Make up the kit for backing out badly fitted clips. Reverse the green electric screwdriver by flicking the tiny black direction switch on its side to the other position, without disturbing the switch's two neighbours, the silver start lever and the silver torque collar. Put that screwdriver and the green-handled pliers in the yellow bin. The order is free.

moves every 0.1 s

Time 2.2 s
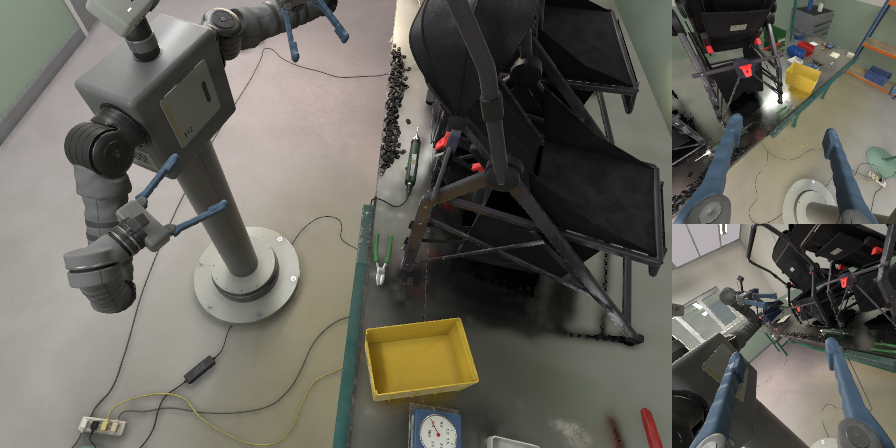C558 R425664384560507579571540442124e353735348 L489649473542557429413504452124e487671573

R500500500500500500497 L500500500500500500496
R506505500498499500500 L504505502501501500500
R515512499496499500491 L511514505502503500488
R526521497493498501500 L519525508503506499500e484531512
R535528496490497501500 L526535512505508499500e479542513
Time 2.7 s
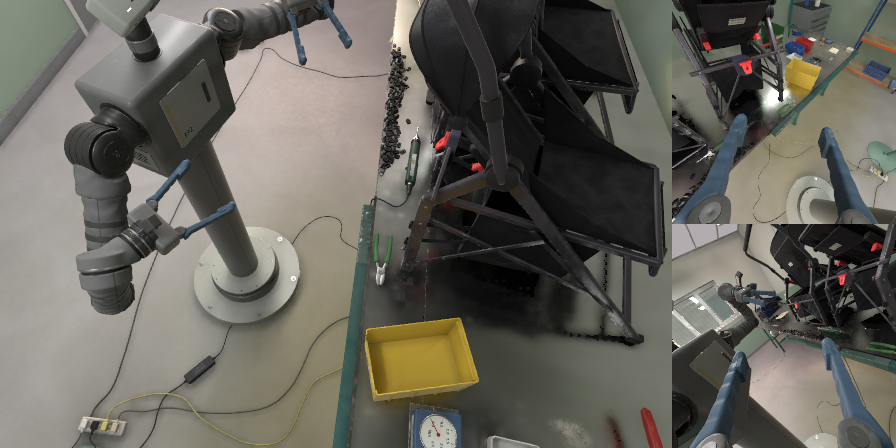C558 R430668383559511580572537442115e353734347 L493654475539558429410506456112e484676575

R541533494488496501495 L531542514506510499493e476547512
R547538493486495501500 L535547516507511499500e473545511
R551542493485495502494 L537550517507512498492
R553544493484496502500 L539552517507512498500
R553544493484496502495e524479480 L539553517508512498492
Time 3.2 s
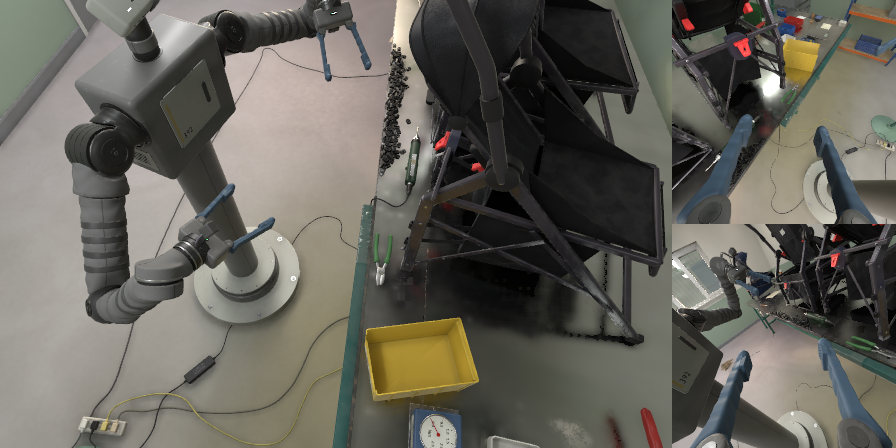C558 R450684380552529581576527441100e358726338 L508674481527564428404511473092e474695579

R553544492484496501500e530480483 L538553517508512498500
R554544491484496501494e535481486 L537553518508512498492
R555544490483496501500e538481488 L537553518508512498500
R555544490483496502495e541481491 L538553518508512498492
R556543489483496502500e544482494 L539554518508512498500
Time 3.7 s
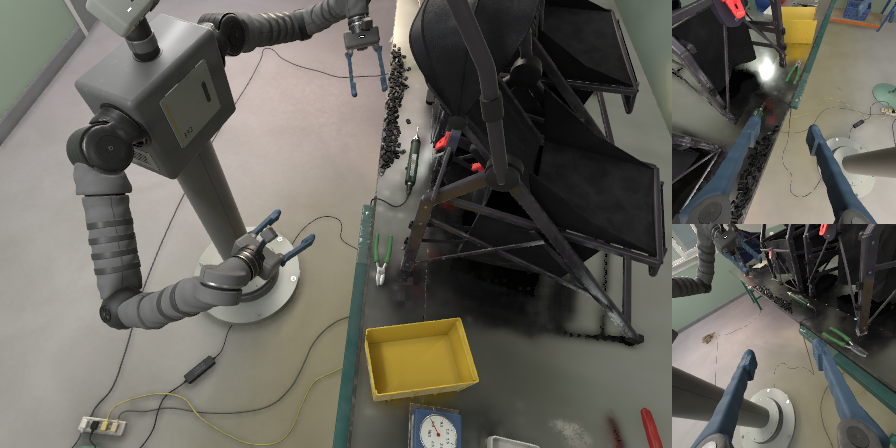C558 R473703376545547576580516442088e372718332 L524696488516571431401515493073e468699582

R556543490484496501493 L539554518508512498489
R556543490484496501500 L539553519508512498500
R556544491484496501493 L540552519507512498492e512497492
R556544493484496501500 L540552516507511498500e517501486
R555544496485496501500 L541553509506510498500e521506479
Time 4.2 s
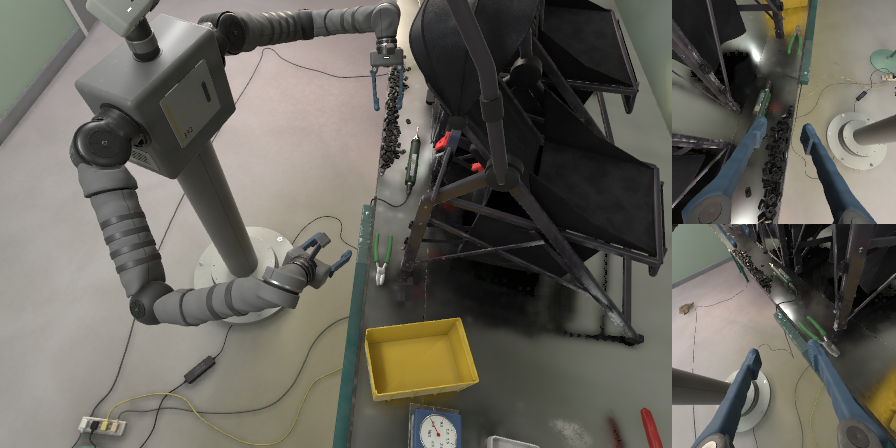C558 R496721372538564567584505446074e392711333 L540719495505577437402517512054e471697580

R555543498487497501500 L541553499506509498500e525510472
R555542501489498500500 L540551489505507498500e527514465
R554542506493499500500 L537547477
R551539510 L532542469502502499500
R543533511498500500500 L525533468
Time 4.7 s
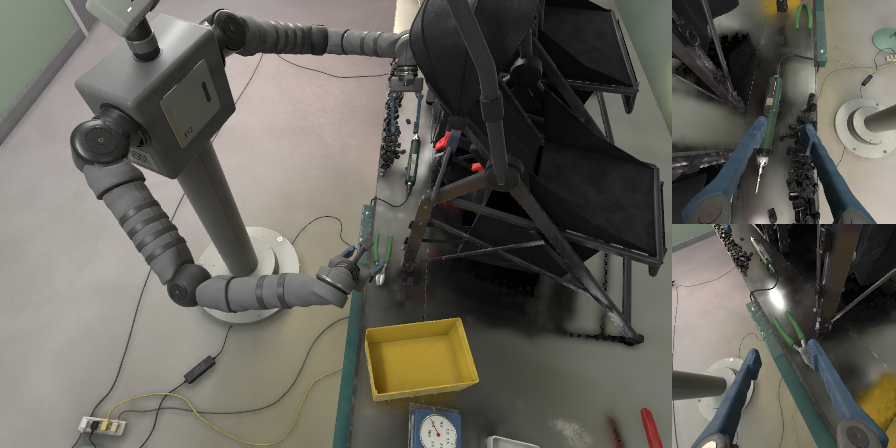C558 R518739373535571561586501449074e412707342 L555739488501580440404517522054e482703566

R532524509 L518523474
R519513506 L511512484
R509505504499501499500
hold
hold
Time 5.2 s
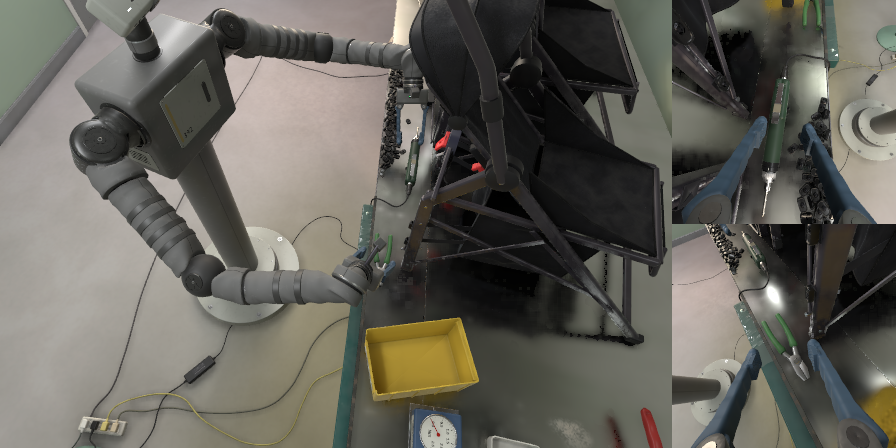C558 R524744375535572560586500449074e419706347 L559743483501581441404517521054e485706559

hold
R504505507500500500503
R508512515500500500495
R511519523
R512524525
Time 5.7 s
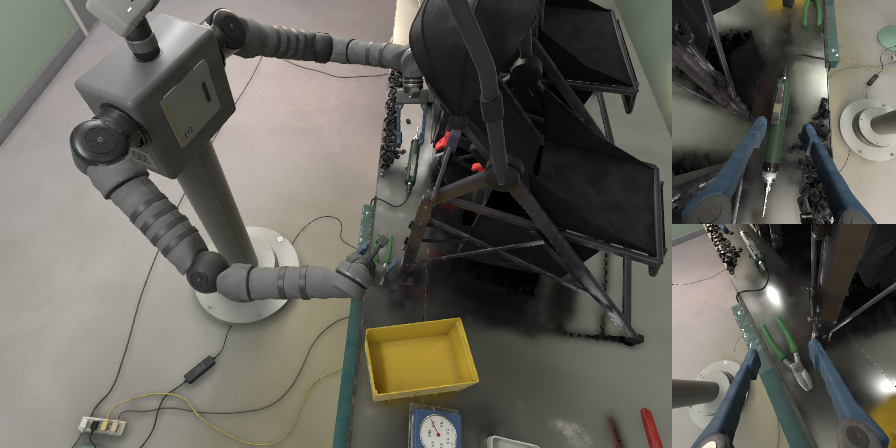C558 R527748380535572560586500449077e421708350 L559743483502581441404518521054e485706559

R511525522
R509524516500500500489
R506522511
R505520508e505508513
R503514505
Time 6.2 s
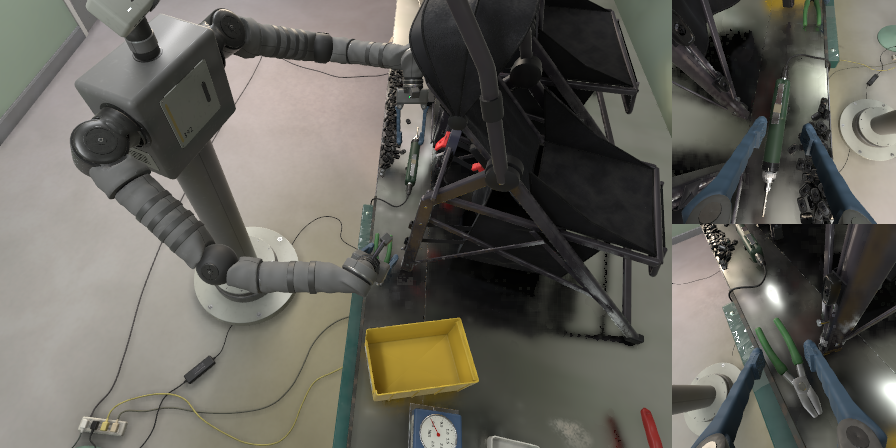C558 R530757386535572560586500449062e424711356 L559743483502581441404518521054e485706559

hold
hold
R500501500499500499485
hold
R500500500500500500500
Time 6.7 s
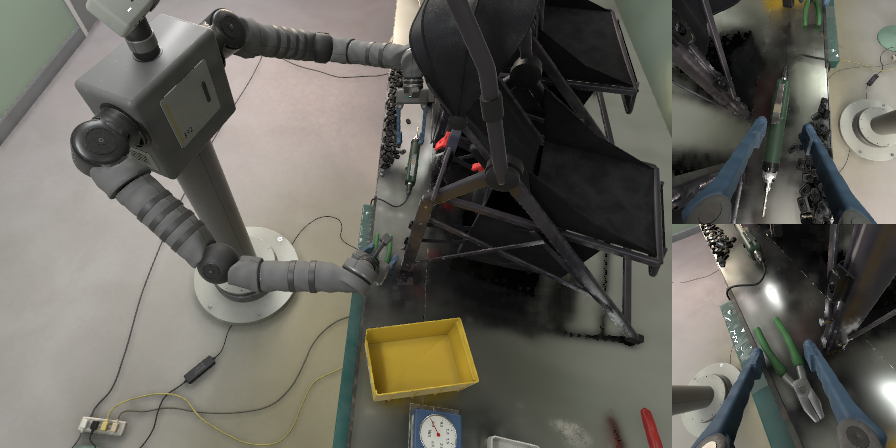C558 R530759387535572560586499449055e425712358 L559743483502581441404518521054e485706559

hold
R500500500
hold
hold
R501500501500503500500
R502500502500506500500
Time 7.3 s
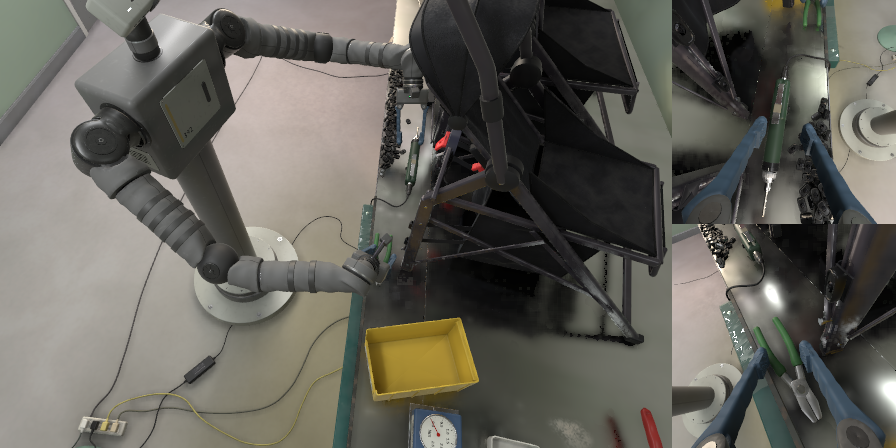C558 R531759387536572559585500448049e425712358 L559743483502581441404518521054e485706559

R504500503500511500500
R505500504500515500500
R505500504500518500500
R505500505500520500500
R505500505500520499500
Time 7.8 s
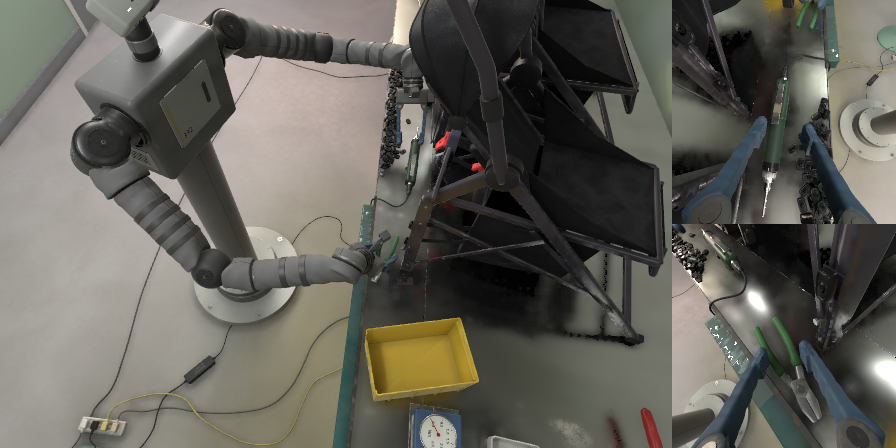C558 R532759388548573549571500430049e419718357 L559743483502580441404518521054e485706559

R505501505500519499500
R504501504500515499500
R503500503501511500513
R502500502500507500500 L500500500
R501499501500503500514
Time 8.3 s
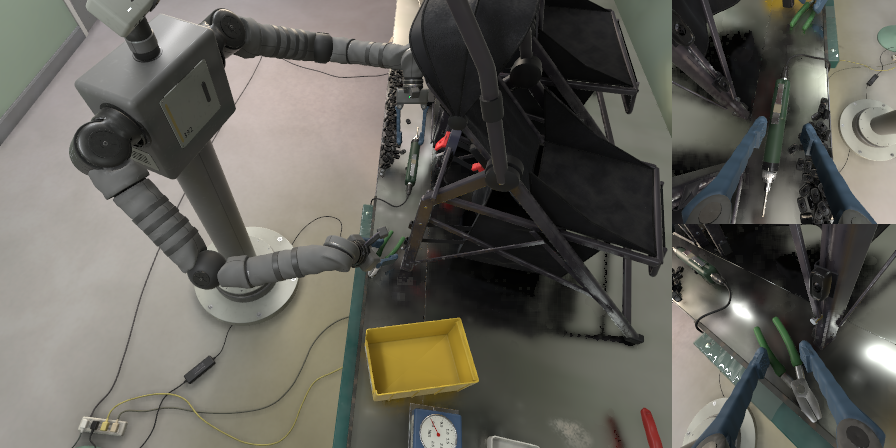C558 R534758389557572539557500418048e414724359 L559743483502581441404518521054e485706559

R501499501500497500500
R501499501500492500514
R500499501500486500500
R499499501500482500500e515485499
R499499500500483500500
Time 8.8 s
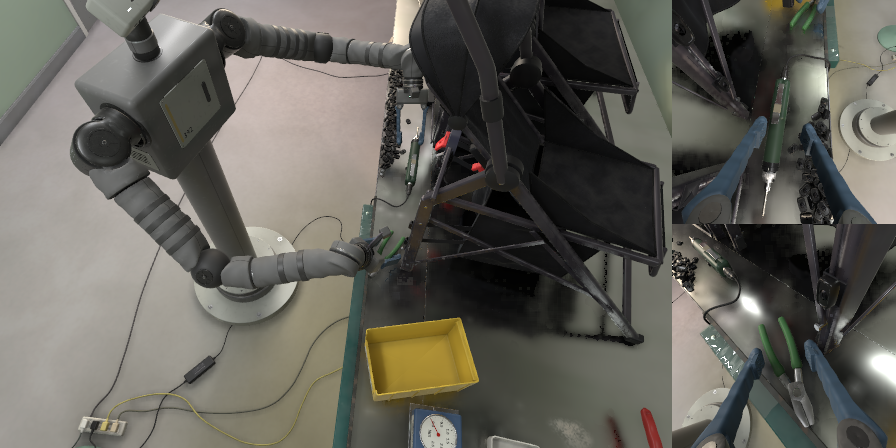C558 R534758390550572548569500428065e418721359 L559743483502581441404518521054e485706559

R499499500500486500500
R500499500500491500500
R500499501500496500504
hold
hold
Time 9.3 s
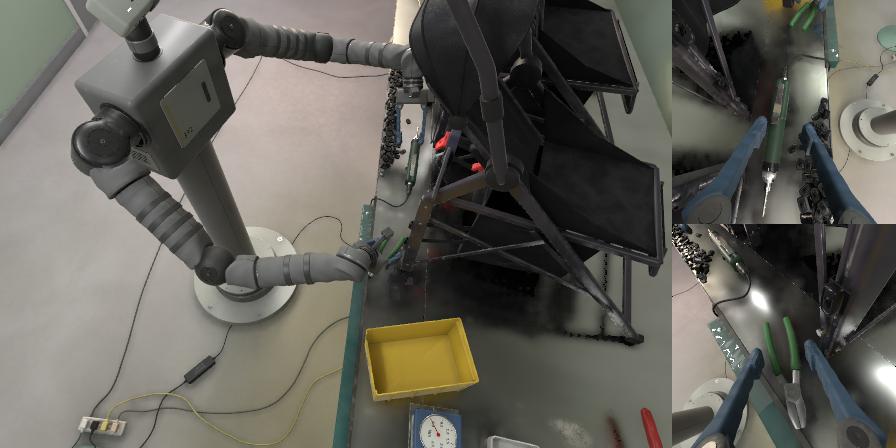C558 R534758390545572553576500435065e421717359 L559743483502581441404518521054e485706559

hold
hold
R500500499500500500497
hold
hold
R500500500
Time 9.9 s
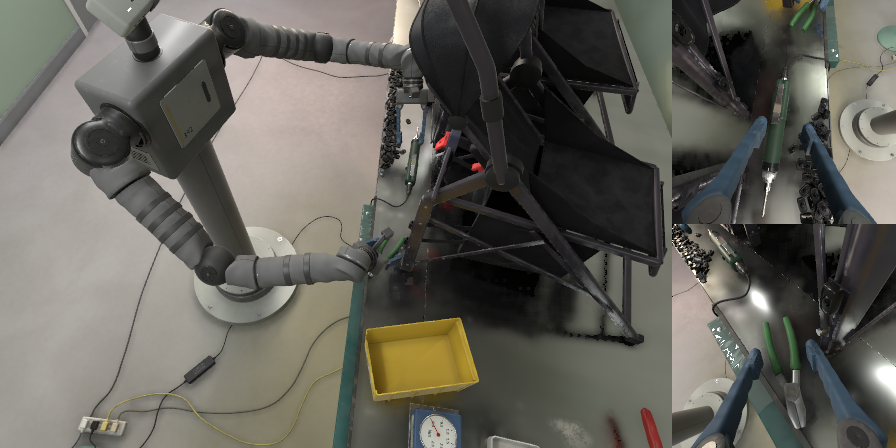C558 R534758390545572552576500435066e421717359 L559743483502581441404518521054e485706559

hold
hold
R499501500500500500497 L503509497
R498502499500500500496 L507518493
R498503498 L509526488
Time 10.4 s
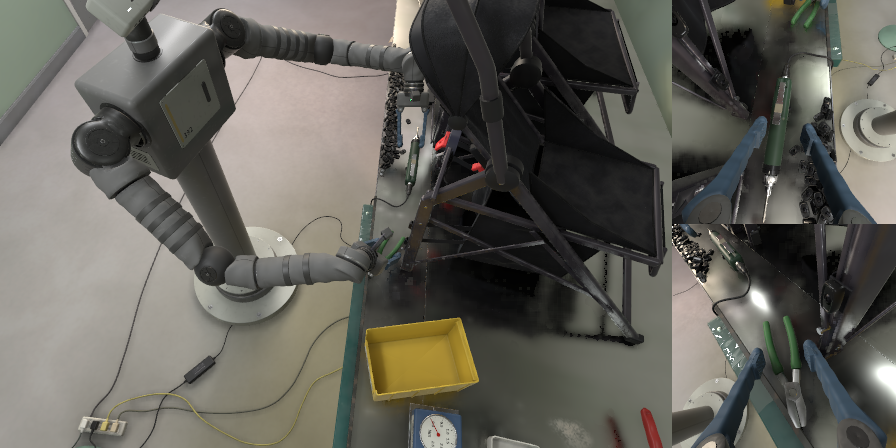C558 R533758389545572552576500435062e421717358 L560747481502581441404517521054e486706558

R499503498 L509528485500500500497
R500504499 L506527484
R500504499 L504525485500500500493
R500504500 L503522486
R500503500 L501519487e500511486
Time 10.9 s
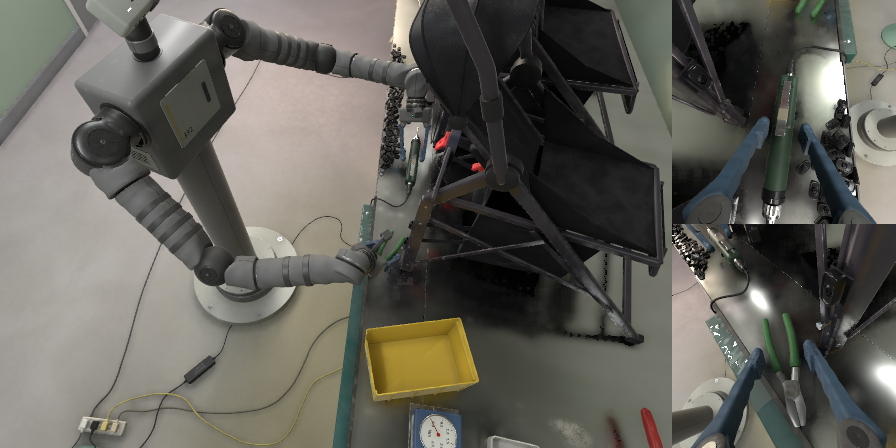C558 R533760389545572552576500435062e421717359 L562757475501580440404517522047e487710551

L501513491
R500501500
hold
R500500500500500500460 L500501500501500499460
R500500500500500500460 L500500500501500499460
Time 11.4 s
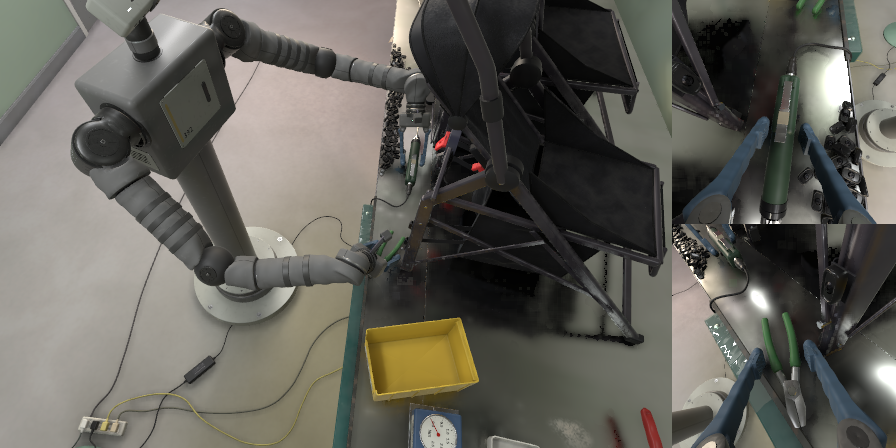C558 R533760389545572552576500435062e421718359 L563760473502581441404518522047e487712548

R500500500500500500460 L500500500500500500460
R500500500500500500460
R500500500500500500490
R500500500500500500490 L500500499500500500463
R500500500500500500490
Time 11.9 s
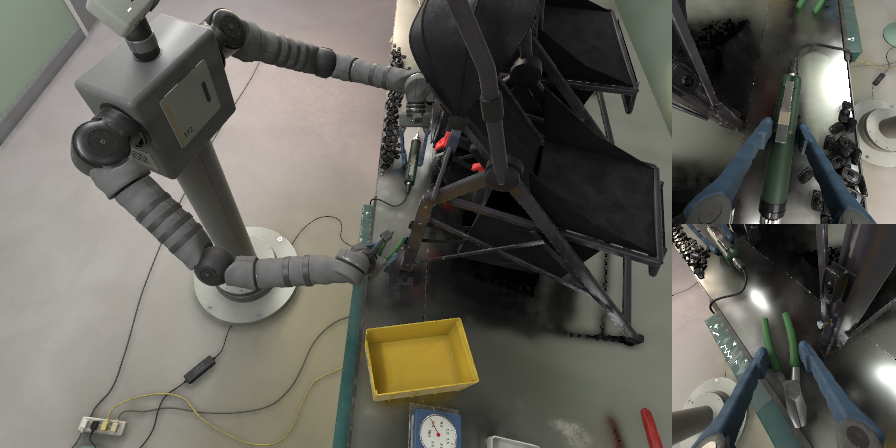C558 R533760389545572553576500435047e421718359 L562760473501581441404517522036e487712548

hold
hold
hold
hold
R499488501 L499491500
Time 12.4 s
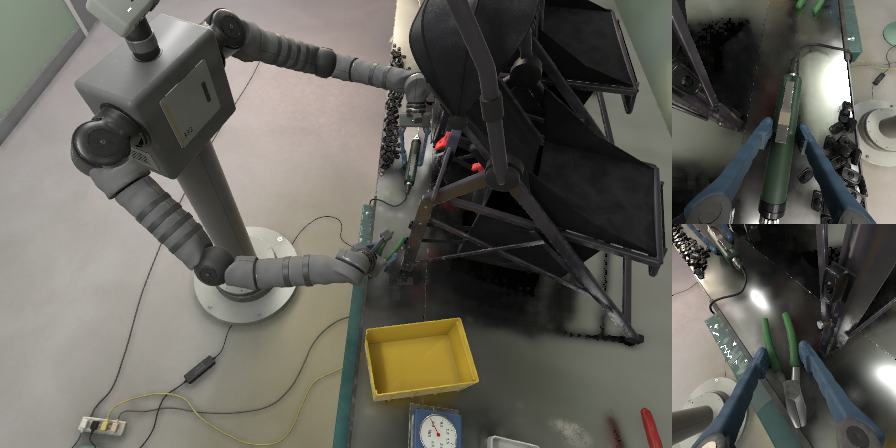C558 R533760389545572552576500435047e421718359 L562760473501581441404517522036e487712548

R496475502 L497481500
R487457503500502500500 L494465498499500499500
R477446503500505500500 L490453494
R470441498501511500500e473502475 L485453482496501499500
R468440491501517500500 L480461469494502498500e499503499
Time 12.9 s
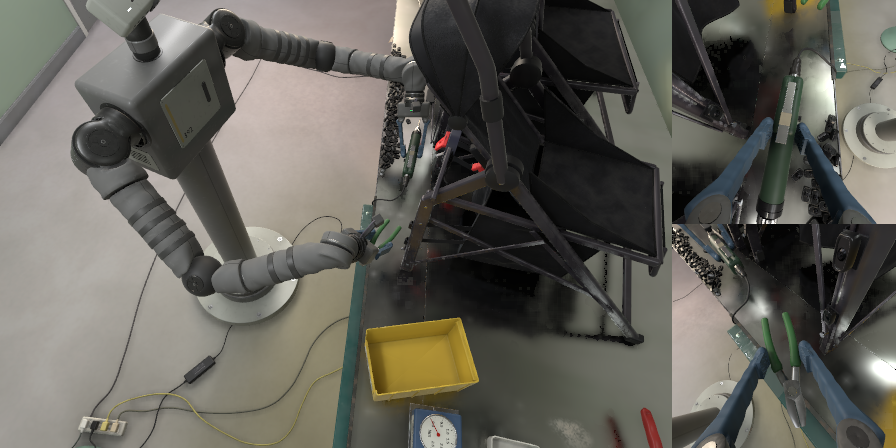C558 R526741390549572548570499429047e415716352 L559745470502580440404519522035e488709552

R470444482501521500500 L478472456492503497500e496513490
R475448471501523500500 L477480448491504496500
R484459456501522500500 L478485446490504496500
R493468442501521500500 L478486445489503496500
R503480432500518500500 L477486444489503496500
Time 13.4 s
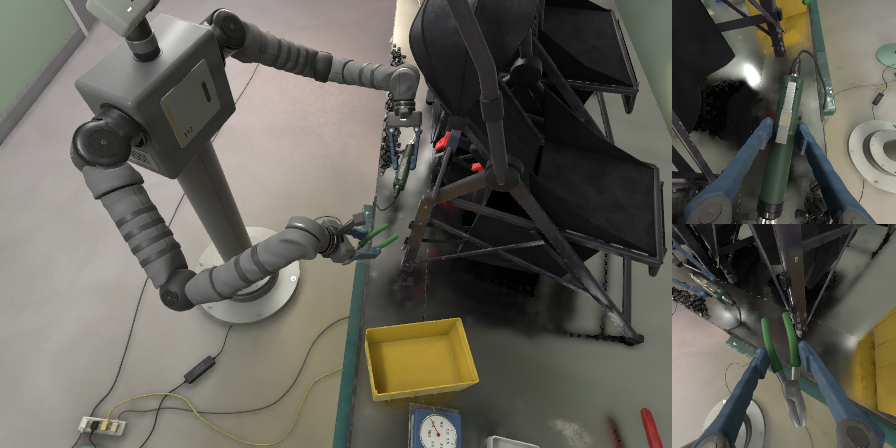C558 R518723374562572531545500411047e405715342 L549738449503571430407527523035e486715546

R509488428500516500500e494488487 L477486444490503496500e494521474
R512494428500514500500e498489491 L476486444490504496500e494521470
R514496428500513500500e501489493 L476486443490504496500
R515498429499513500500 L475486443490503496500
R515500429499513500500 L474487444490503496500
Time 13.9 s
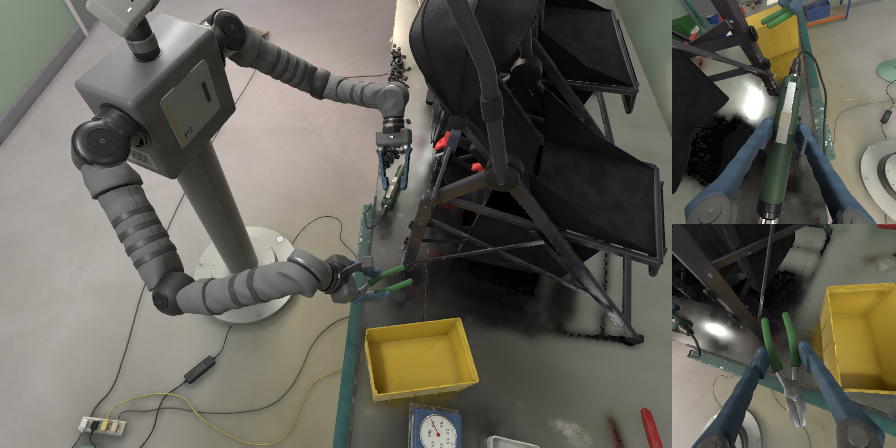C558 R523721344566572519527501404047e404709337 L539732425503560420410536523035e484723534

R515500428499512500500 L475488445489503496500
R515499428499512500500 L476489445489503496500e490518465
R514499428499512499500e510476493 L477489444490503496500e490517463
R513500432499512499500 L478488446491503496500e490514463
R510500442499511499500 L481489456492503497500
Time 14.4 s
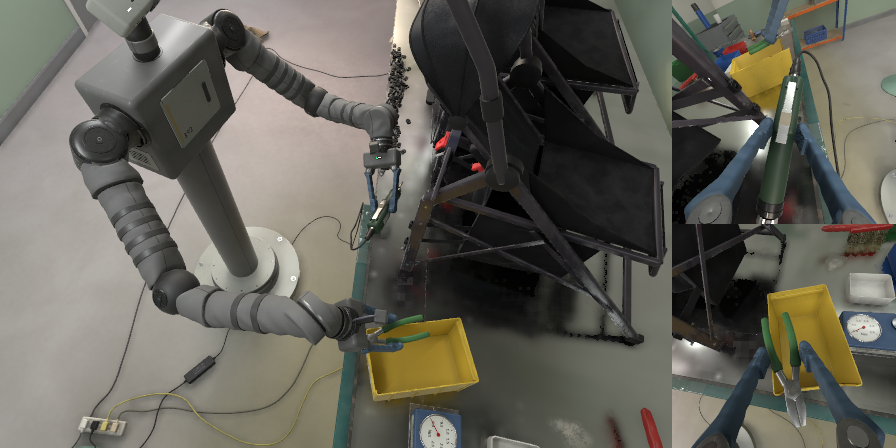C558 R529721314568572508511501401047e408700335 L529728402502549413413544522035e480730520

R508500456499508500500 L486491468494502498500
R505500473499505500500 L492494482
L496496491498500499500
hold
L500499500499500500500
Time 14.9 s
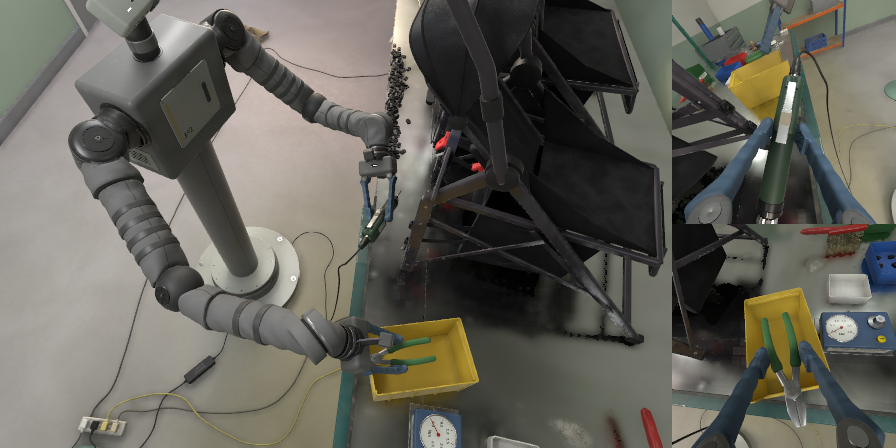C558 R530722305569573503505500400047e411696335 L526727395502545411414546521035e479732514

hold
hold
hold
hold
hold
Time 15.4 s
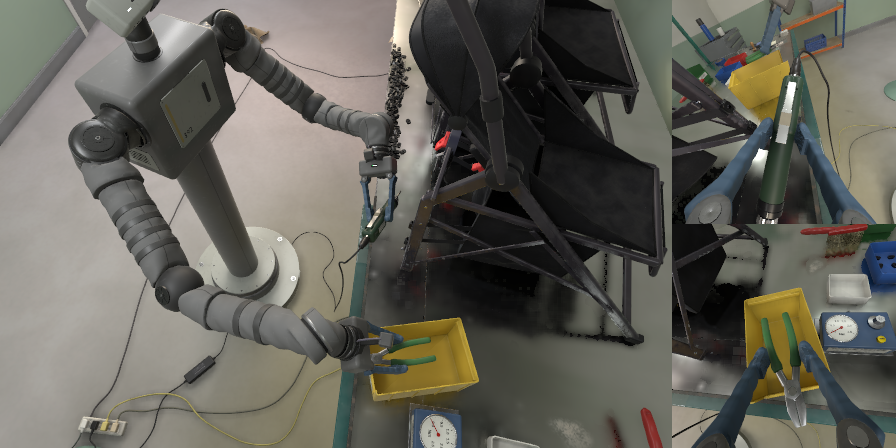C558 R530722305569573503505500400047e411696335 L526727395502545411414546521035e478732514

hold
hold
hold
hold
hold
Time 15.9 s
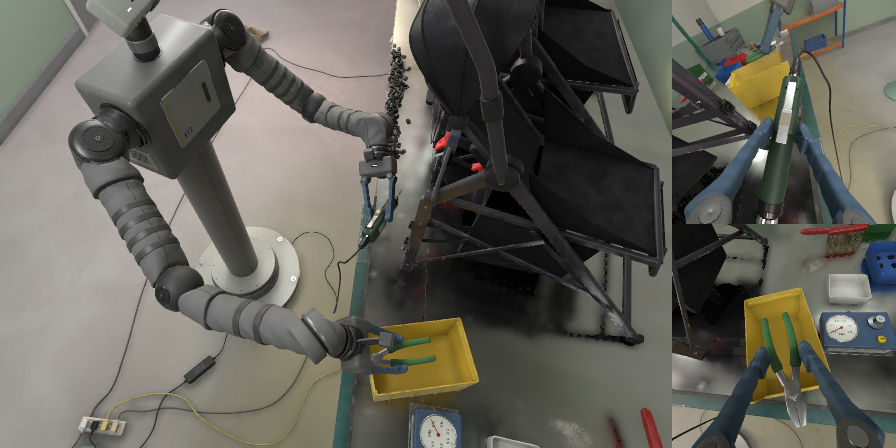C558 R530722305569573503505500400047e411696335 L526727395502545411414546521035e478732514

hold
hold
hold
hold
hold
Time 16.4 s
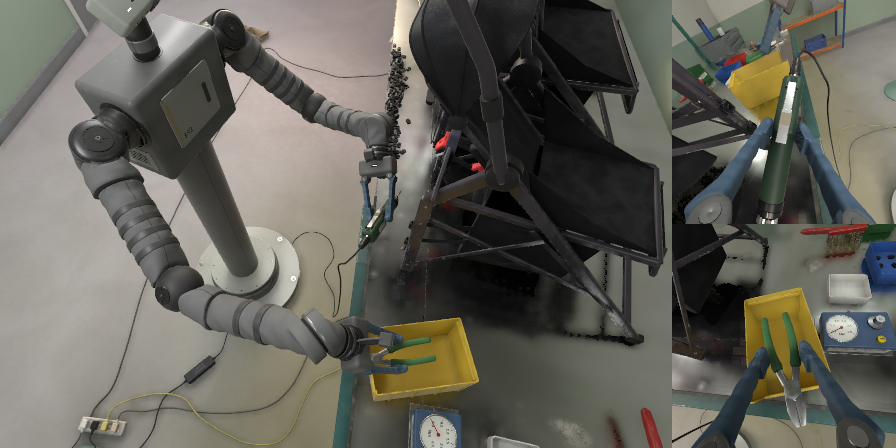C558 R530722305569573503505500400047e411696335 L526727395502545411414546521035e478732514

hold
hold
R507505500500502500500
R515513500500504500500
R525526500499506501500e522496515
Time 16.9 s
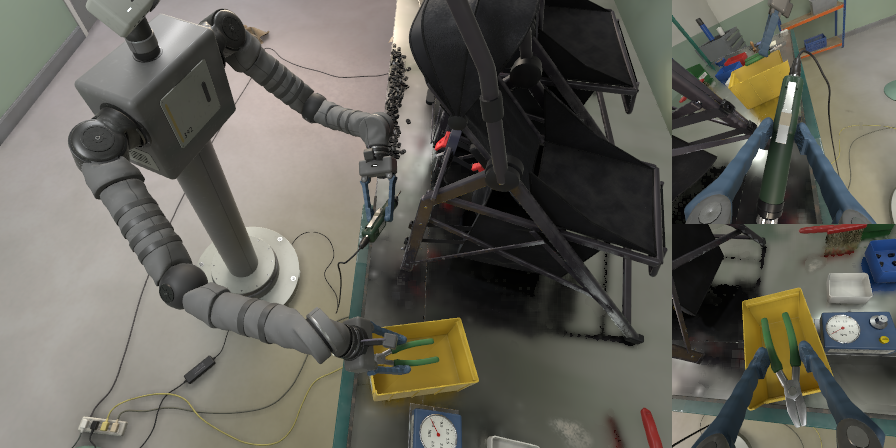C558 R533724305569573502502500400047e413696336 L526727395502545411414546521035e478732514

R529536499499507501500e527495520
R525546498499506501500
R517552499499505501500
R509555499
R503553499
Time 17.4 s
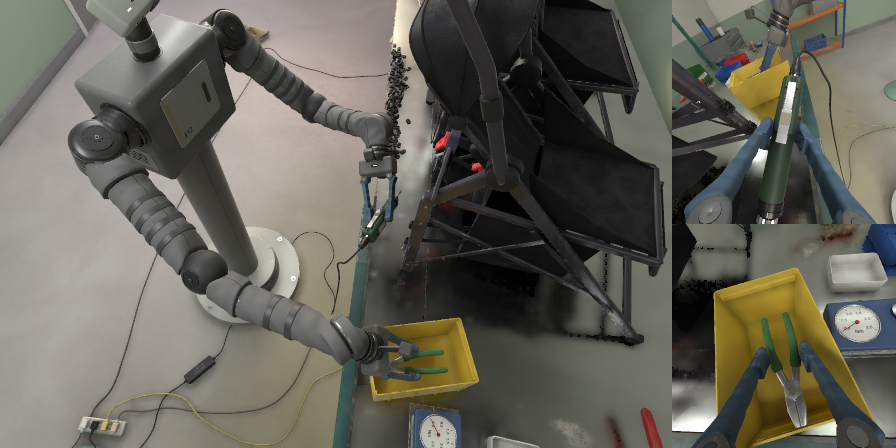C558 R542744305567574497496499400047e423696345 L526727395502545411414546521035e478732514

R501545500
R500535500
R501526500
R500521500500500500515
R500514500500500500514
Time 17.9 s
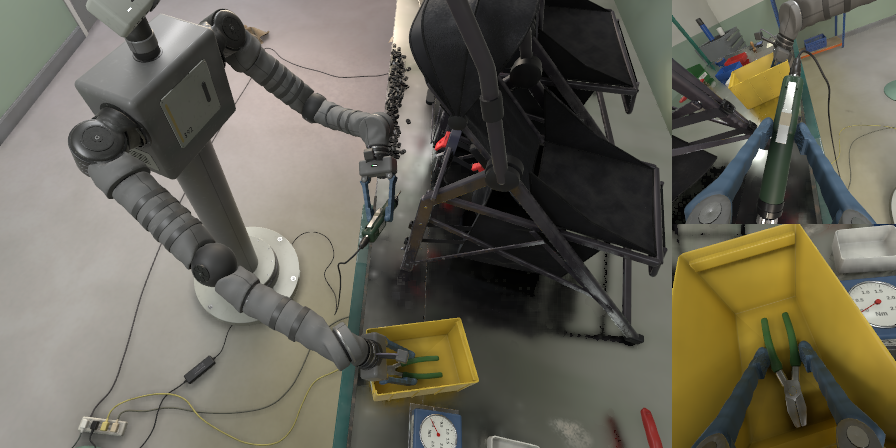C558 R542758305567574496496499400047e427697350 L526727395502545411414546521035e478732514

hold
hold
hold
hold
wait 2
R499488500
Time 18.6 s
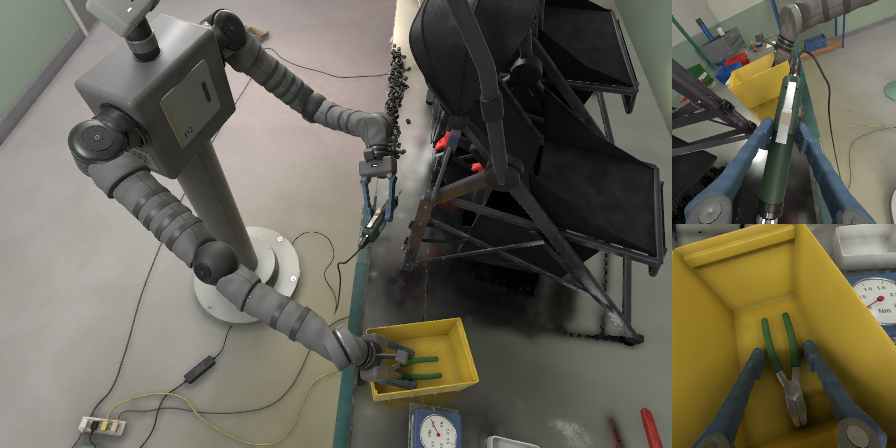C558 R542759305567574496495499400061e428697350 L526727395502545411414546521035e478732514

R498474499
R496456499500499500500
R493444500499497500500
R487436502498494500500e477494475
R481435504497490499500
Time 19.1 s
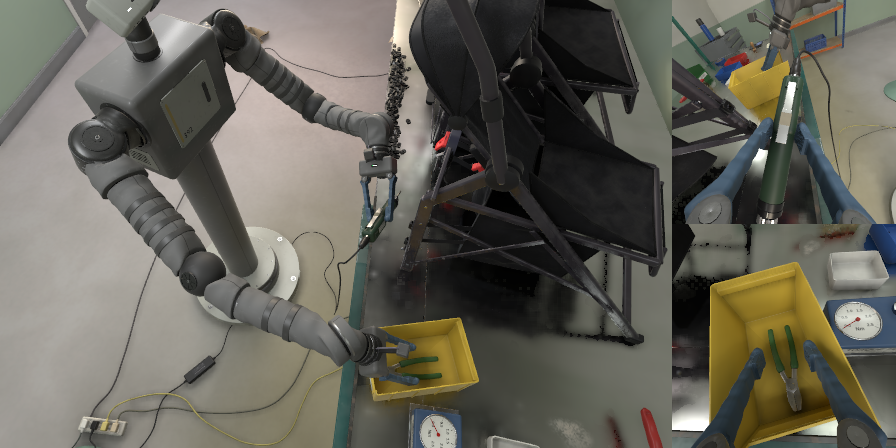C558 R540741304567574497498498400061e421696343 L526727395502545411414546521035e478732514

R473438512496486499500
R468444522494481499500
R465453535493478499500
R464462544493477499503
R463470550493476499500e467502482
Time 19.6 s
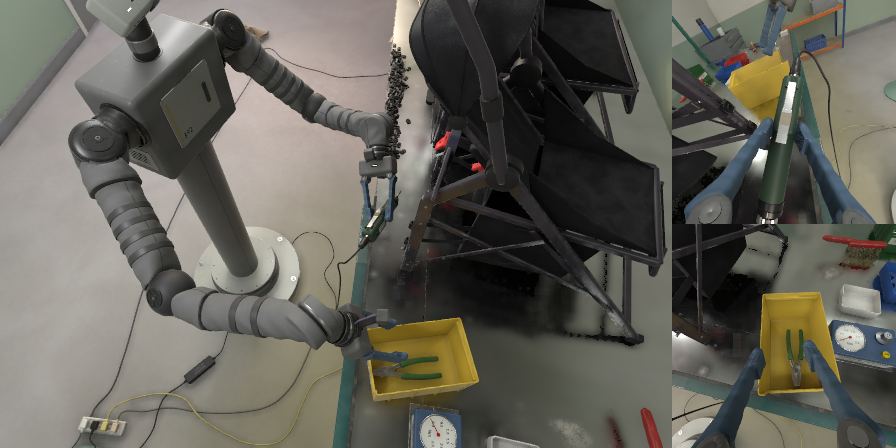C558 R528719314568573507522488403061e406695332 L526727395502545411414546521035e478732514

R462474553493476500500
R462475555493476500495
R462475555493476499500
R463475555493475499500
R465478554493475499504
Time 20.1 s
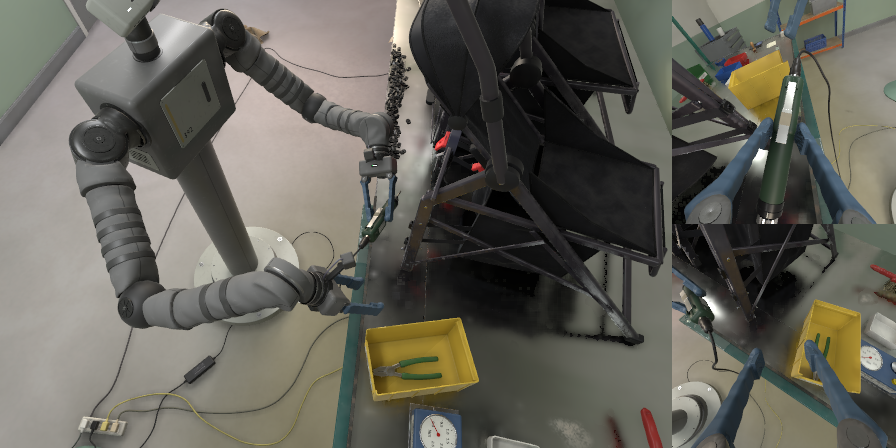C558 R512708337565573520552477417060e394694325 L526727395502545411414546521035e478732514

R470481555493475500500
R476486556493476500500e501494498
R488494558493476499500
R499503558493476499500
R512513558493476499500
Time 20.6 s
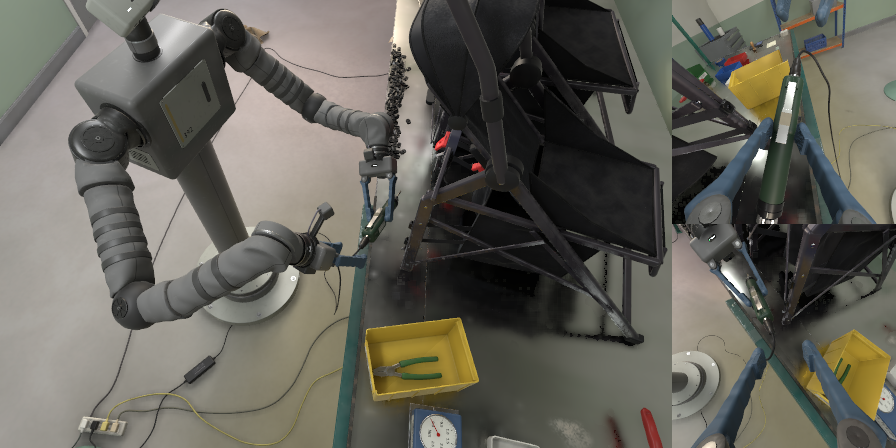C558 R504703360557576532575468443058e395692325 L526727395502545411414546521035e478732514

R520519555493478499500
R522520546495482499500
R519516535496487499500
R512509521498492500500
hold
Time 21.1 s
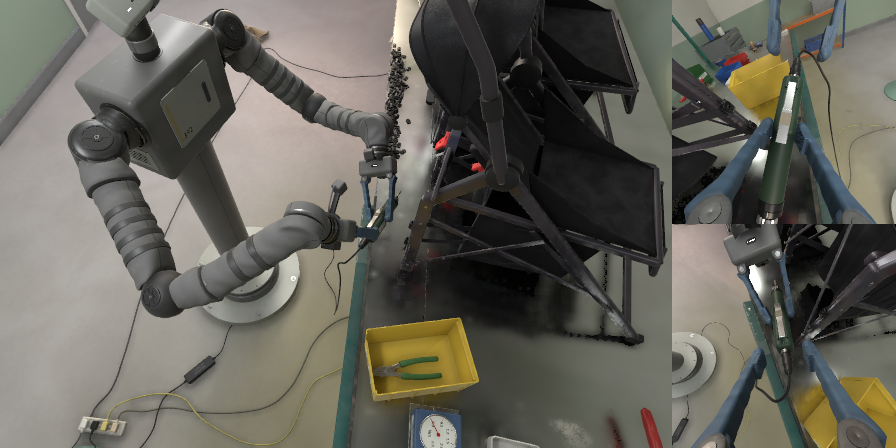C558 R512710378548578539587464465058e407692331 L526727395502545411414546521035e478732514

hold
hold
hold
R505509504500499499503
R510518508500498498495e505514509
R514524511
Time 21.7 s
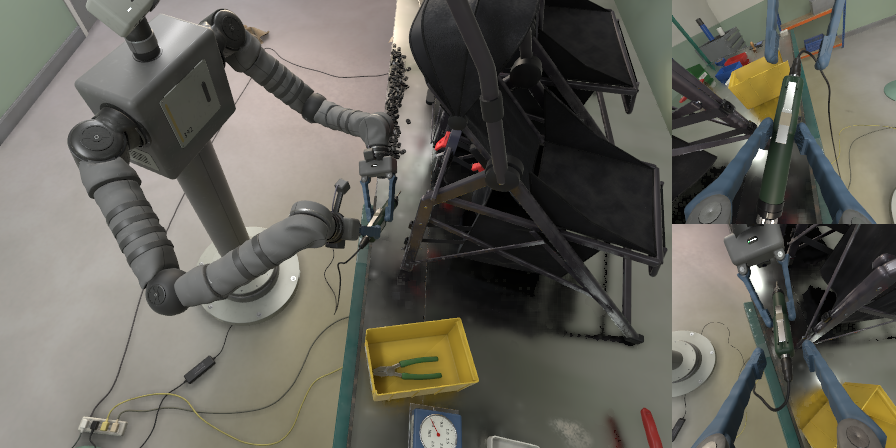C558 R514713380548578540587464467058e409693332 L526727395502545411414546521035e478732514

R515525511500499498492
R514522510
R511520510
R507513507
R503507504
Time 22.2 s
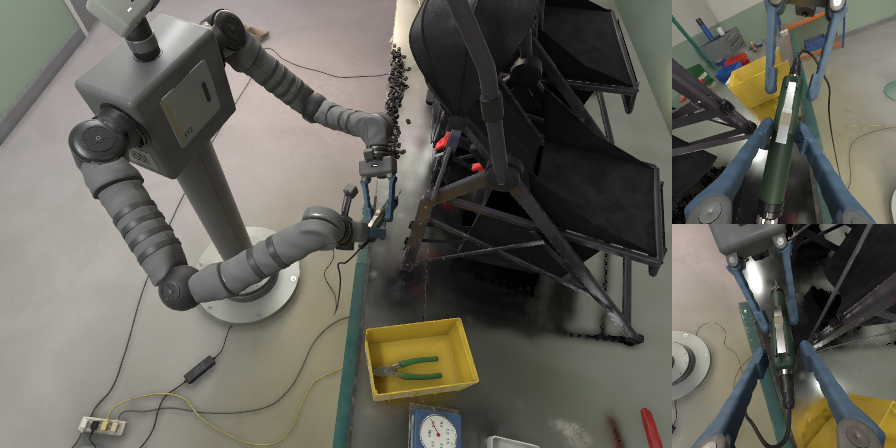C558 R519722384548577541587463468050e412699337 L526727395502545411414546521035e478732514

hold
R501501500500500500460
R500500500500500500460
R500500500500500500460
hold
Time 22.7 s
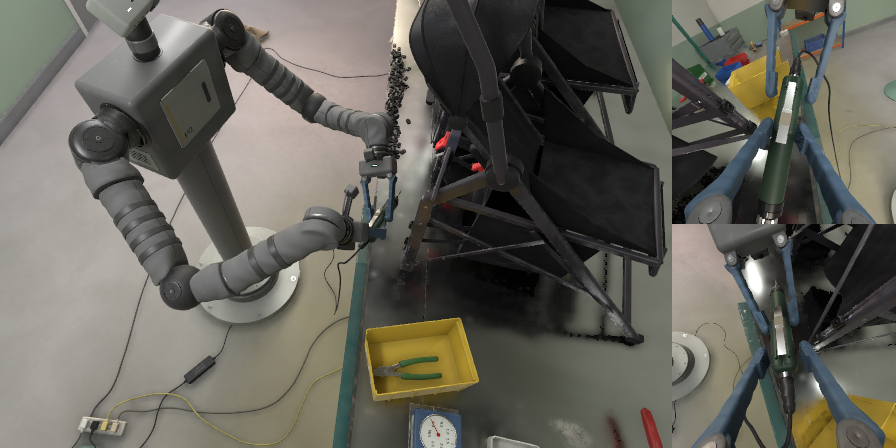C558 R520722384549577541587462468039e412699337 L526727395502545411414546521035e478732514

R500500500500500500461
hold
hold
hold
L499499500500500500515
L499499500500500500510
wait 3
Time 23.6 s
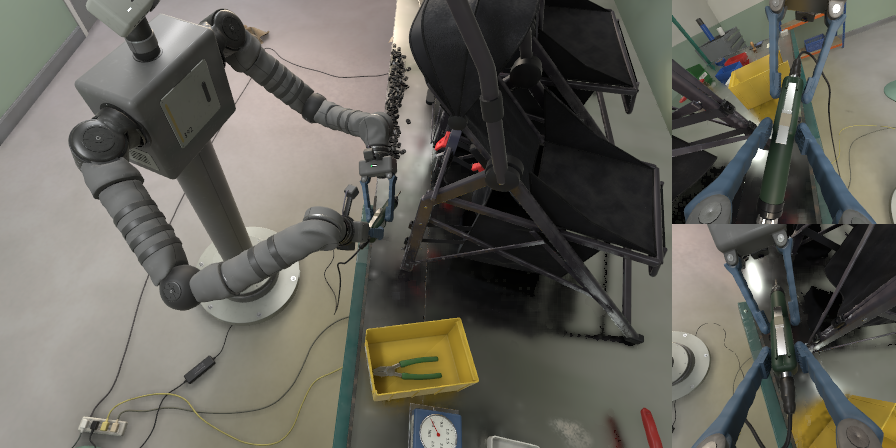C558 R520723384548578541587463468034e412699337 L526726395502545411414546521044e478732514

hold
L501502500501501501500
L501503499502503502500
L502504498504506504495
L502505498506508506500
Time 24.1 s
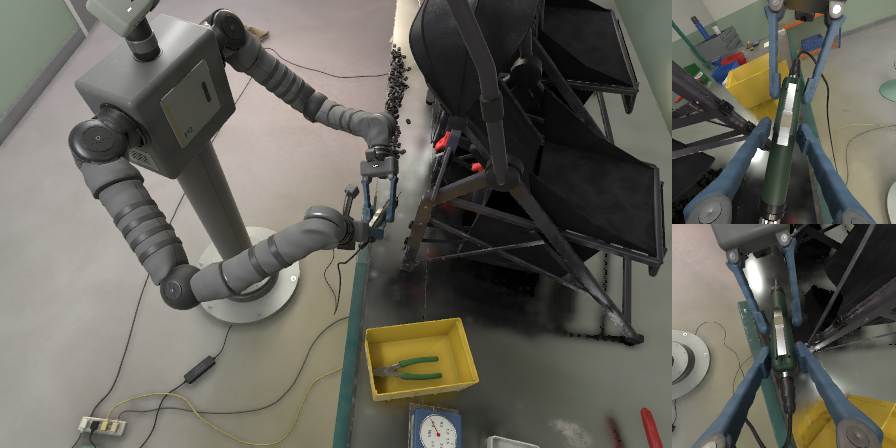C558 R520723384548578540587463468034e412699337 L526727395499546411413544524040e480730513

L500503496506507506500
L498501494505505504500
L495498491
L495496490501501501500
L494496489500500501503
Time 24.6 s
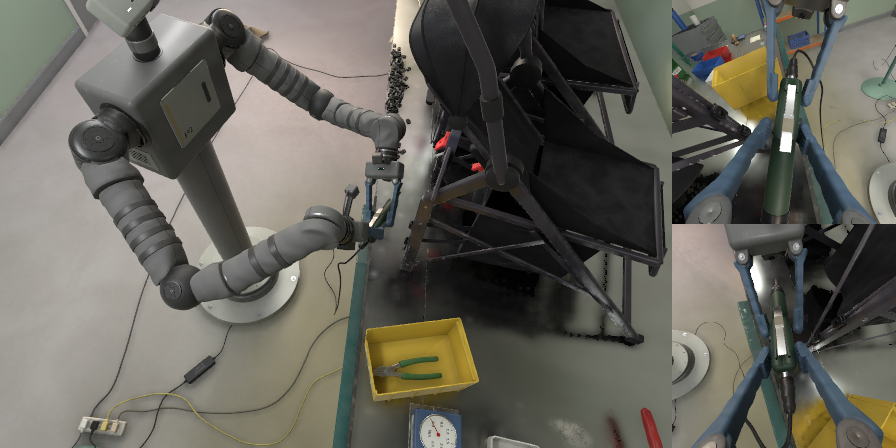C558 R520722384548578540587463468034e412699337 L525727392490551415413537533040e485725509

L494496488
L494496490500500500500
L496497494500500500497
hold
hold
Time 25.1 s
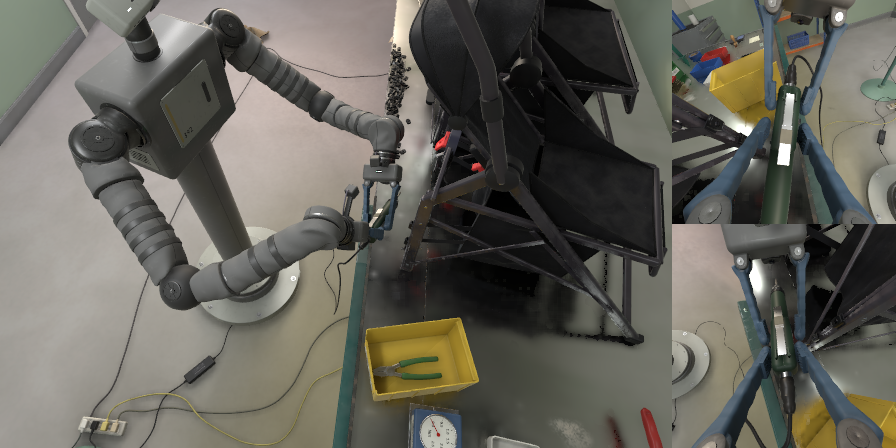C558 R520722384548578540587462468034e412698337 L524726390490552415413537533043e485724507

hold
hold
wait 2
L504497508500500500515
L507494520500500500525e501500513
L510485537
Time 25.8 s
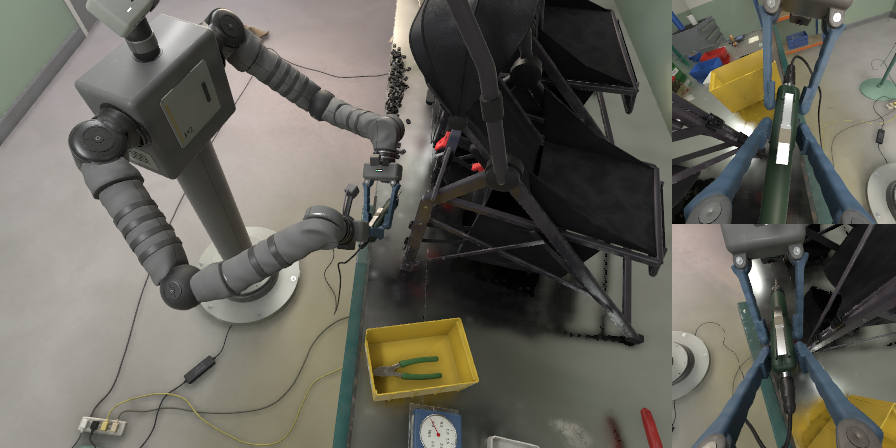C558 R520722384548578541587462468034e412699337 L524725391490552415413537533040e486724509

R498498498 L507477550500499501533
R493494490 L502469556502497502500
R486489481501501500500 L495464557504495505508
R476482468502504502500 L487461555507492507500e506486541
R467476459503508504500 L480460554509490510506e506483538
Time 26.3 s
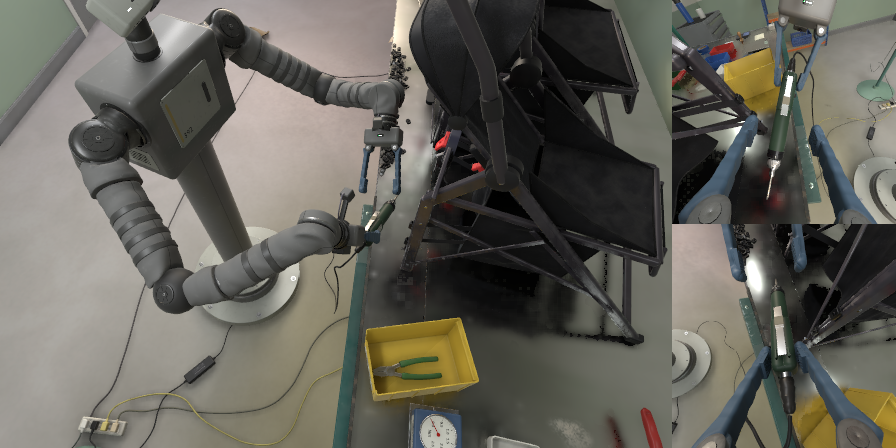C558 R516720379548578540587463467034e408697334 L525713413492554416410532529081e488720526

R461469453504512507500 L477460552510488511500e507480535
R459467451505516509500 L476462550510488511503
R460466450505518511500 L480468542509490509500
R463469446506519511500e471478481 L484475533507493507500
R471472441506520511500 L490485520505496505500
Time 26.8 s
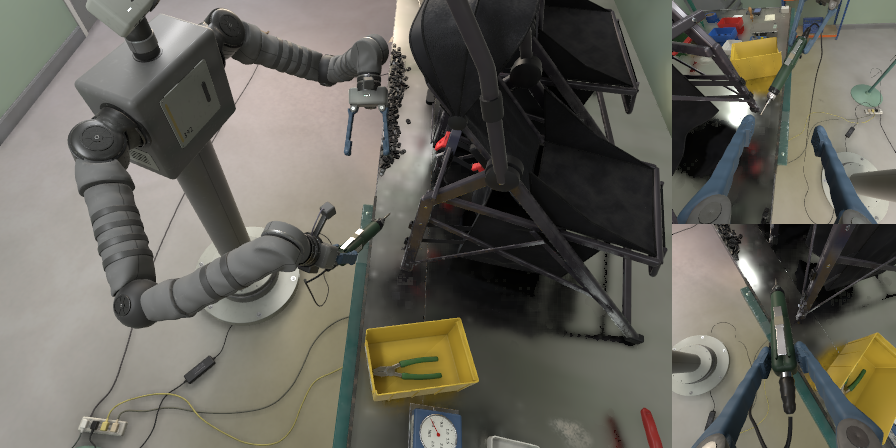C558 R500707359546582534581476447034e395689324 L517698433498564423403517517090e491712539

R480477436506520510500
R490481431505519508500
R498487429505518507500
R506491429504517505500
R512495430503516504500 L500500500
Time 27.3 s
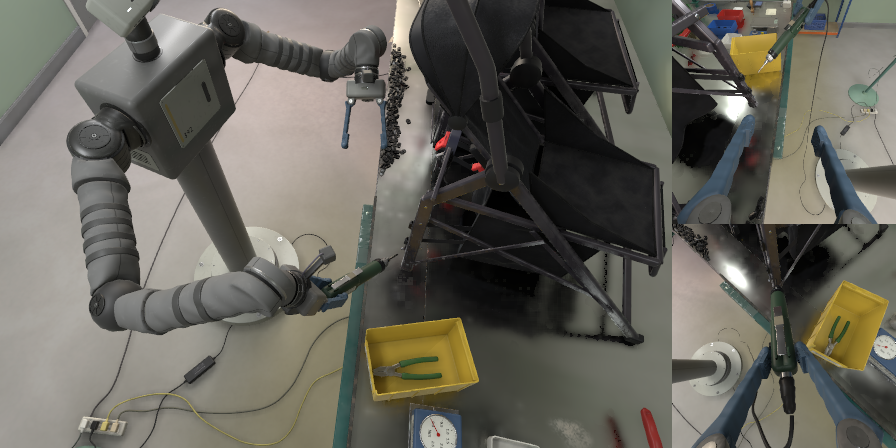C558 R495701331544585529566491426034e391679320 L516697435497566425402514516090e492710540

R517499430503515503500
R520504431503515503500
R524515436503515502500
R526527445503514501500
R528544464502512499500
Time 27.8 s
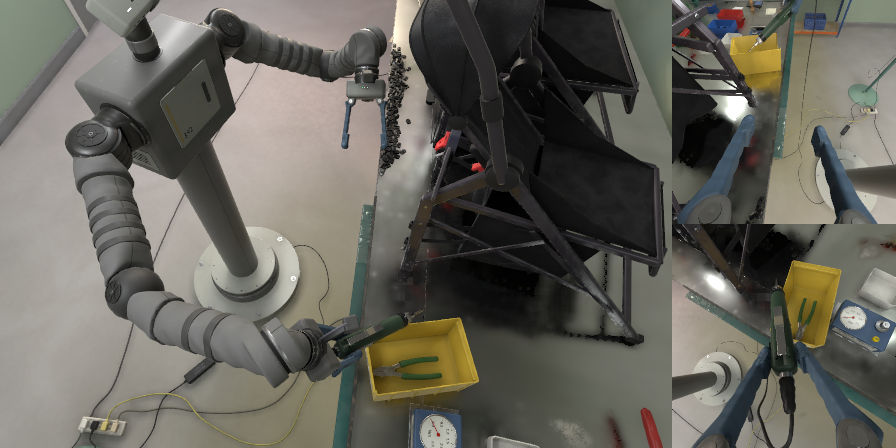C558 R503704303545586524550498413034e403672324 L516697435497566425402514516090e492710540

R527557484501509498500e524525517
R526564500501506497500
R525563509501504497500
R520553510501502497500
R516541510501502497500
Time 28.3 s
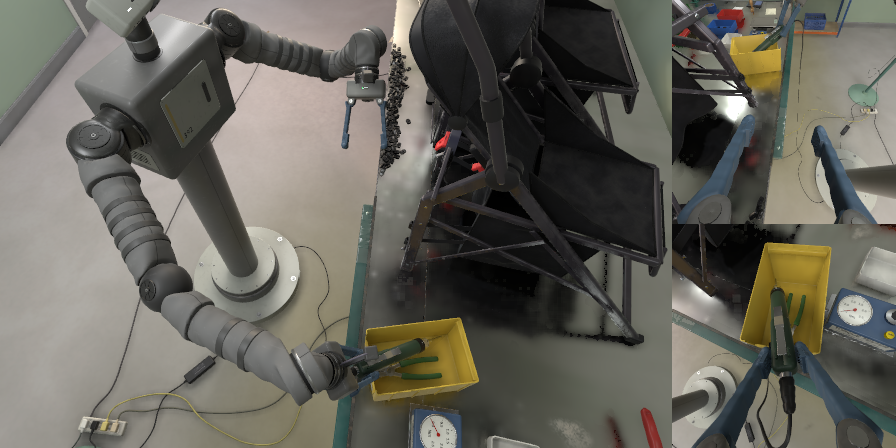C558 R514729301549584521541499409034e411683330 L516697435497566425402514516090e492710540

R511531508501501497500
R508526508
R506523506501500498500
R504520505501500498500
R503513503501500498500
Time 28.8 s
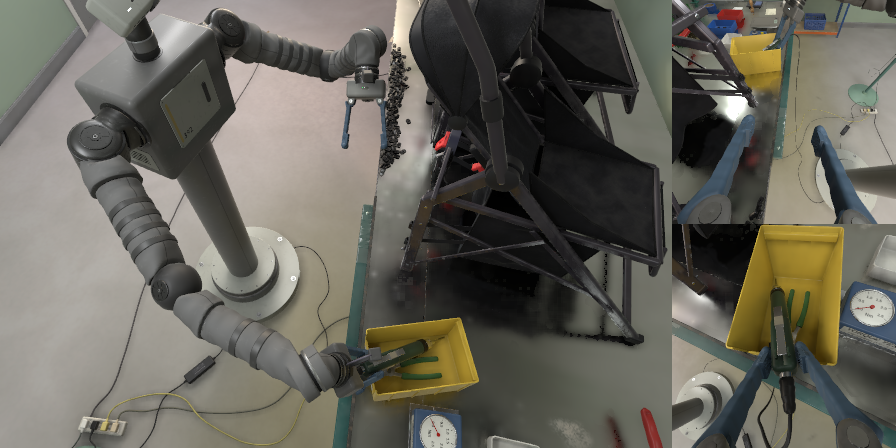C558 R517740303552583521540498408034e413689333 L516697435497566425402514516090e492710540

hold
hold
hold
hold
R500501500500500500514
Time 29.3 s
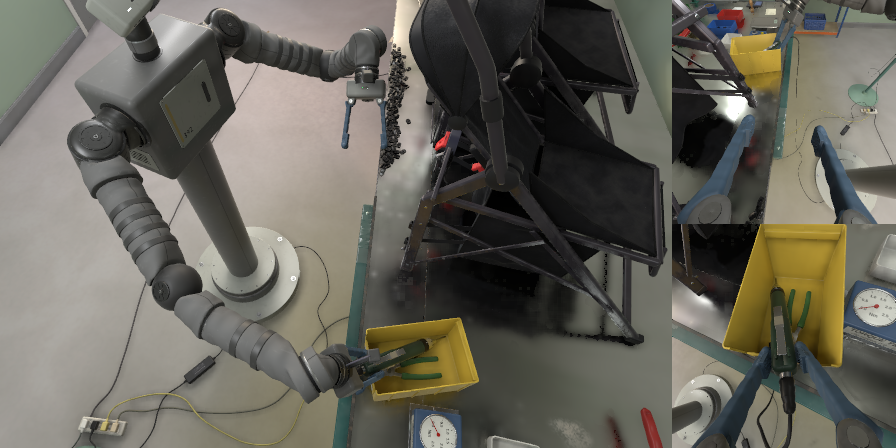C558 R518742304553582522540498408034e412690334 L516697435497566425402514516090e492710540

hold
hold
hold
R500497501
R502486501
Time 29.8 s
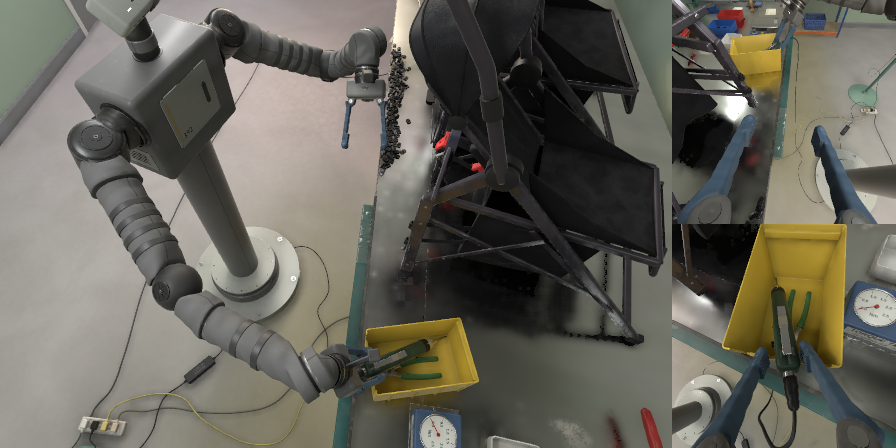C558 R518742304553582522540499408048e412690334 L516697435497566425402514516090e492710540

R503474501500500500503
R500463500
R491458496500500500513
R476456489
R462456482500500501511
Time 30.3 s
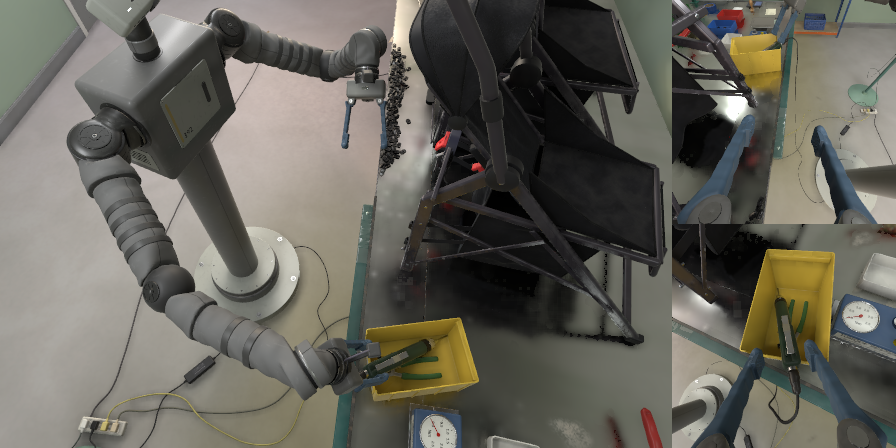C558 R516728303553582522540498408064e409685330 L516697435497566425402514516090e492710540

R452458479
R451461480500499500505e459491478
R458468484
R469477488501499500500
R482487493
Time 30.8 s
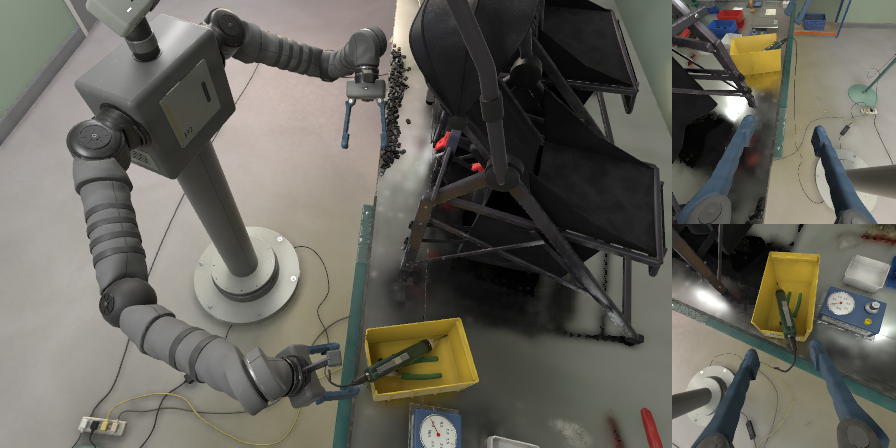C558 R498713295553582521540498408080e393681322 L516696435497566425402514516090e492710540

hold
hold
R499499500
hold
hold
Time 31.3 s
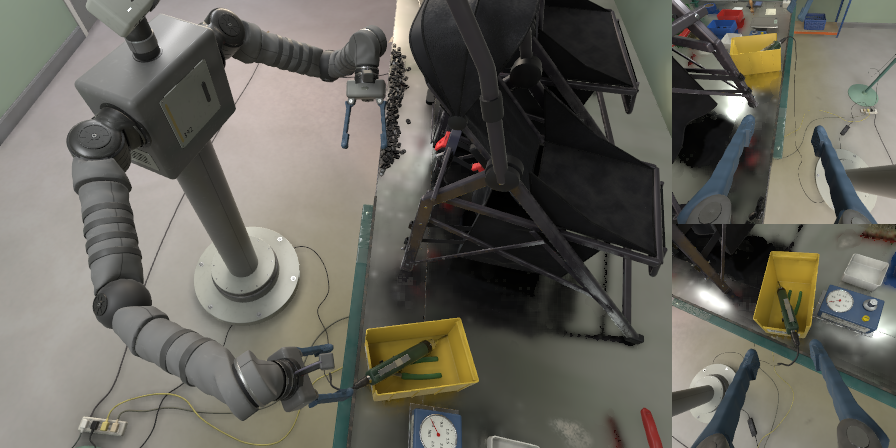C558 R495711295553582522541499409080e392680321 L516697435497566425402514516090e492710540

hold
hold
hold
hold
hold
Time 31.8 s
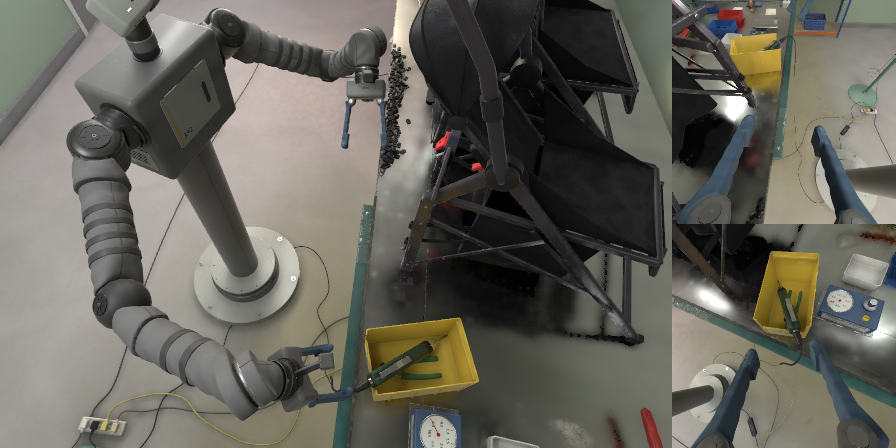C558 R495711295553582522541499409080e392680321 L516697435497566425402514516090e492710540

hold
hold
hold
hold
hold
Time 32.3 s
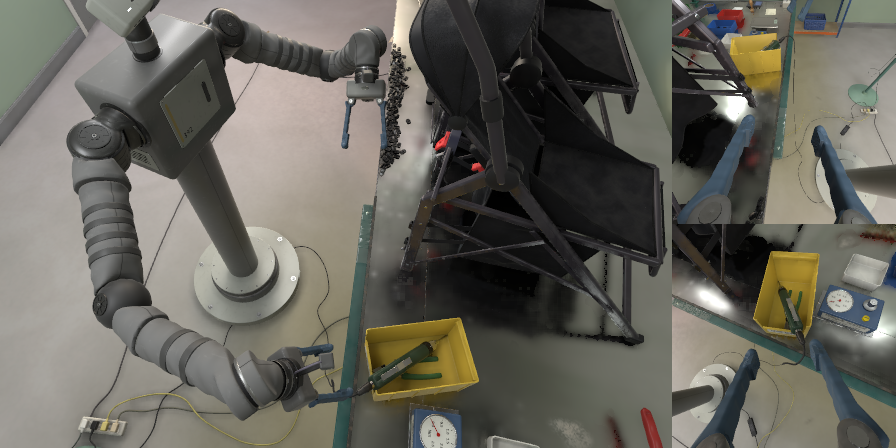C558 R495711295553582522541499409080e392680321 L516697435497566425402514516090e492710540

hold
hold
hold
hold
hold
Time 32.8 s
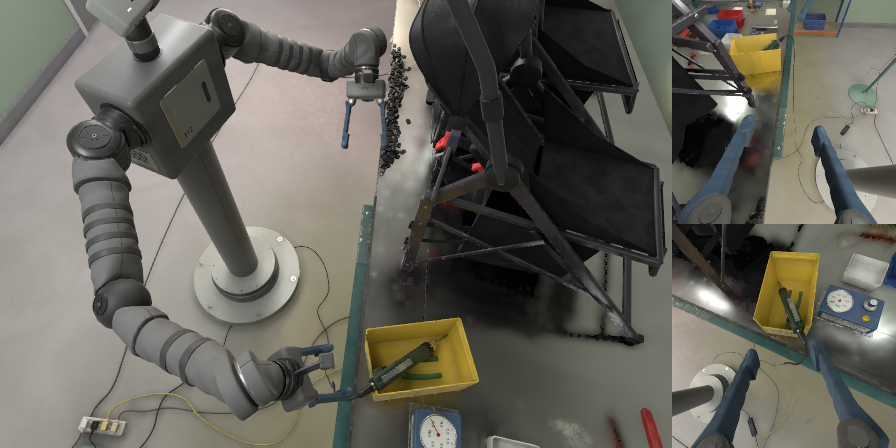C558 R495711295553582522541499409080e392680321 L516697435497566425402514516090e492710540

hold
hold
hold
hold
hold
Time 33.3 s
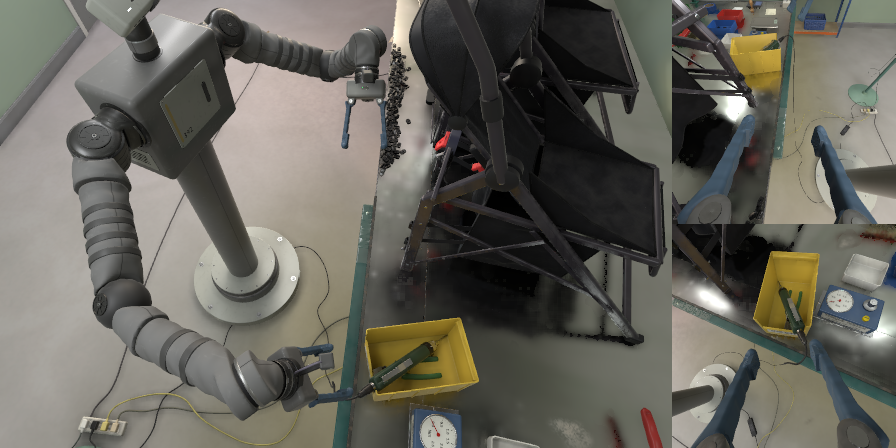C558 R495711295553582522541499409080e392680321 L516697435497566425402514516090e492710540

hold
hold
hold
hold
hold
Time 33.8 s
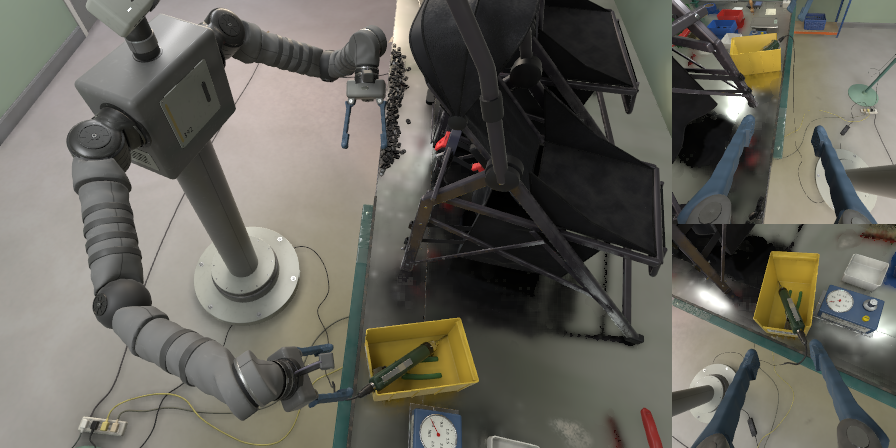C558 R495711295553582522541499409080e392680321 L516697435497566425402514516090e492710540

hold
hold
hold
hold
hold
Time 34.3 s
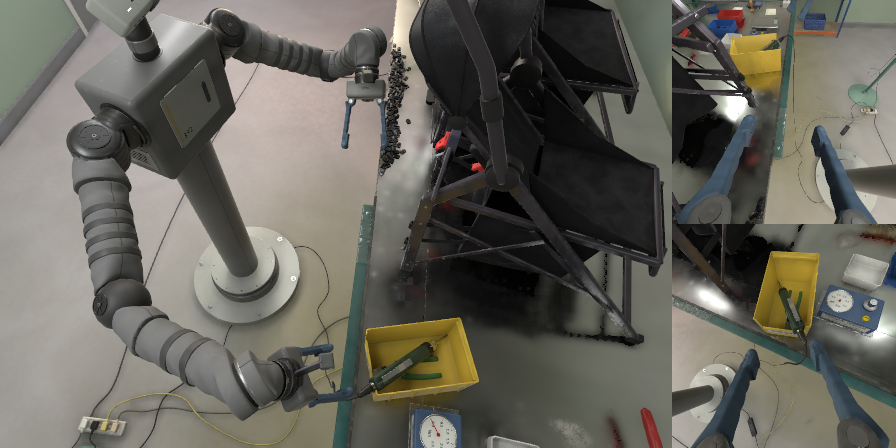C558 R495711295553582522541499409080e392680321 L516697435497566425402514516090e492710540

done
